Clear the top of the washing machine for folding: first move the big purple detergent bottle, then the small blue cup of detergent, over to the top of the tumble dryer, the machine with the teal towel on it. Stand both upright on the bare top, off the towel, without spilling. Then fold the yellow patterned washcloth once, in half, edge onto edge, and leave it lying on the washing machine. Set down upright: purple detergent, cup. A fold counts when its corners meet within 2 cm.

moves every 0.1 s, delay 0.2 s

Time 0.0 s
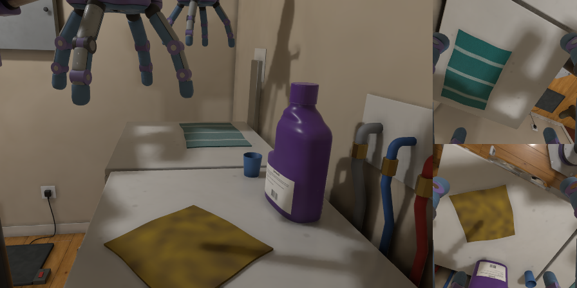C517 R463513375500600500518500598196t500390679i609500679m500609679r391500679 L487494516500600500482500402195t500610679i610500679m500390679r390500679

hold
Ri503500499r497500499
Ri513500494r487500494
Ri523500489r477500489
Ri526500486r474500486
Ri521500486r479500486
Ri514500489r486500489
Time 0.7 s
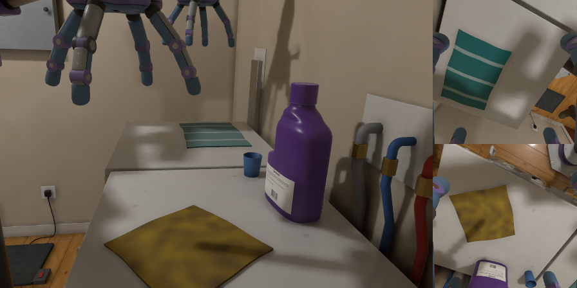C517 R463513375500600500518500598196t500390679i626500672m500609679r374500672 L487494516500600500482500402195t500610679i610500679m500390679r390500679

Ri509500492r491500492
hold
hold
hold
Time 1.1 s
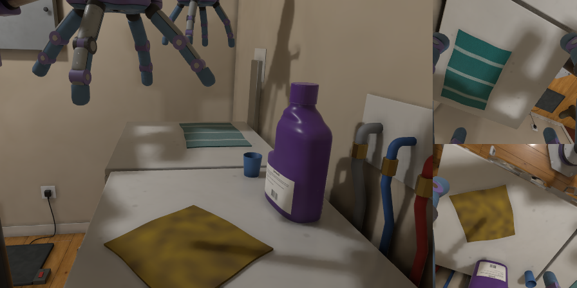C517 R463513375500600500518500598196t500390679i644500659m500609679r356500659 L487494516500600500482500402195t500610679i610500679m500390679r390500679

R501500499
R503500497501499498500
R505500495501498497500
R507501493501498496500
R510501492501498495500
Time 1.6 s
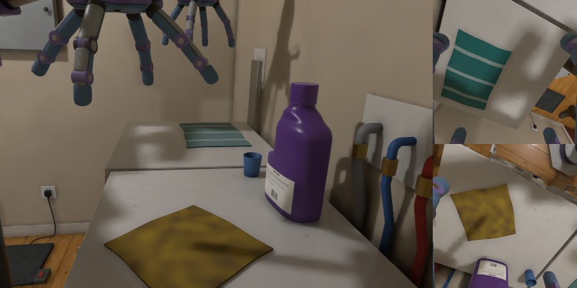C517 R464513374502600501517499598196t500390679i646500657m500609679r354500657 L487494516500600500482500402195t500610679i610500679m500390679r390500679

R511501491502497494500
R512502490502497494500
R514502490501496493500
R516503491501496492500
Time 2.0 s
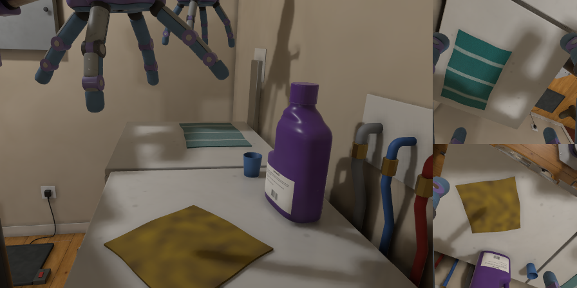C517 R469513370509600503513496599196t500390679i646500657m500609679r354500657 L487494516500600499482500402195t500610679i610500679m500390679r390500679

R517503491502496492500
R518504491502497491500
R518505493501497491500
R519505496501496491500
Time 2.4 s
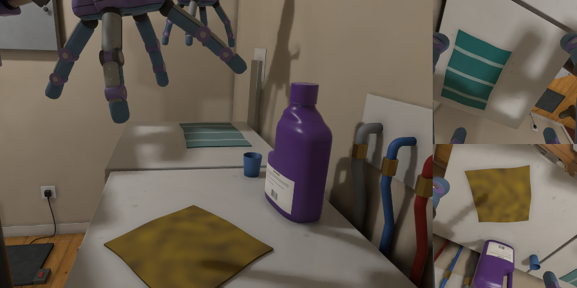C517 R476514366519598506507492599196t500390679i646500657m500609679r354500657 L487494516500600499482500402195t500610679i610500679m500390679r390500679

R519505497501496491500
R519505499501497492500
R519505500501497492500
R518504502500497493500
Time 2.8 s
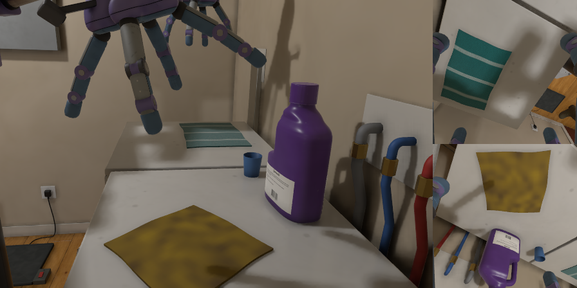C517 R484516365531595510500490599196t500390679i646500657m500609679r354500657 L487494516500600500482500402195t500610679i610500679m500390679r390500679

R517503504500498493500
R516503504500498494500
R513503504500498495500
R511502504500499496500
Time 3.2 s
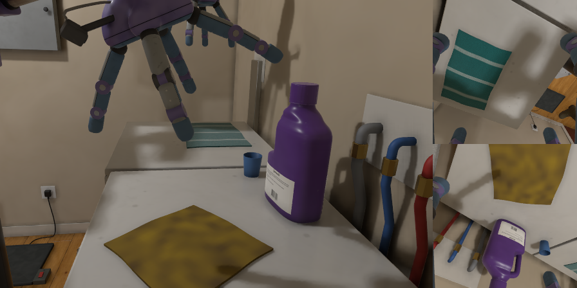C517 R492518365540591512495489599196t500390679i646500657m500609679r354500657 L487494516500600500482500402195t500610679i610500679m500390679r390500679

R509502503500500497500
R506501503500499497500
R503501501
hold
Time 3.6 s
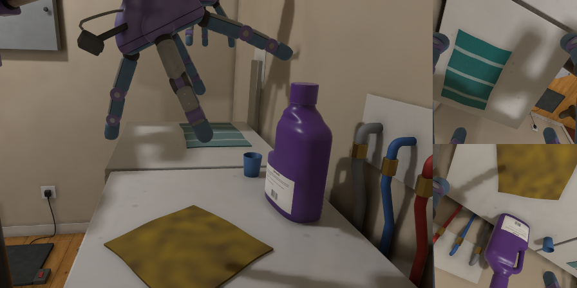C517 R496519367544589513492489599196t500390679i646500657m500609679r354500657 L487494516500600500482500402195t500610679i610500679m500390679r390500679

hold
hold
R506500503500500498500t500506500m500494500 L507501501498500497500
R512501506500499496500t500512500m500488500 L514502502496499494500
R516502510500498495500t500512500m500489500 L516503509495498492500
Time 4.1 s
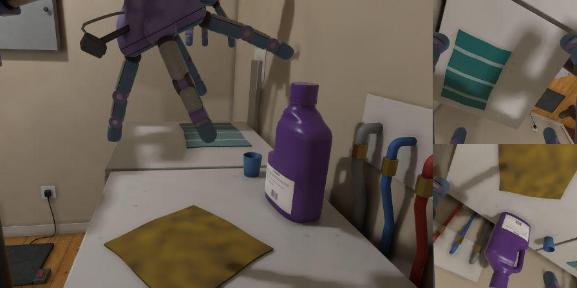C517 R497519367545588513491489599196t500390679i646500657m500609679r354500657 L487494516500600500482500402195t500610679i610500679m500390679r390500679

R518501513500497494500t500509500m500489500 L514503515494497491500
R520501516500497493500t500506500m500489500 L513505520494497491500
R526500522500497492500t500505500m500489500 L510505528496496492500
R532497530500496490500t500505500m500489500 L506505534497495493500
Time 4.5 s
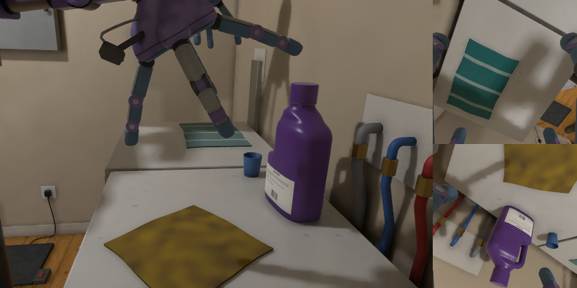C517 R503519371551585515488490599173t500404679i646500657m500596679r354500657 L493495518511599493484495401195t500610679i610500679m500390679r390500679

R534494538499496489500t500507500m500489500 L503506539498494494500
R532491541498496489500t500508500m500489500 L500506540499494495500
R529488542498496490500t500508500m500490500 L498504538500495496500
R526486543498496491500t500508500m500496500 L498505538501495497500
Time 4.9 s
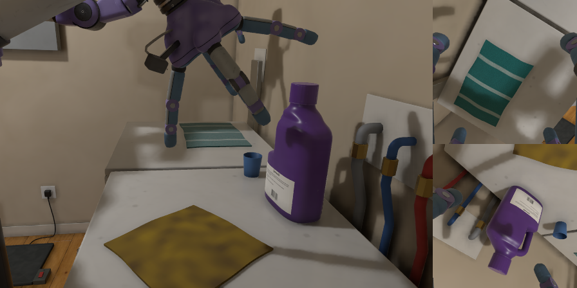C517 R516518383560578519480492598152t500411679i646500657m500582679r354500657 L496497532522597489490491401195t500610679i610500679m500390679r390500679

R521485539498497492500t500508500m500496500 L497505538501495498500
R516486533499498493500t500508500 L496504536501496499500
R511489524499499495500t500498500i500500501m500496500r500500501 L497502528501497499500
R507493515499499497500t500505499i496500504m500484498r504500504 L498501520501497500500
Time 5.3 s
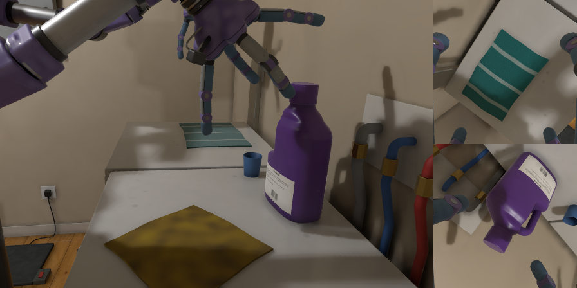C517 R527512401568570521474497596133t500422679i646500657m500574679r354500657 L496499549528596491498492400195t500610679i610500679m500390679r390500679

R504496507t500503499i499500501m500496499r501500501 L499501510
Rt500514499i495500504m500488499r505500504
R500500501t500501501i502500498m500509501r498500498
Rt500498501
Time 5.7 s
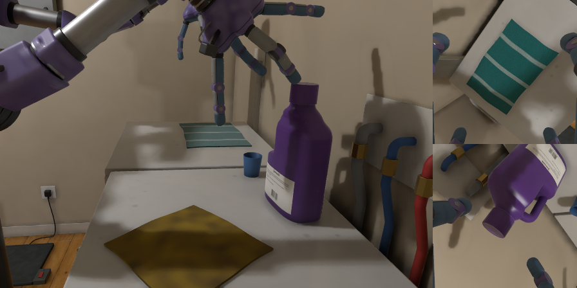C517 R531508408571567521472500596117t500427679i644500659m500563678r356500659 L495499558528596493501493400195t500610679i610500679m500390679r390500679

Rt500495500
hold
Rt500505500m500495500
R504504501t500512500m500488500
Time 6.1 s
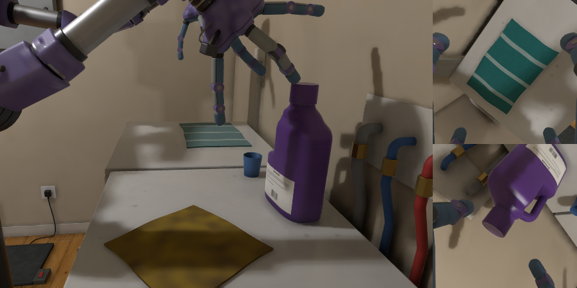C517 R531508408571567521472500596123t500428679i645500658m500571679r355500658 L495499558528596494501493400195t500610679i610500679m500390679r390500679

R509508502t500512500m500488500
R515514504t500512500m500488500
R520518505t500505499i499500501m500492498r501500501
R523521506t500503500i501500500m500496500r499500500
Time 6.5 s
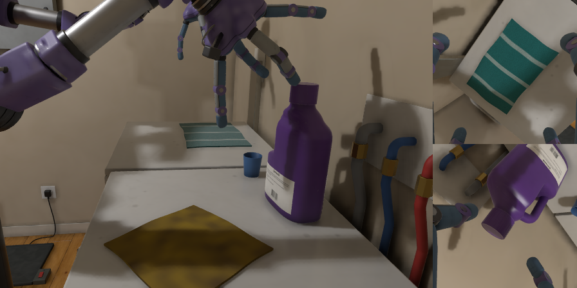C517 R533510409571567521472500596105t500438679i646500658m500562679r354500658 L495499558528596494501493400195t500610679i610500679m500390679r390500679

R524521506t500506499i498500502m500491498r502500502
R521518506t500503501i500500499m500498501r500500499
R516515505t500504500m500496500
R512511503t500504501i503500497m500497501r497500498
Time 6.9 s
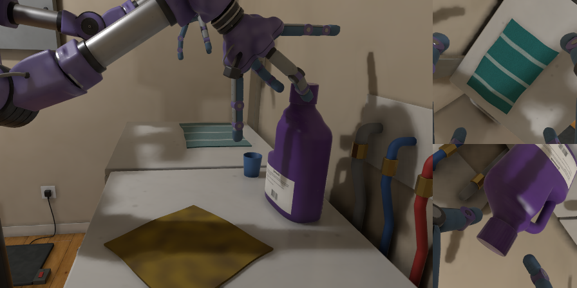C517 R542518411571567521471500596090t500445679i646500657m500554678r354500657 L495499558528596494501493400195t500610679i610500679m500390679r390500679

R510509503t500505500i504500496m500496500
R506506502t500505499i504500496m500493499r497500497
Rt500514496i500500499m500480494r504500503
Rt500504499i504500496m500496499r499500500
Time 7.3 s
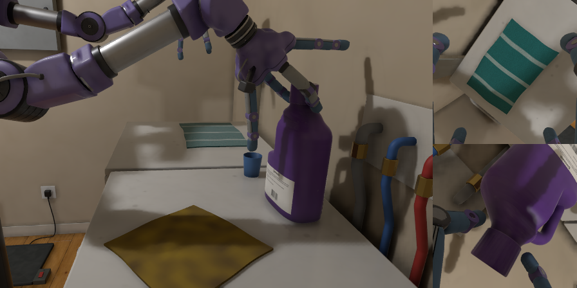C517 R548524413571567521472500596079t500451679i642500661m500549679r356500659 L495499558528596494501493400195t500610679i610500679m500390679r390500679

Rt500501501i506500495m500500502
Rt500495502m500502503r497500497
hold
Rm500496500r499500499
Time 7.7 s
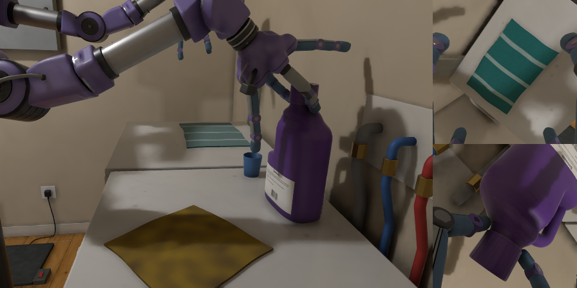C517 R548524413571567521472500596063t500458678i640500663m500541677r356500659 L495499558528596494501493400195t500610679i610500679m500390679r390500679

Rm500496500
Rm500496500
Rm500496500
Rm500496500
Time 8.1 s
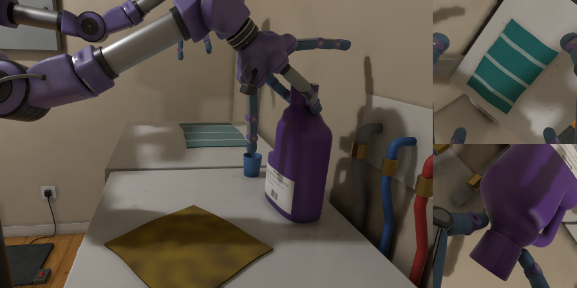C517 R548524413571567521472500596064t500455679i646500658m500538679r354500657 L495499558528596494501493400195t500610679i610500679m500390679r390500679

Rm500496500
Rm500496500
Rm500496500
Rt500501500m500498499
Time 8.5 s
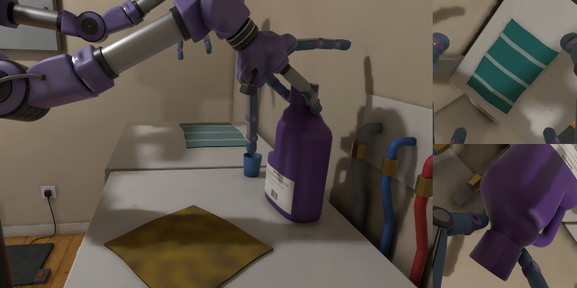C517 R548524413571567521472500596059t500455679i646500658m500534679r354500657 L495499558528596494501493400195t500610679i610500679m500390679r390500679

Rt500508497i498500502m500488494r504500504
Rt500517494i494500505m500477488r506500505
Rt500521491i491500508m500469482r508500506
Ri491500507r508500506
Rt500518492i492500506m499469482r508500506 L500500500
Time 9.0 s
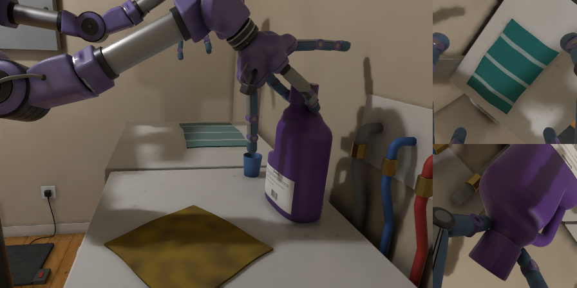C517 R548524413571567521472500596050t500460677i644500660m500530678r357500660 L495499558528596494501493400195t500610679i610500679m500390679r390500679

Ri492500506m499469483r508500505
R500500498i492500505r508500505
Ri493500504r508500505
Ri496500502m499470483r508500505
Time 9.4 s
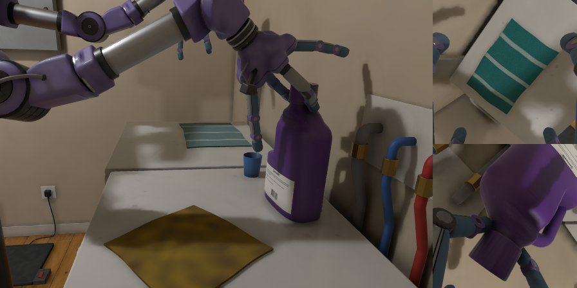C517 R548524413571567521472500596048t500462677i633500668m500529677r367500667 L495500558528596493501493400195t500610679i610500679m500390679r390500679

Ri494500503r508500505
Ri493500504r509500504
Rm500470483r508500504
Ri495500502
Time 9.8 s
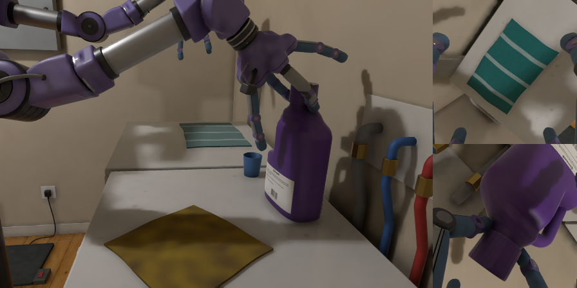C517 R548524413571567521472500596048t500462677i626500672m500529677r376500673 L495499558528596494501493400195t500610679i610500679m500390679r390500679

hold
hold
R500495498i497500501
R500489498
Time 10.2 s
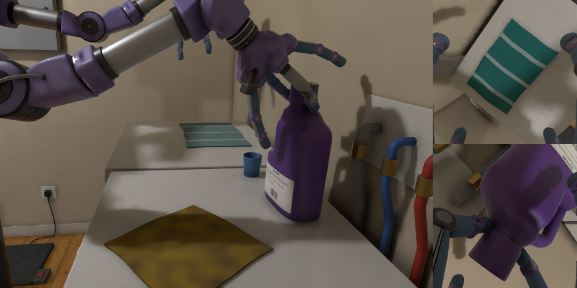C517 R548524413571567521472500596048t500462677i618500676m500529677r384500677 L495499558528596494501493400195t500610679i610500679m500390679r390500679

R500479498
R500469499
R499461501
R497458501
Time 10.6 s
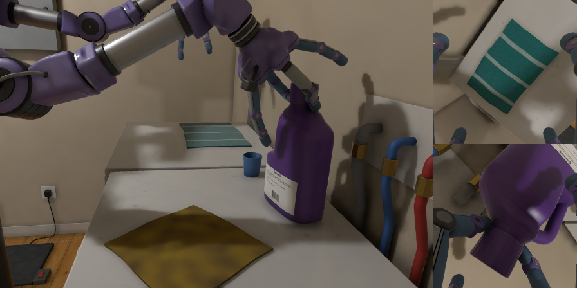C517 R549522412570568521472499596048t500460678i616500677m506528677r384500677 L495500558528596494501493400195t500610679i610500679m500390679r390500679

R497466500 L499499500
R498476500
R498487499
hold
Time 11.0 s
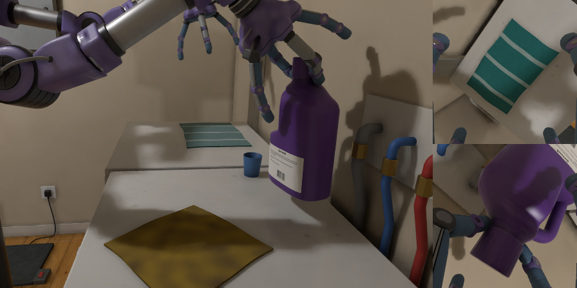C517 R548509413571567522472499596048t500460678i615500677m506527677r384500677 L495500558528596494502493400195t500610679i610500679m500390679r390500679

hold
hold
hold
hold
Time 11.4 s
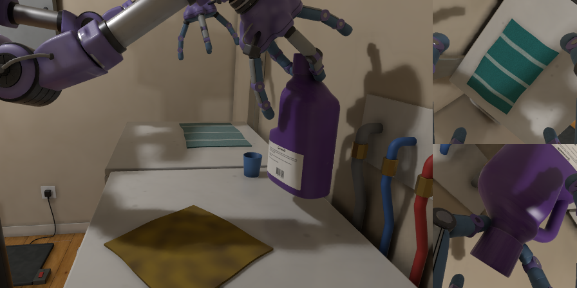C517 R549508413571567522472499596048t500460678i615500677m507527677r384500677 L495500558528596494501493400195t500610679i610500679m500390679r390500679

R497493501
hold
R497493500498500499500
hold
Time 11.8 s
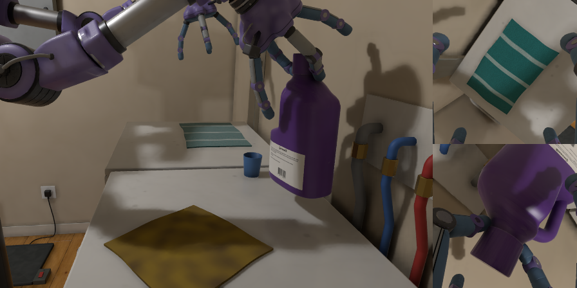C517 R549508413571567522472499596048t500460678i615500677m507527677r384500677 L495500558528596494501493400195t500610679i610500679m500390679r390500679

hold
R498494500
hold
hold
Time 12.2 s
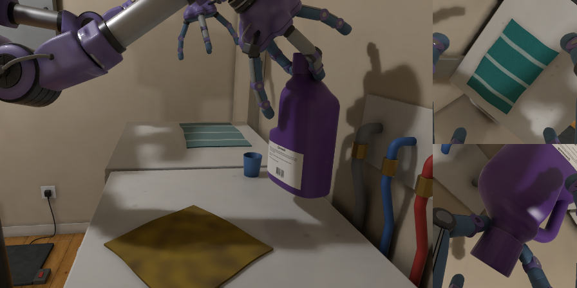C517 R548508413571567521472500596048t500460678i615500677m507527677r384500677 L495500558528596494501493400195t500610679i610500679m500390679r390500679

hold
hold
hold
hold
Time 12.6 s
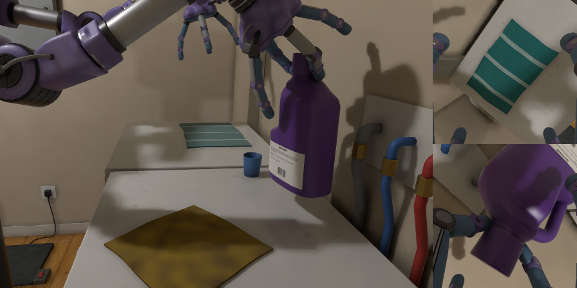C517 R548508413571567521472500596048t500460678i615500677m507527677r384500677 L495500558528596494501493400195t500610679i610500679m500390679r390500679

hold
hold
hold
R496493501
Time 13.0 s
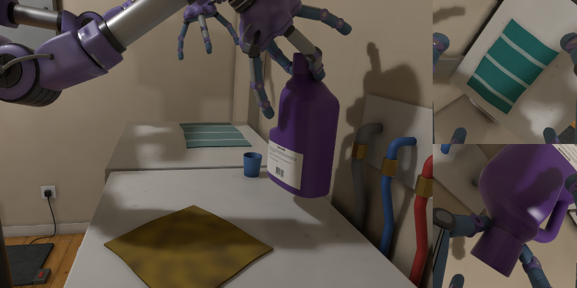C517 R548508413571567521472500596048t500460678i615500677m507527677r384500677 L495500558528596494501493400195t500610679i610500679m500390679r390500679

R494492503499499499500
R489489507499497499500
R485487510499496500500
R481485513499495500500
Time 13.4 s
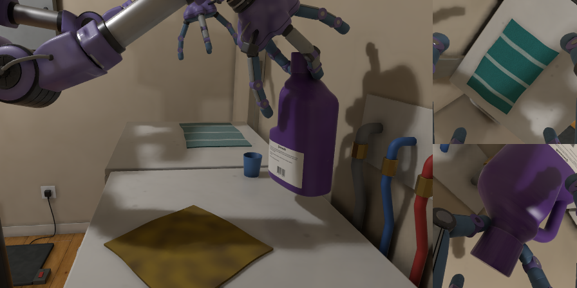C517 R547507414571567522471500596048t500460678i615500677m507527677r384500677 L495500558528596494501493400195t500610679i610500679m500390679r390500679

R477484516499493500500
R473485520499492500500
R469485524500491500500
R464489528500489500500
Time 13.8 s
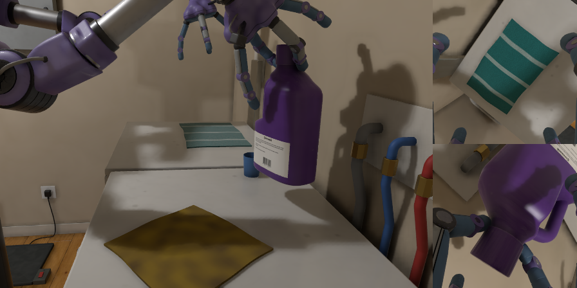C517 R539503420569567527463500593048t500460678i615500677m507527677r384500677 L495500558528596494501493400195t500610679i610500679m500390679r390500679

R461493529499488500500
R460495531499488500500
R460495532500488500500
R460495531500487500500
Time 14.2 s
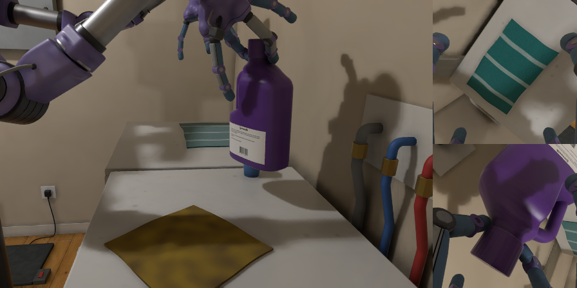C517 R525501432564567537450500587048t500460678i615500677m507527677r384500677 L495499558528596493501493400195t500610679i610500679m500390679r390500679

R460495531499487500500
R460495532499487500500
R460496532500487500500
R460497531500487501500
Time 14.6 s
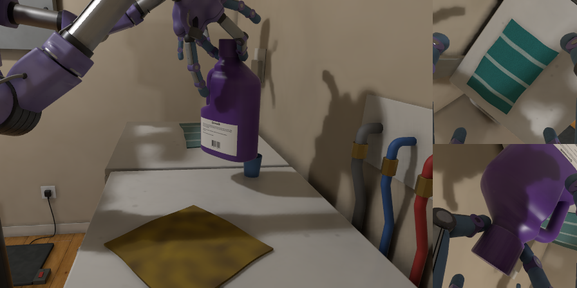C517 R508501446557567547436501577048t500460678i615500677m509527677r384500677 L495500558528596493501493400195t500610679i610500679m500390679r390500679

R460500531499487501500 L499500500
R460506532499488500500
R460512532500488500500
R460515531500487501500
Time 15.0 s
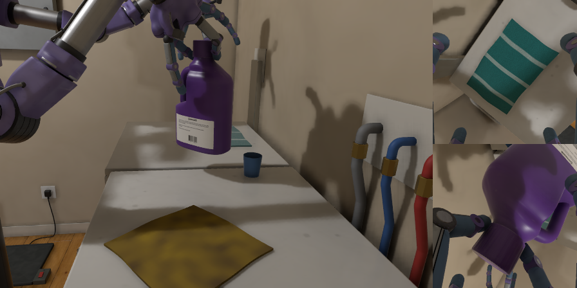C517 R492503460548567556423501564048t500460678i615500677m509527677r384500677 L495500558528596494501493400195t500610679i610500679m500390679r390500679

R461515532500487501500
R461512532500487500500
R460507532500488500500
R462501530500488500500
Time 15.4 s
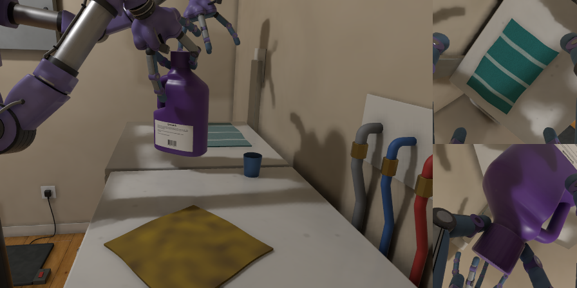C517 R475511474537567564414500550048t500460678i615500677m509527677r384500677 L495500558528596494501493400195t500610679i610500679m500390679r390500679

R464499528500489500500
R468500525499490500500
R472502522499491500500
R478504518500492500500
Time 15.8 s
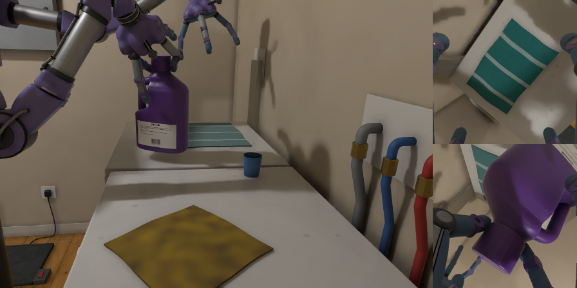C517 R459513487527567569407500536048t500460678i615500677m509527677r384500677 L495500558528596494501493400195t500610679i610500679m500390679r390500679

R482507514500494500500
R486509510500495500500
R489508507500496500500
R494508503
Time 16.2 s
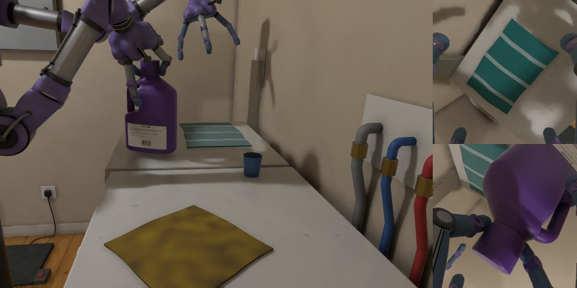C517 R450518495519567571404500526048t500460678i615500677m509527677r384500677 L495500558528596494501493400195t500610679i610500679m500390679r390500679

R497507500
R499506499
R500506498
R501507498
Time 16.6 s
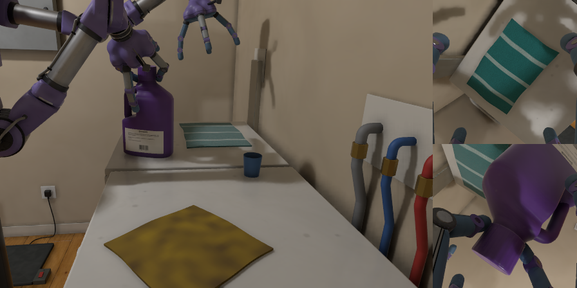C517 R448522496517567572403499524048t500460678i615500677m508527677r384500677 L495500558528596494501493400195t500610679i610500679m500390679r390500679

R501507498m495471483
hold
hold
Rm499470482
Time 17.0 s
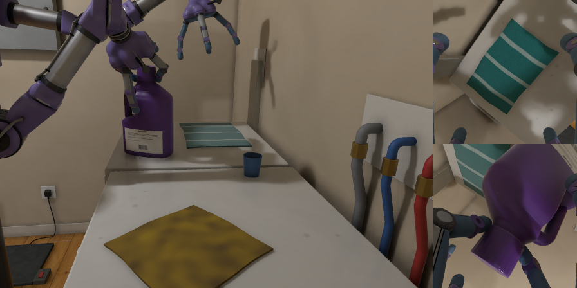C517 R448523496518567573403501523048t500461677i615500677m505528677r384500677 L494499558528596494501493400195t500610679i610500679m500390679r390500679

hold
hold
hold
Rm501470482
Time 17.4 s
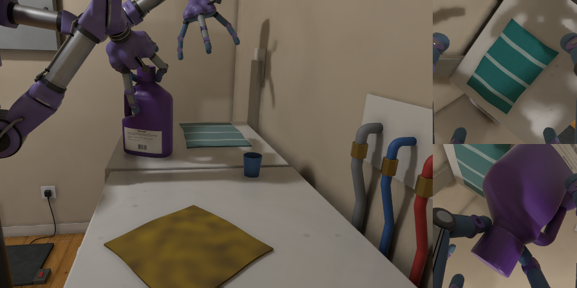C517 R447522496518566573403501523048t500461677i615500677m504529677r384500677 L494499558528596494501493400195t500610679i610500679m500390679r390500679

R502511499t500516493m502475486
Rt500513495m501480489
R502511498499501501500t500492505i498500501m501502502r502500501
Rt500462509i496500501m499530507r504500501
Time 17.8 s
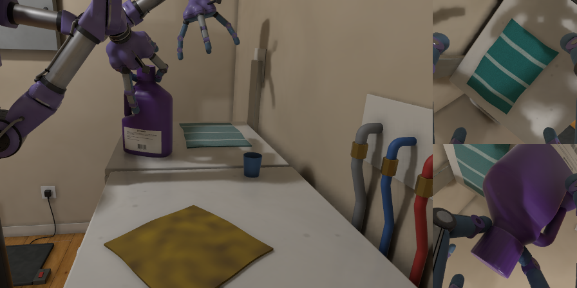C517 R447523497518566573403500523048t500462676i615500677m503529678r384500677 L494499558528596494501493400195t500610679i610500679m500390679r390500679

Rt500442505i495500501m500561506r505500501
R501505499t500442497i496500501m500568499r504500501
Rt500465494
Rt500484495m499527493
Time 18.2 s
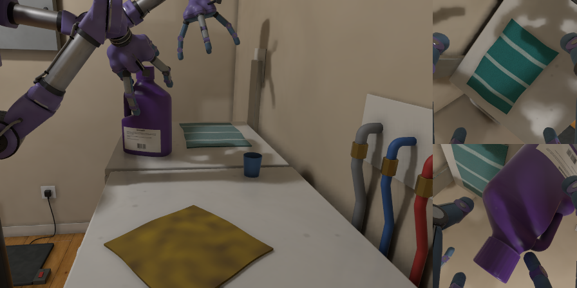C517 R448525496518567573403500524135t500416685i611500678m501571686r389500678 L495500558528596494501493400195t500610679i610500679m500390679r390500679

Rt500495498m500512496
Rm500506498
Rt500498499
Rt500499500
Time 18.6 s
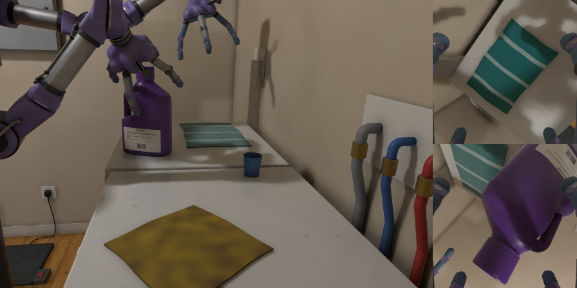C517 R448525496518567572403500524196t500391679i610500678m500608679r390500679 L495499558528596494501493400195t500610679i610500679m500390679r390500679

R499499496
R497498489
R496497479t500501500
R495496470
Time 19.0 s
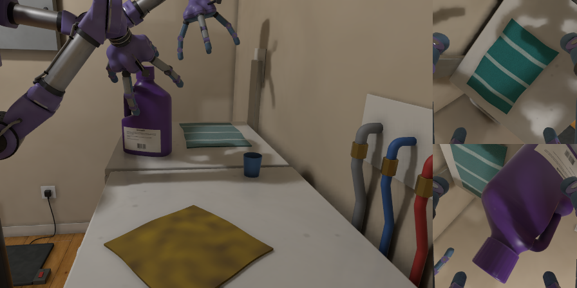C517 R448525495518567572403500524196t500390679i610500678m500609679r390500679 L495500558528596493501493400195t500610679i610500679m500390679r390500679

R498497464499499500500t500510500i490500500m500490500r510500500
R508501461496498500500t500512500i487500500m500488500r513500500
R520505462494498500500t500511500i488500500m500489500r512500500
R534512471492498499500t500507500i488500500m500489500r511500500
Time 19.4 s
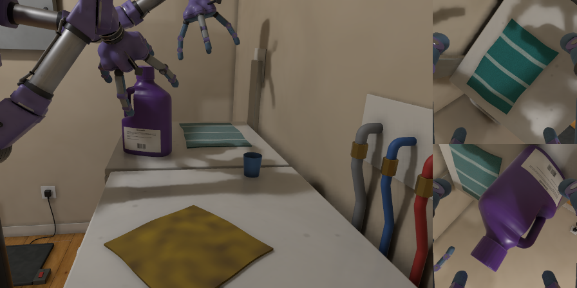C517 R447524482518568571403501523188t500396679i604500679m500604679r396500679 L495499558528596493501493400195t500610679i610500679m500390679r390500679

R545518481490497498500t500505500i488500500m500489500r512500500
R550521488488497498500t500505500i488500500m500489500r512500500
R551522489488497498500t500506500i488500500m500489500r511500500
R551522490488498498500t500508500i488500500m500489500r512500500
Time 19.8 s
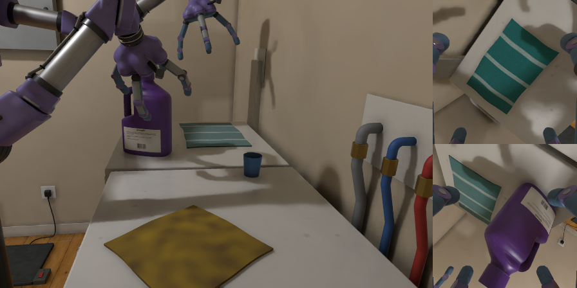C517 R462530470516576563402505519163t500407679i588500679m500589679r411500679 L495500558528596494501493400195t500610679i610500679m500390679r390500679

R552522491487498497500t500508500i488500500m500488500r512500500
R551522491487498497500t500509500i488500500m500488500r512500500
R551522491487498497500t500509500i488500500m500488500r512500500
R551522491488498497500t500509500i488500500m500488500r512500500
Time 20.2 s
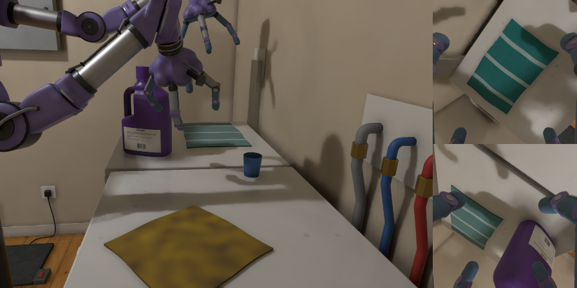C517 R484539465515586549401509513140t500416679i574500679m500576679r426500679 L495500558528596494501493400195t500610679i610500679m500390679r390500679

R551522492488498496500t500509500i488500500m500488500r512500500
R551522491487497496500t500510500i490500500m500488500r511500500
R549521491487497496500t500511500i495500500m500495500r505500500
R544519493489498496500t500512500i496500500m500495500r504500500
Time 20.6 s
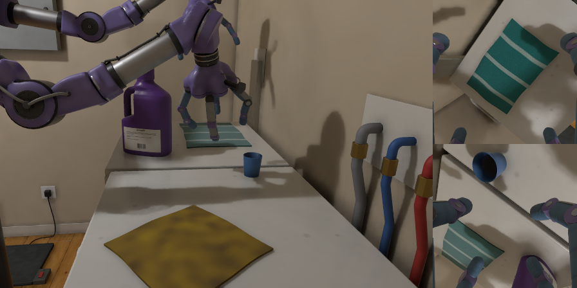C517 R506549460515592535401513507114t500428679i560500679m500561679r440500679 L495499558528596494501493400195t500610679i610500679m500390679r390500679

R538517494490499497500t500512500i498500500
R528512496492499497500t500502499i493500499m500493499r507500499
R518507499495499497500t500509498i484500496m500483496r516500496
R508504501t500504499i496500499m500495499r504500499
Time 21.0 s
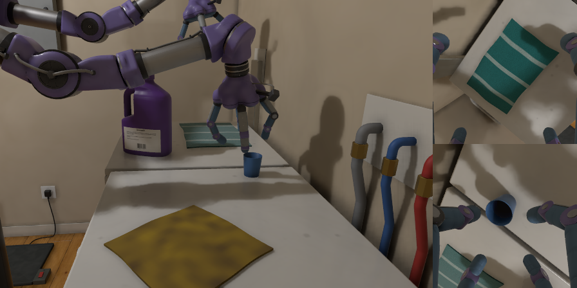C517 R524557456515596522401516501094t500442679i555500679m500555679r445500679 L495499558528596494501493400195t500610679i610500679m500390679r390500679

R503502502t500510499i492500498m500492498r508500498
R500500502499500499500t500499501i510500502m500510502r491500502
hold
R500500501r491500502
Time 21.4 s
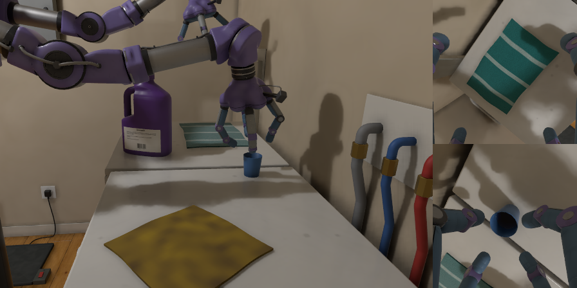C517 R527558455517597519402518500076t500449678i545500677m500545677r455500677 L495500558528596494501493400195t500610679i610500679m500390679r390500679

R500501500
hold
hold
R500501500
R501502500
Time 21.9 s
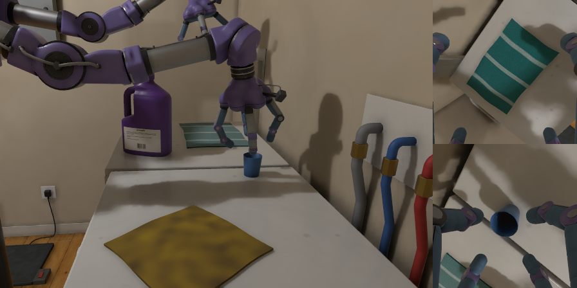C517 R527558456518597519402518500089t500446679i555500678m500554679r446500679 L495499558528596494501493400195t500610679i610500679m500390679r390500679

hold
hold
R500499500
hold
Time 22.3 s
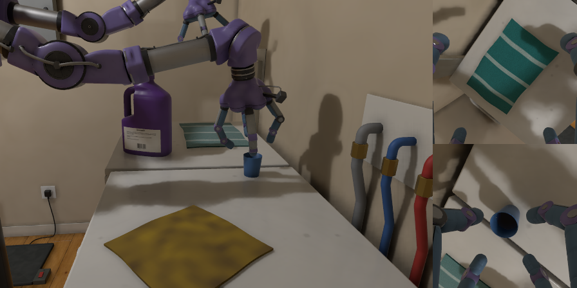C517 R527559456518597519402518500089t500446679i555500678m500555679r445500679 L495500558528596494501493400195t500610679i610500679m500390679r390500679

R500503500t500502500i498500500m500497500r503500500
R501509501t500505499i493500499m500493498r508500498
R502516502t500501500i498500500m500498500r503500500
R503524503t500504499i494500499m500494499r506500499
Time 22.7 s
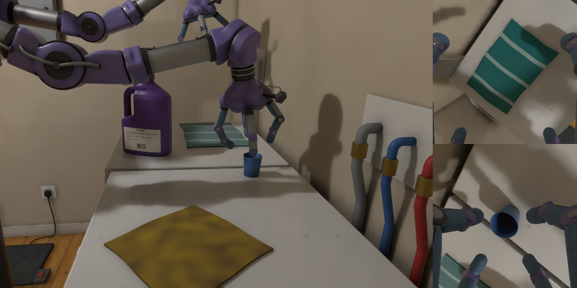C517 R527559456518597519402518500087t500447679i554500678m500553679r447500679 L495499558528596494501493400195t500610679i610500679m500390679r390500679

R503527504t500503501i497500501m500497501r503500501
R503525504r504500501
R503519503t500503501i497500501m500498501
R503515503t500502499i496500499m500497499r504500499
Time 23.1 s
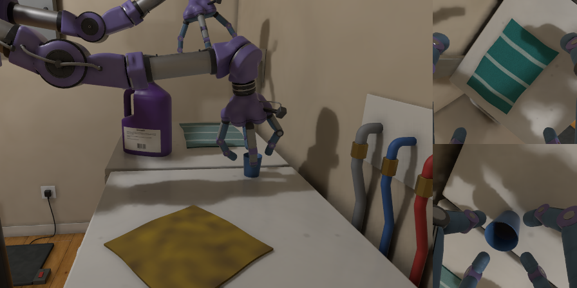C517 R529569457517597519402518500077t500451679i548500678m500548678r453500678 L495499558528596494501493400195t500610679i610500679m500390679r390500679

R502511502t500506498i491500497m500491497r509500497
Rt500501500i499500500m500499500r499500500
Ri502500501r497500501
hold
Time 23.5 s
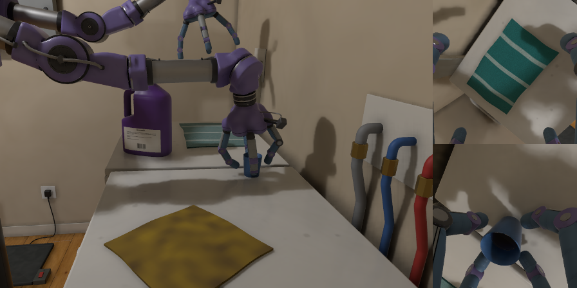C517 R530575458517597519402518500067t500456678i542500677m500542677r459500677 L495500558528596494501493400195t500610679i610500679m500390679r390500679

Rt500504501i497500501m500497501r504500501
Rt500505500r505500500
Rt500505500i495500500m500495500r505500500
Rt500506500i494500500m500495500r506500500
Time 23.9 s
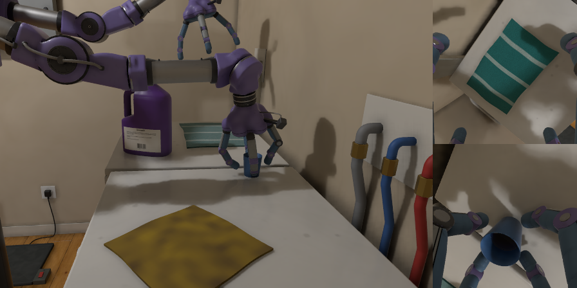C517 R530575458518597519402518500068t500456679i544500679m500543679r457500679 L495500558528596494501493400195t500610679i610500679m500390679r390500679

Rt500505500i494500500m500495500r505500500
Rt500505500i495500500m500495500r506500500
Rt500505500i494500500m500495500r506500500
Rt500505500i494500500m500495500r506500500
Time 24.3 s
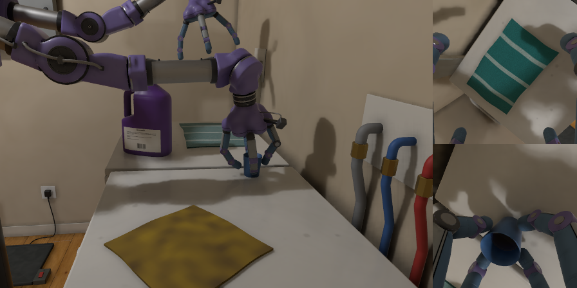C517 R530575458518597519402518500055t500463679i537500679m500538679r463500679 L495499558528596494501493400195t500610679i610500679m500390679r390500679

Rt500505500i494500500m500495500r506500500
Rt500500499i499500499m500498499r501500499
Rt500504498i494500497m500495498r506500497
Rt500507497i489500495m500491496r511500495
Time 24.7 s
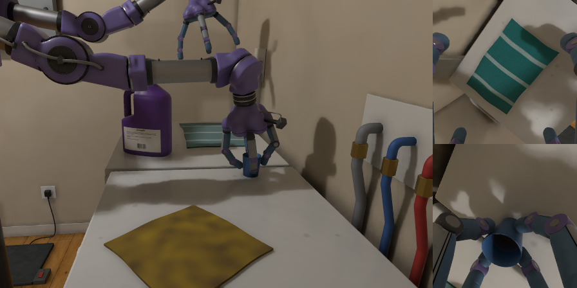C517 R530575458518597519402518500047t500467680i533500680m500534680r467500680 L495499558528596494501493400195t500610679i610500679m500390679r390500679

Rt500510496i486500494m500488495r514500494
hold
Rt500508497m500488495
Rr513499495
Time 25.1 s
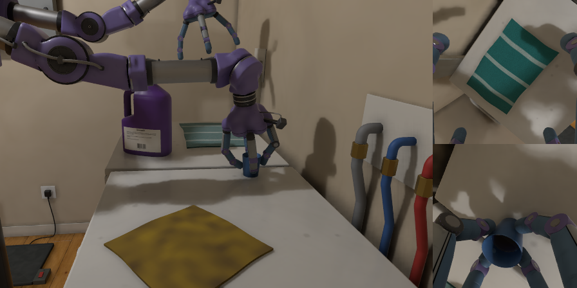C517 R530575458518597519402518500045t500468679i533500679m500533679r468501679 L495499558528596494501493400195t500610679i610500679m500390679r390500679

hold
hold
hold
hold
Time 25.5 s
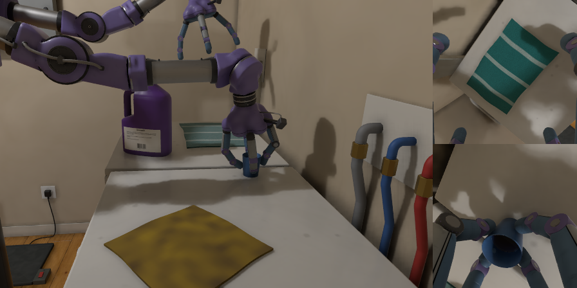C517 R530575458518597519402518500045t500468679i533500679m500533679r468501679 L495500558528596494501493400195t500610679i610500679m500390679r390500679

hold
hold
R500495500
R500489500
R500483500
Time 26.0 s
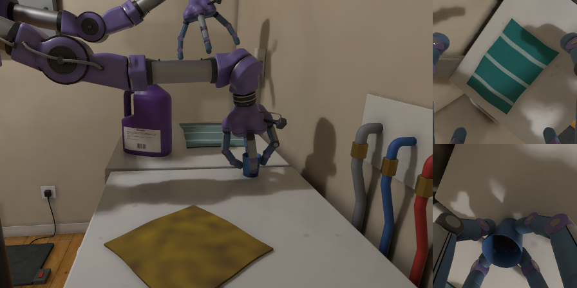C517 R530575458518597519402518500045t500468679i533500679m500533679r468501679 L495500558528596494501493400195t500610679i610500679m500390679r390500679

R500480500
R500481500
R500486500
R500493500
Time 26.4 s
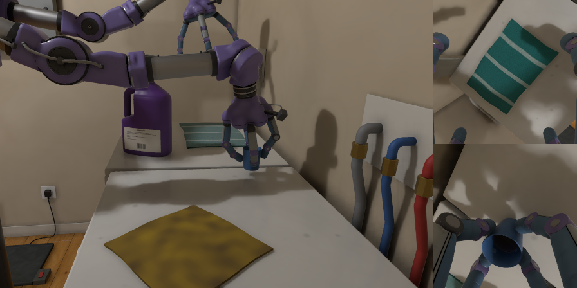C517 R530569458518597519402518500045t500468679i533500679m500533679r468501679 L495500558528596493501493400195t500610679i610500679m500390679r390500679

hold
hold
hold
R495500505500498500500
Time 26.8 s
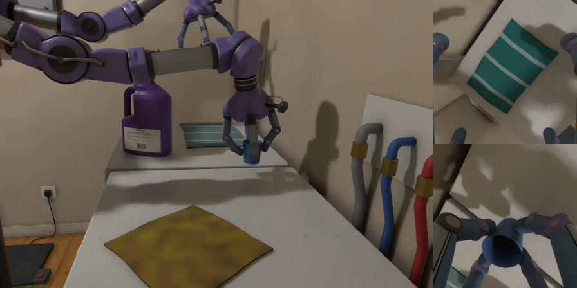C517 R530565458518597518402518500045t500468679i533500679m500533679r468501679 L495500558528596494501493400195t500610679i610500679m500390679r390500679

R489500510500495500500
R480500518500491500500
R474501523500489500500
R469501528500487500500
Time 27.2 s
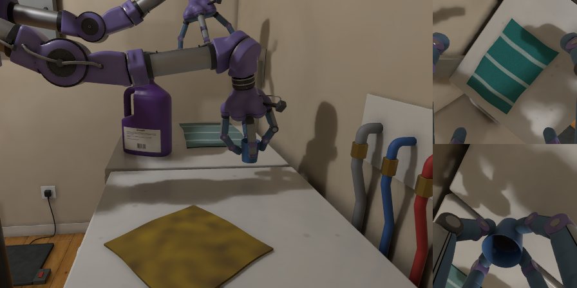C517 R527565460517597519402518496045t500468679i533500679m500533679r468501679 L495500558528596494501493400195t500610679i610500679m500390679r390500679

R466500531500485501500
R465500531500484501500
R465501531500484501500
R465501531500485501500
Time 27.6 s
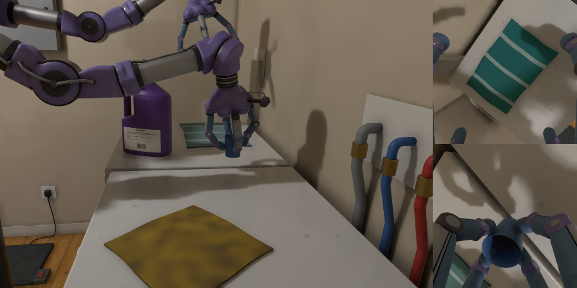C517 R515565471514597522404519478045t500468679i533500679m500533679r468501679 L495500558528596493501493400195t500610679i610500679m500390679r390500679

R467501530500486501500
R474506524500488501500
R482513517500491501500
R491518509
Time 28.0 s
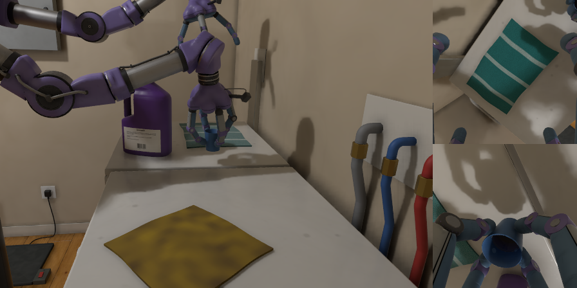C517 R500565484509597524411519458045t500468679i533500679m500533679r468501679 L495500558528596494501493400195t500610679i610500679m500390679r390500679

R496519503
R499517500
R500513499
R500507499
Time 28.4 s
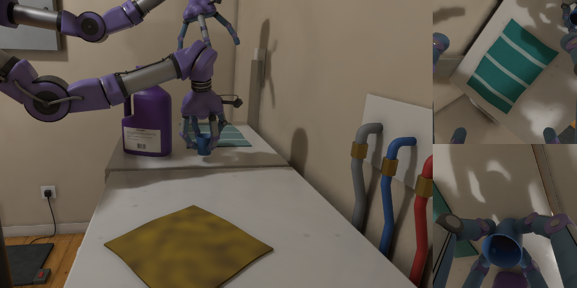C517 R495572489506597525415518451045t500468679i533500679m500533679r468501679 L495499558528596494501493400195t500610679i610500679m500390679r390500679

hold
hold
Rt500504498i493500497m500494497r506499497
R500501500t500501500i499500500m500499500r501500500
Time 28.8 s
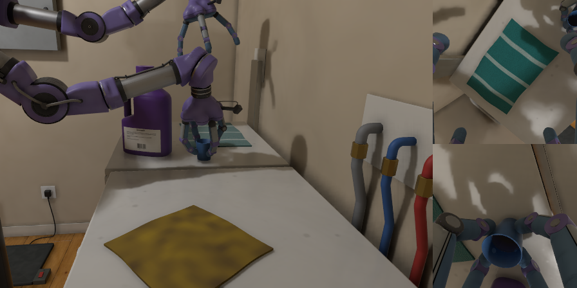C517 R495575489506597525415518451045t500468679i532500679m500533679r468500679 L495499558528596494501493400195t500610679i610500679m500390679r390500679

Rt500498500i502500500m500502500r498500500
Rt500496500i504500500m500504500r496500500
Rt500489500i511500500m500511500r489500500
Rt500481500i519500500m500519500r480500500
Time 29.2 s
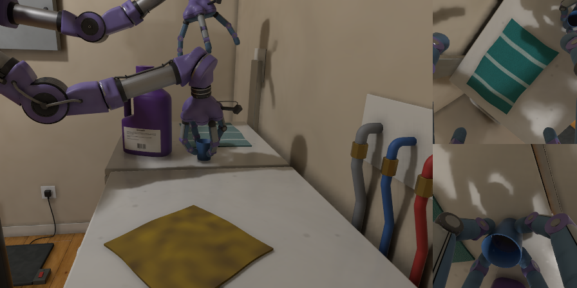C517 R495575489506597525415518451047t500467679i534500679m500534679r466500679 L495499558528596494501493400195t500610679i610500679m500390679r390500679

Rt500485500i516500500m500515500r484500500
Ri509500500
Rr497500500
hold
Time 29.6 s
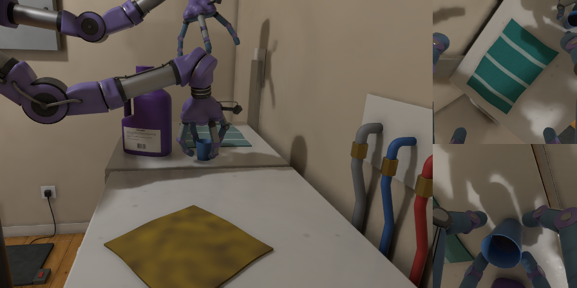C517 R495576489506597525415518451080t500450679i549500679m500549679r450500679 L495499558528596494501493400195t500610679i610500679m500390679r390500679

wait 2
R500496499
R500490498
R499481495
R498472493
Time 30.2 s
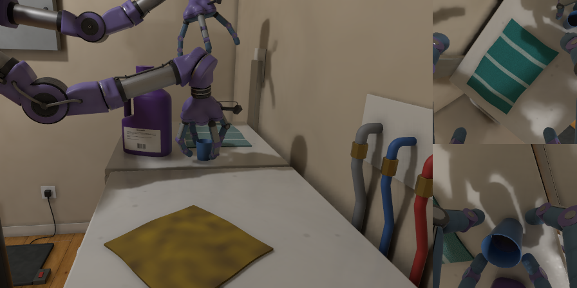C517 R495575489506597525415518451085t500448679i552500679m500552679r447500679 L495500558528596494501493400195t500610679i610500679m500390679r390500679

R497468486t500497500i503500500m500502500r498500500
R496471478499501501500
R494480466498503502500t500498500
R492492456498505502500
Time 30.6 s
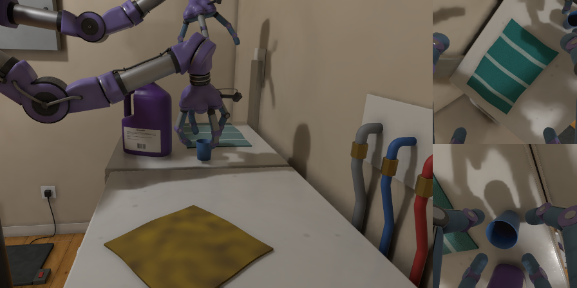C517 R494564485507597525415518451086t500447679i552500679m500553679r447500679 L495500558528596493501493400195t500610679i610500679m500390679r390500679

R491502449498506502500
R490505446497506503500
R490505446497507503500
R490505446497507502500
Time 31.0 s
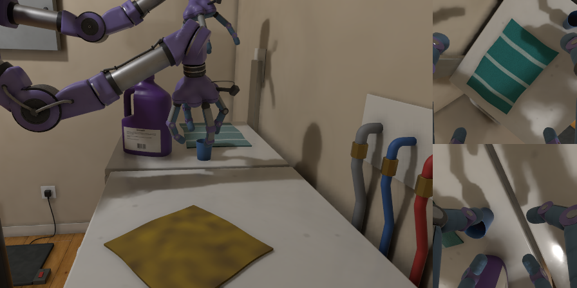C517 R491559468507597522411516456090t500445679i555500679m500554679r446500679 L495499558528596493501493400195t500610679i610500679m500390679r390500679

R491505446497506502500
R491505446497506503500
R491505447496507503500
R490504447496507502500
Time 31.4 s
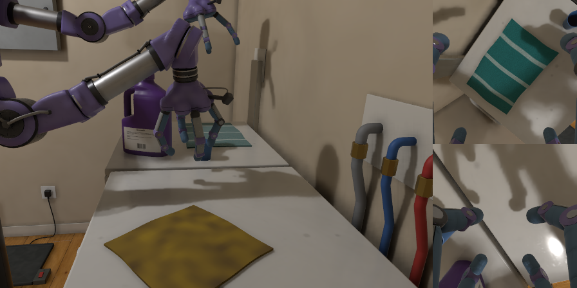C517 R486561445507598517407512465090t500445679i555500679m500554679r446500679 L495499558528596493501493400195t500610679i610500679m500390679r390500679

R490504447497506502500
R491504447497506502500
R491505447497506502500
R491504447497506502500
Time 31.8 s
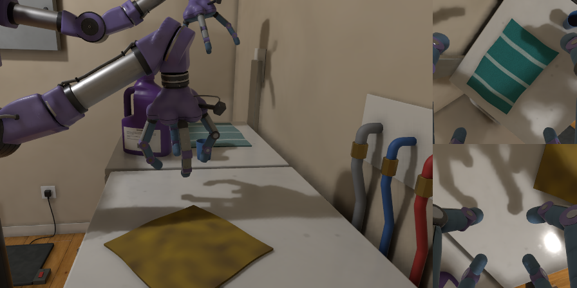C517 R482563421505599512404508474090t500445679i555500679m500554679r446500679 L495499558528596493501493400195t500610679i610500679m500390679r390500679

R490504446497507502500
R490504447497507502500
R491504447497507502500
R491504447497506502500
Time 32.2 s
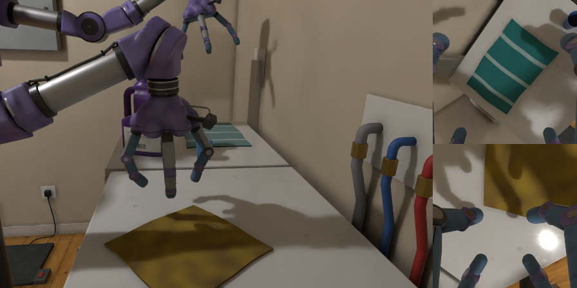C517 R478565399503600507402505483090t500445679i555500679m500554679r446500679 L495499558528596493501493400195t500610679i610500679m500390679r390500679

R490504447497506502500
R490504447497507502500
R492507452498506501500
R493512461498504501500
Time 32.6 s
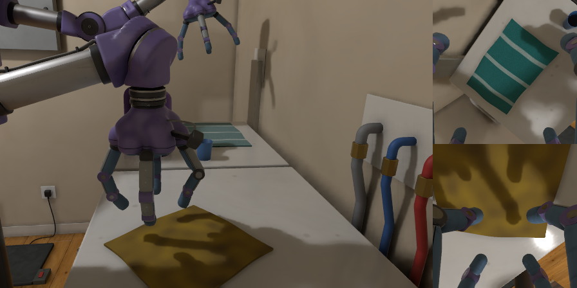C517 R474567376501600502400501492090t500445679i555500679m500554679r446500679 L495500558528596493501493400195t500610679i610500679m500390679r390500679

R495515474498503501500
R498516488499502500500
R500512497
hold
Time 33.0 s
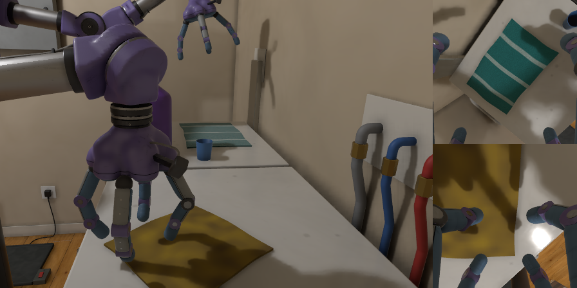C517 R471571359499600499400499499090t500445679i555500679m500554679r446500679 L495499558528596493501493400195t500610679i610500679m500390679r390500679

R500501500
hold
hold
R500501500
R499503500
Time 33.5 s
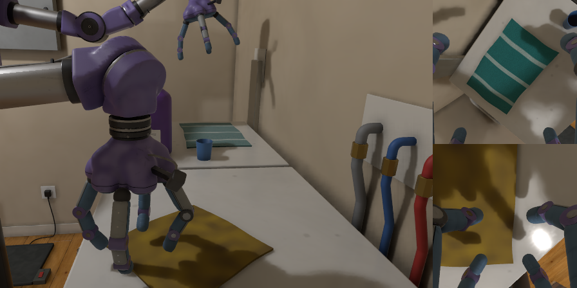C517 R471574358499600499400499500090t500445679i555500679m500554679r446500679 L495499558528596494501493400195t500610679i610500679m500390679r390500679

R498505500
R498506499
R499506499
R499506499500501500500
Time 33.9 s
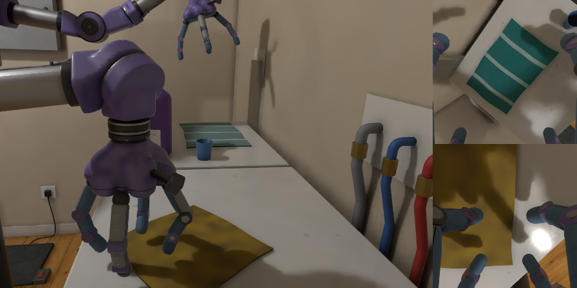C517 R470576358499600499400499500090t500445679i555500679m500554679r446500679 L495499558528596494501493400195t500610679i610500679m500390679r390500679

R499506500
R499506500
R499506500
R500506500
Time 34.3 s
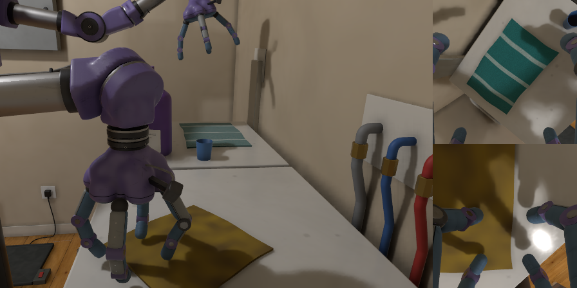C517 R470578358499600499400499500090t500445679i555500679m500554679r446500679 L495499558528596494501493400195t500610679i610500679m500390679r390500679

R500506500
R500500500
Rr499499500
hold
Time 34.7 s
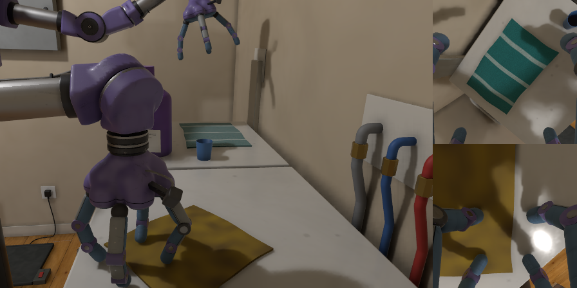C517 R470580358500600499400500500089t500446679i555500679m500554679r446501679 L495499558528596494501493400195t500610679i610500679m500390679r390500679

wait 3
R500501501
R497501507500502500500
R494502515500505500500r500499499
R491502524500508501500t500500499
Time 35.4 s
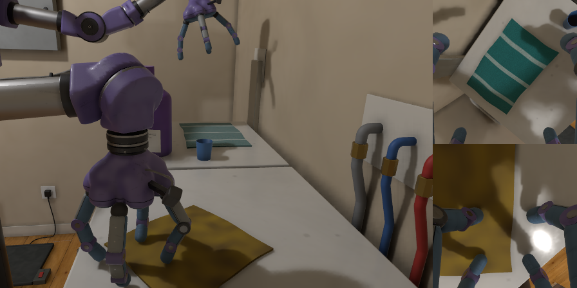C517 R470580358500600499400500500089t500445679i555500679m500554679r445500679 L495499558528596494501493400195t500610679i610500679m500390679r390500679

R489502531500510501500
R487501534500511501500
R487501534500511501500r498501501
R487501535501511501500t500500501
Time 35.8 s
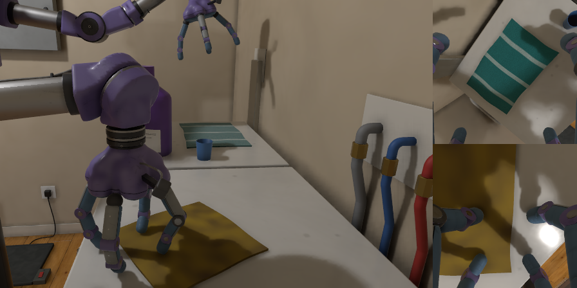C517 R466580367500600499401500511090t500445678i555500679m500554679r446499678 L495500558528596494501493400195t500610679i610500679m500390679r390500679

R487501535501511501500
R486501535500512501500
R486501535500512501500
R486501535500511501500
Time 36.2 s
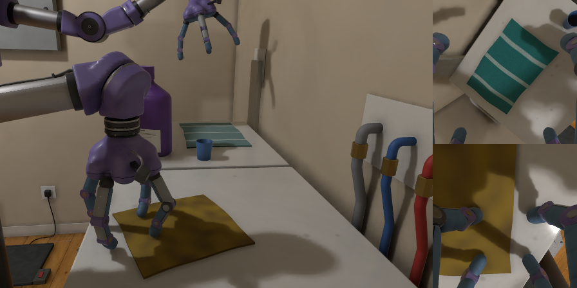C517 R461580381500600499404500528090t500445679i555500679m500554679r445500679 L495499558528596494501493400195t500610679i610500679m500390679r390500679

R486502534501511501500t500501500
R485502534501511501500
R483501534500511501500
R481501533500512501500
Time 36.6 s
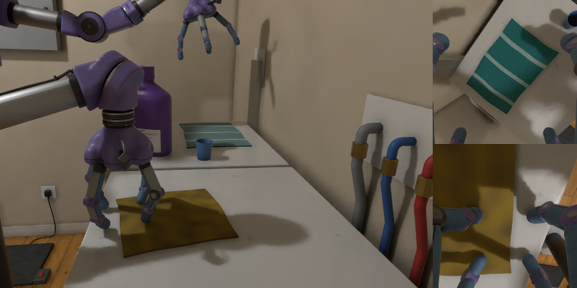C517 R455580396500600499410500544090t500445679i555500679m500554679r445500679 L495499558528596494501493400195t500610679i610500679m500390679r390500679

R481502530500511502500
R481502522501509502500
R482501514501507501500t500501500r500501501
R488502506500504501500
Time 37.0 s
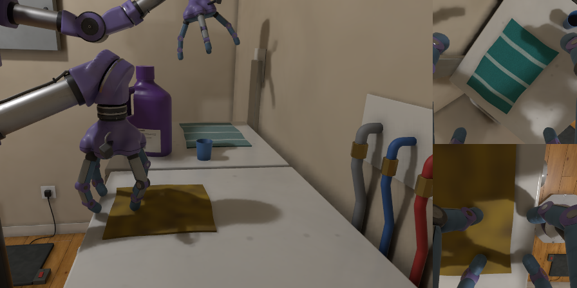C517 R448580409500600499419500559090t500445679i555500679m500554679r445500679 L495499558528596494501493400195t500610679i610500679m500390679r390500679

R496502502
Rr500501500
hold
R498502500
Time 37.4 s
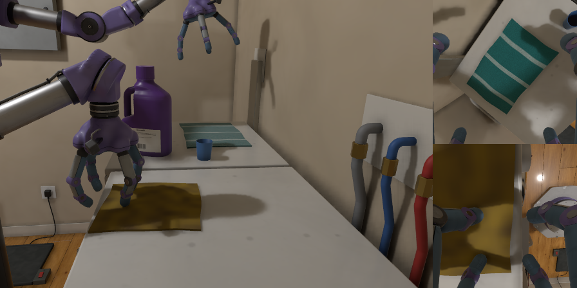C517 R443580413500600499423500564089t500445679i555500679m500554679r445500679 L495499558528596494501493400195t500610679i610500679m500390679r390500679

R491502499
R483502497500498501500
R477503496501498499500
R474504496501498496500r501501499
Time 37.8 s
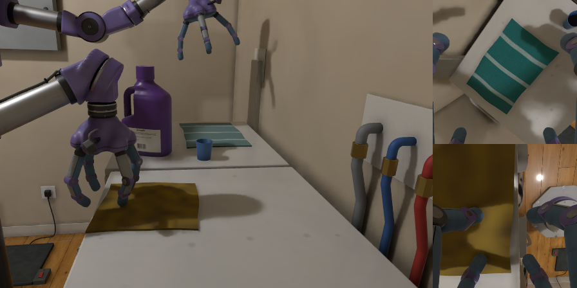C517 R440580413500600499423500564089t500445679i555500679m500554679r445500679 L495500558528596493501493400195t500610679i610500679m500390679r390500679

R476504496501499495500
R482503497501500494500
R490499498501500493500
R494496499502500492500
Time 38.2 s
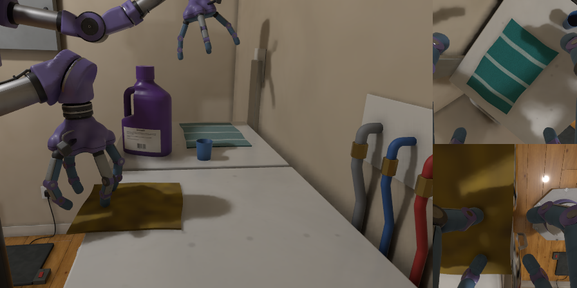C517 R431581412507600500422505562089t500445679i555500679m500554679r445500678 L495499558528596493501493400195t500610679i610500679m500390679r390500679

R497498500502500489500
R499503500502501485500r500499501
R499506501502501483500t500499500
R499508502503501482500r500499500
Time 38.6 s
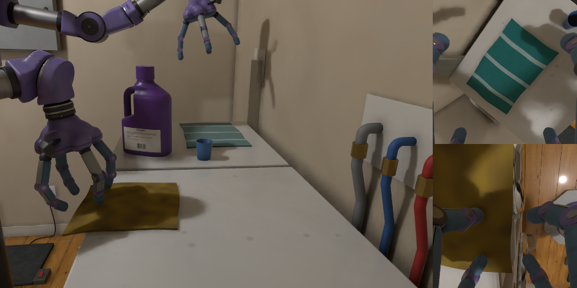C517 R429580411522598501424516563089t500446679i555500679m500554679r445501678 L495500558528596493501493400195t500610679i610500679m500390679r390500679

R498509502503500481500t500502500i497500500m500498500r503500500
R505506503502500486500t500504499i495500499m500496499r505500499
R516502503t500502500i498500500m500499500r501500500
R521499502t500502500i497500500m500498500r502500500
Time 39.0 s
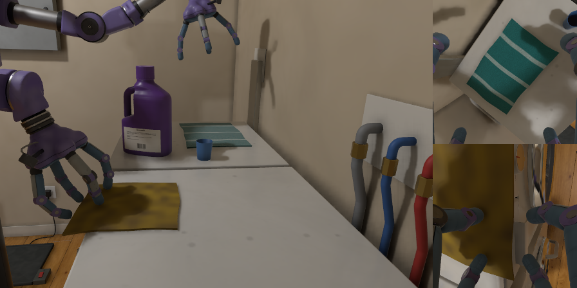C517 R429583412546589504431533564088t500446679i554500679m500553679r447500679 L495500558528596493501493400195t500610679i610500679m500390679r390500679

R519499502t500504499i493500499m500494499r506500499
R511499502t500505500i495500500m500496500r505500500
R503499501t500504500i495500500m500496500r504500500
R499499499t500503501i496500501m500497501r504500501
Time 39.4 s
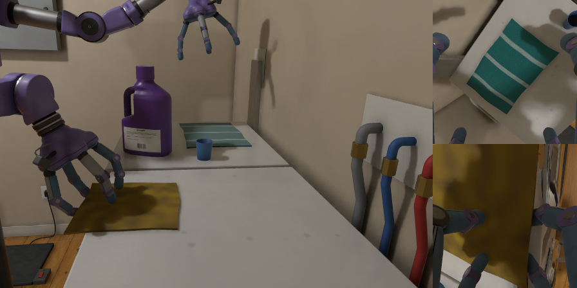C517 R437583413548588504432534565079t500450678i548500679m500549678r451500678 L495499558528596494501493400195t500610679i610500679m500390679r390500679

R498499499t500504500i495500500m500496500r504500500
R498498500500500502500t500504500i495500500m500496500r505500500
R499497500500499503500t500505500i495500500m500495500r505500500
R500496500500499504500t500504500i496500500r505500500
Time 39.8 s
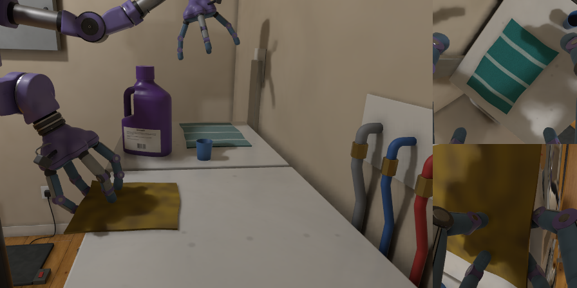C517 R437583413548588504432534565071t500455679i543500679m500545679r456500679 L495499558528596494501493400195t500610679i610500679m500390679r390500679

R500497500500500504500t500505500i495500500m500496500r505500500
R500497500499500504500t500505500i495500500m500495500r505500500
R500497500499500504500t500505500i495500500m500495500r505500500
R500497500500500504500t500505500i495500500m500495500r505500500
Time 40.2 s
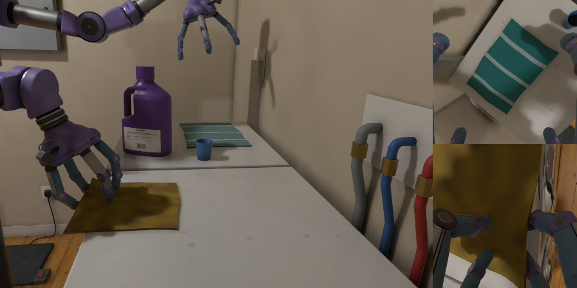C517 R437581413543590504430530565060t500461679i538500679m500541679r462500679 L495499558528596494501493400195t500610679i610500679m500390679r390500679

R501496500500500503500t500505500i495500500m500495500r505500500
R501496500500500503500t500505500i495500500m500495500r505500500
R501496501500500504500t500505500i495500500m500495500r505500500
R502497500499500504500t500505500i496500500m500495500r505500500
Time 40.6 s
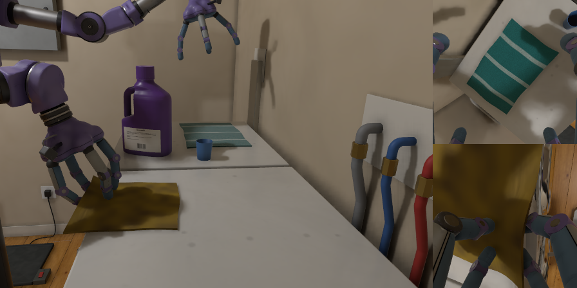C517 R437580413538592504428527564048t500468679i532500679m500535679r467500679 L495500558528596494501493400195t500610679i610500679m500390679r390500679

R502497500499500504500t500505500i495500500m500495500r505500500
R501497500499500503500t500504500i495500500m500495500r505500500
R502496500500500503500t500505500i494500500m500495500r506500500
R501496500500500504500t500504500m500495500r505500500
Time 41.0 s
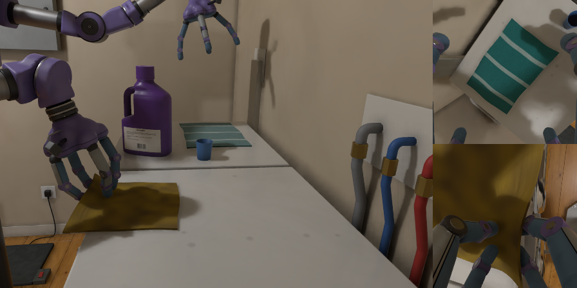C517 R437578413533594503427523564036t500474679i527500679m500529679r473500679 L495499558528596494501493400195t500610679i610500679m500390679r390500679

R500496500499500504500t500505500i494500499m500495500r506500500
R499498500t500504500m500495500
Rt500501500i498500499m500498499r502500499
Rt500503498i494500497m500494497r506500497
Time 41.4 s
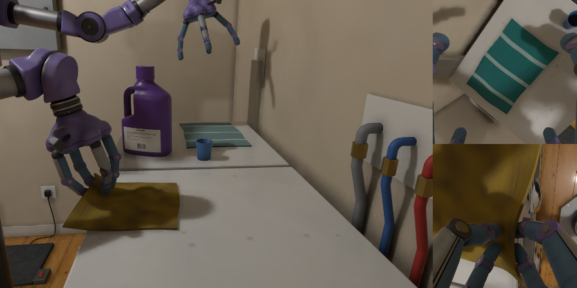C517 R437577413528596503426520564024t500479679i521500679m500523679r479500679 L495500558528596494501493400195t500610679i610500679m500390679r390500679

Rt500502500i498500500m500497500r502500500
Rt500501499i498500499m500498499r502500499
Rt500503499i495500498m500495498r505500498
Rt500507496i490500494m500490494r511500494
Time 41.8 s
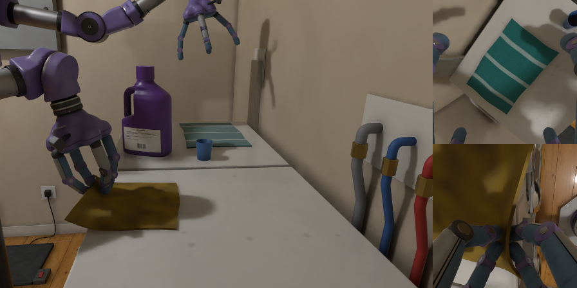C517 R437577413528596502426520564017t500482678i517500678m500519678r483500678 L495500558528596494501493400195t500610679i610500679m500390679r390500679

Rt500507497
hold
Ri492499496
hold
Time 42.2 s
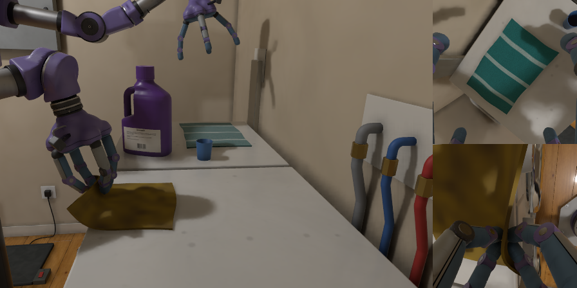C517 R437577413528596502426520564012t500485677i515501677m501516676r486499677 L495499558528596494501493400195t500610679i610500679m500390679r390500679

hold
hold
hold
hold
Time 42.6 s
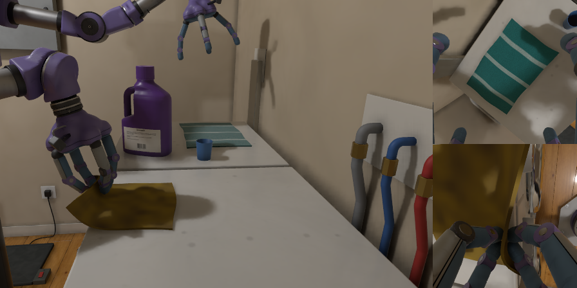C517 R437577413528596502426520564011t500485677i515501677m501515676r486499677 L495499558528596494501493400195t500610679i610500679m500390679r390500679

R502494500500500502500
R505486500500500504500
R509478501500500506500m499493497
R512474501499500506500
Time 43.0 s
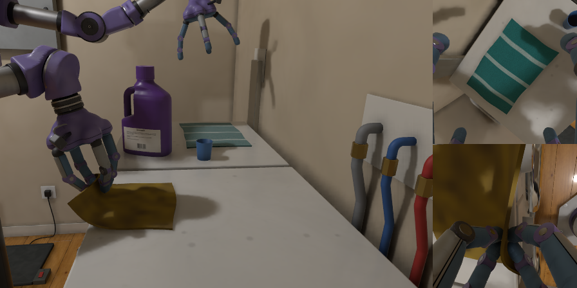C517 R438575413526596502425519564011t500485677i515501677m501515676r486499677 L495499558528596494501493400195t500610679i610500679m500390679r390500679

R518474502499500507500
R522476502499499507500
R527483503499499506500
R530490503499499505500
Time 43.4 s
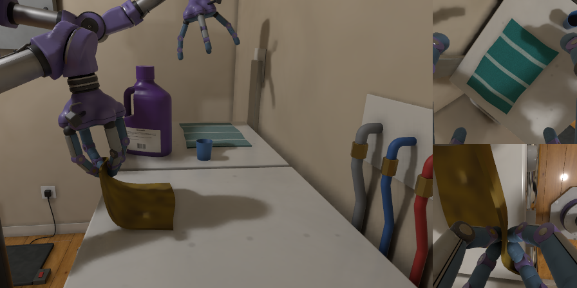C517 R443565413517599502424512564011t500485677i515501677m501515676r486499677 L495499558528596494501493400195t500610679i610500679m500390679r390500679

R531500504499500504500
R530510504499500502500
R526519504499500502500
R522524503499500503500
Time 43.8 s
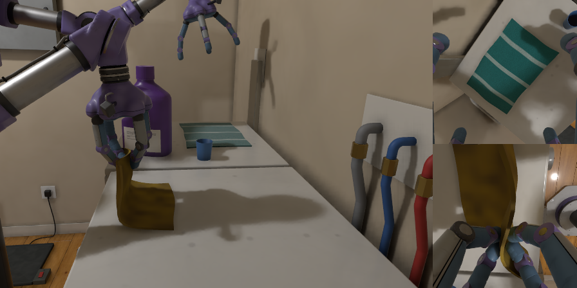C517 R456562415510600502422506563011t500485677i515501677m501515676r486499677 L495500558528596494501493400195t500610679i610500679m500390679r390500679

R520526503499500504500
R519525502498500504500
R517518502498500504500
R514511502499500503500
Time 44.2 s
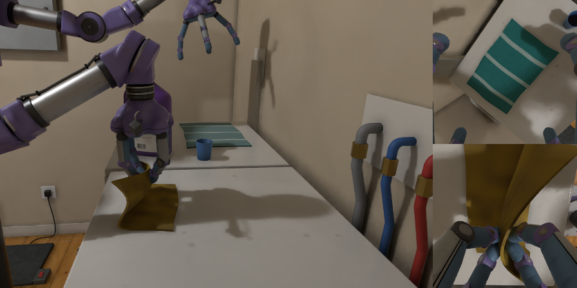C517 R465572416504600501422502562010t500485677i515501677m501515676r486499677 L495499558528596494501493400195t500610679i610500679m500390679r390500679

R508505501
R502501500500500500500
hold
hold
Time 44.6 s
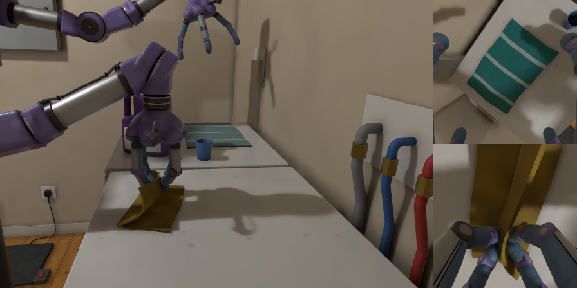C517 R470576416499600500422499562010t500485677i515501677m501515676r486499677 L495500558528596494501493400195t500610679i610500679m500390679r390500679

hold
hold
hold
hold
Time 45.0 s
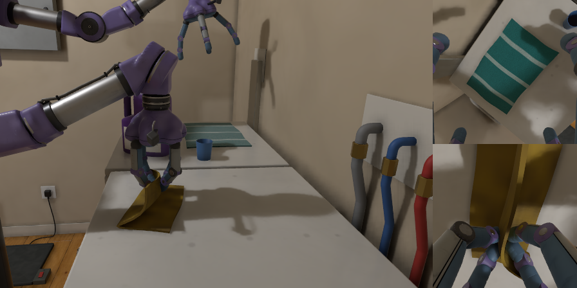C517 R470575416500600500422500562010t500485677i515501677m501515676r486499677 L495500558528596494501493400195t500610679i610500679m500390679r390500679

hold
hold
hold
hold
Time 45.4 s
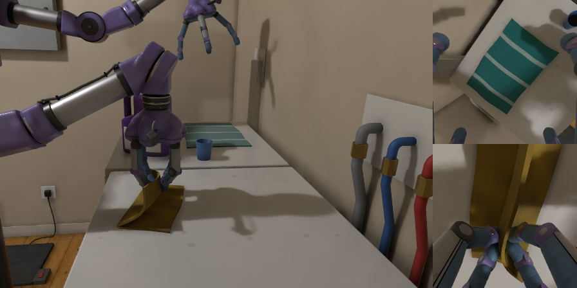C517 R470575416500600500422500562010t500485677i515501677m501515676r486499677 L495499558528596494501493400195t500610679i610500679m500390679r390500679

hold
hold
hold
hold
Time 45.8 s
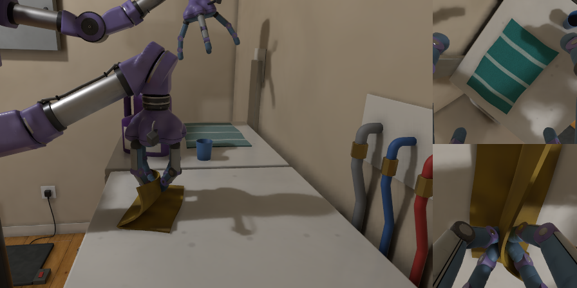C517 R470576416500600500422500562010t500485677i515501677m501515676r486499677 L495499558528596494501493400195t500610679i610500679m500390679r390500679

R505500500500501500500
R509500500500503500500
R511500500500503500500
R511500499500503500500
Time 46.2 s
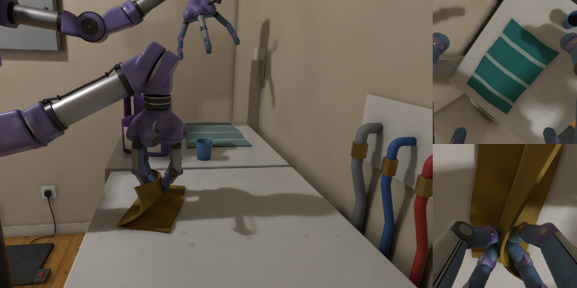C517 R471576416500600500423500563010t500485677i515501677m501515676r486499677 L495499558528596494501493400195t500610679i610500679m500390679r390500679

hold
hold
hold
hold
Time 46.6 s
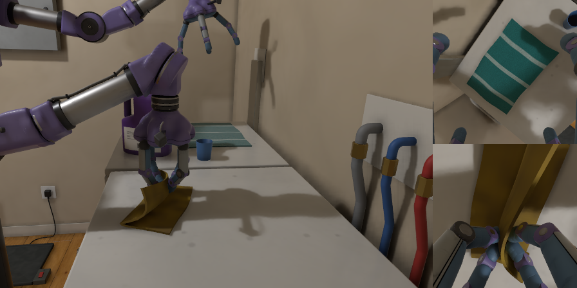C517 R474576416499600500425499566010t500485677i515501677m501515676r486499677 L495500558528596494501493400195t500610679i610500679m500390679r390500679

hold
hold
hold
hold
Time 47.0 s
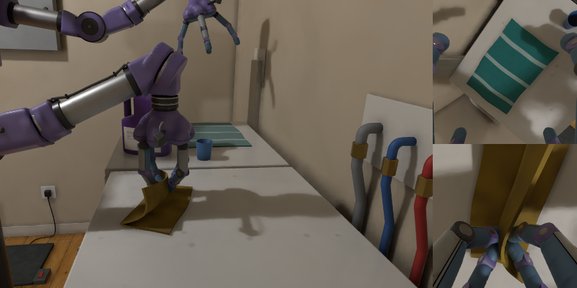C517 R474576416499600500425499566010t500485677i515501677m501515676r486499677 L495499558528596494501493400195t500610679i610500679m500390679r390500679

hold
hold
hold
hold
hold
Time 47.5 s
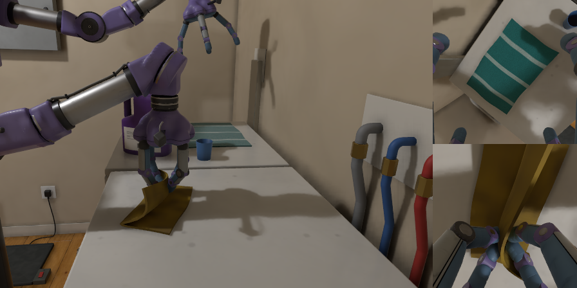C517 R474576416499600500425499566010t500485677i515501677m501515676r486499677 L495499558528596494501493400195t500610679i610500679m500390679r390500679

hold
hold
hold
hold
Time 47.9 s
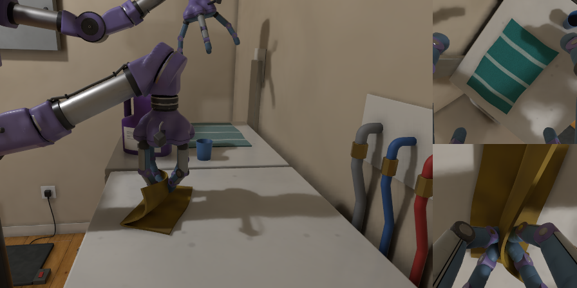C517 R474576416499600500425499566010t500485677i515501677m501515676r486499677 L495499558528596494501493400195t500610679i610500679m500390679r390500679

hold
hold
R502500500500501500500t500502498i494499496m499496497r505501497
R504500500500502500500t500490501i507499500m499509501r492501501
R508501499500505500500t500481501i523499502m499524503r476501502
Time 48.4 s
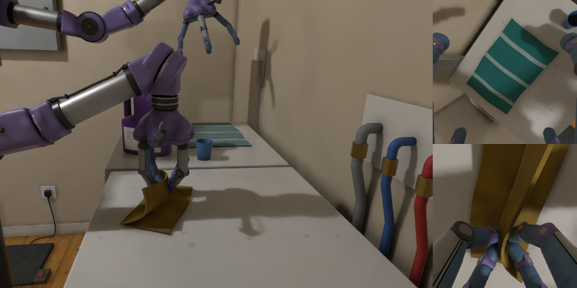C517 R474576416499600500425499566010t500485677i515501677m501515676r486499677 L495499558528596494501493400195t500610679i610500679m500390679r390500679

R512502498500508500500t500476502i529499503m499529504r470501503
R517503496500509500500t500479501m499522502
R520503496500510499500
R520503496499510499500
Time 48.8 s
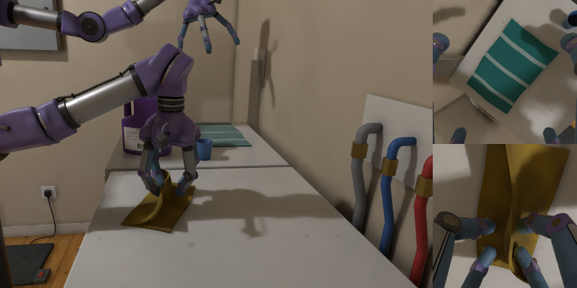C517 R479576415499600500431499572054t500464678i537500679m501538679r463500679 L495499558528596494501493400195t500610679i610500679m500390679r390500679

R520502496499510499500m500502500
R518500497500508500500
R514498497500505499500t500494500i506500499m500506500r494500499
R511491498t500490500i510500499m500510500r489500499
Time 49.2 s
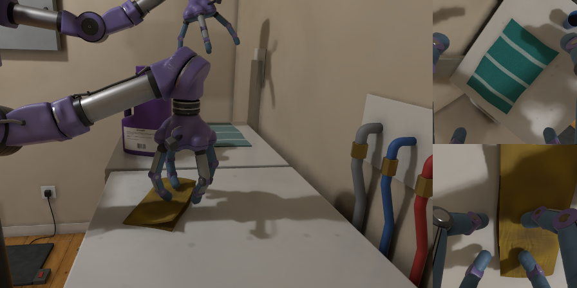C517 R487577414499600500442500581070t500455679i545500679m500544679r456500679 L495500558528596494501493400195t500610679i610500679m500390679r390500679

R509483498499500497500t500495500i506500500m500505500r494500500
R511472498499500495500t500487500i514500500m500514500r486500500
R513464497499500494500t500483500i518500500m500518500r482500500
R516458497499500492500r484500500
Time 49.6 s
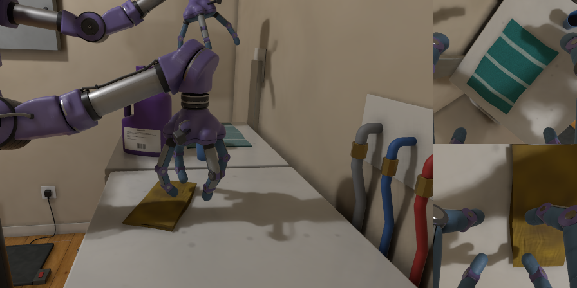C517 R492572413502600499444502583085t500447679i552500679m500552679r448500679 L495500558528596494501493400195t500610679i610500679m500390679r390500679

R518455496498500491500
R518454496498500491500
R517457497498500491500
R513468498498500493500
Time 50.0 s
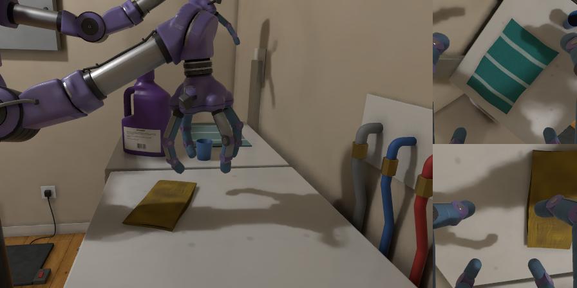C517 R500554411514599497445510583118t500431679i569500679m500569679r431500679 L495499558528596494501493400195t500610679i610500679m500390679r390500679

R509478499499500495500
R505490499
hold
R500500500
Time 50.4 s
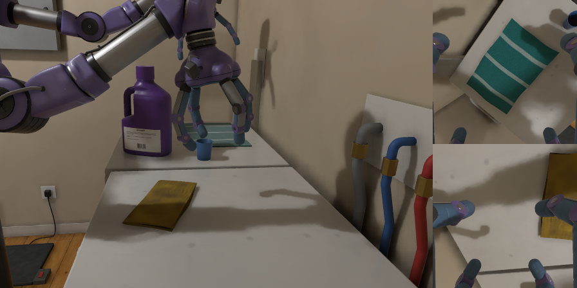C517 R505541410523597496446516583119t500431679i569500679m500569679r431500679 L495500558528596494501493400195t500610679i610500679m500390679r390500679

R499500500500500499500
hold
R500501500
hold
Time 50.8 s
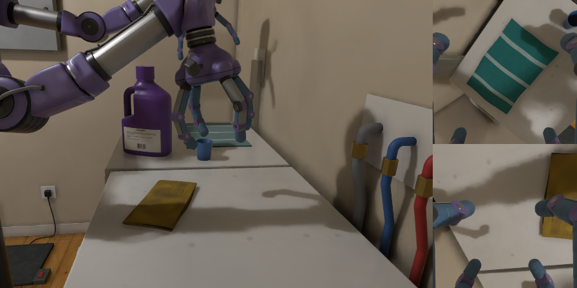C517 R505541410524597496446517583119t500431679i569500679m500569679r431500679 L495499558528596494501493400195t500610679i610500679m500390679r390500679

hold
hold
hold
hold
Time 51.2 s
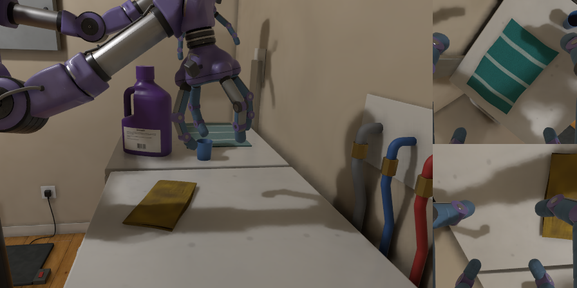C517 R505541410524597496446517583119t500431679i569500679m500569679r431500679 L495499558528596494501493400195t500610679i610500679m500390679r390500679

hold
hold
hold
hold
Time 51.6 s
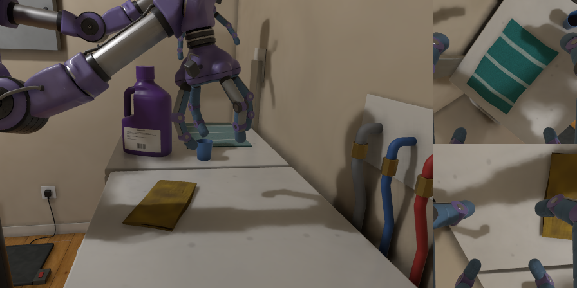C517 R505541410524597496446517583119t500431679i569500679m500569679r431500679 L495500558528596494501493400195t500610679i610500679m500390679r390500679

hold
hold
hold
hold
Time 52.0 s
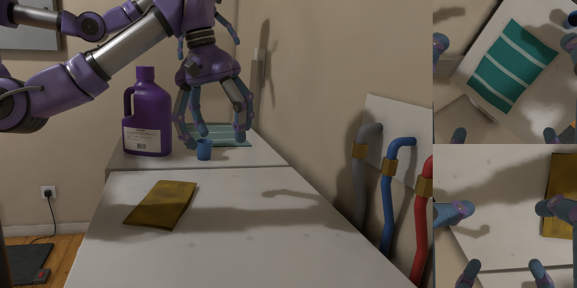C517 R505541410524597496446517583119t500431679i569500679m500569679r431500679 L495500558528596494501493400195t500610679i610500679m500390679r390500679

done
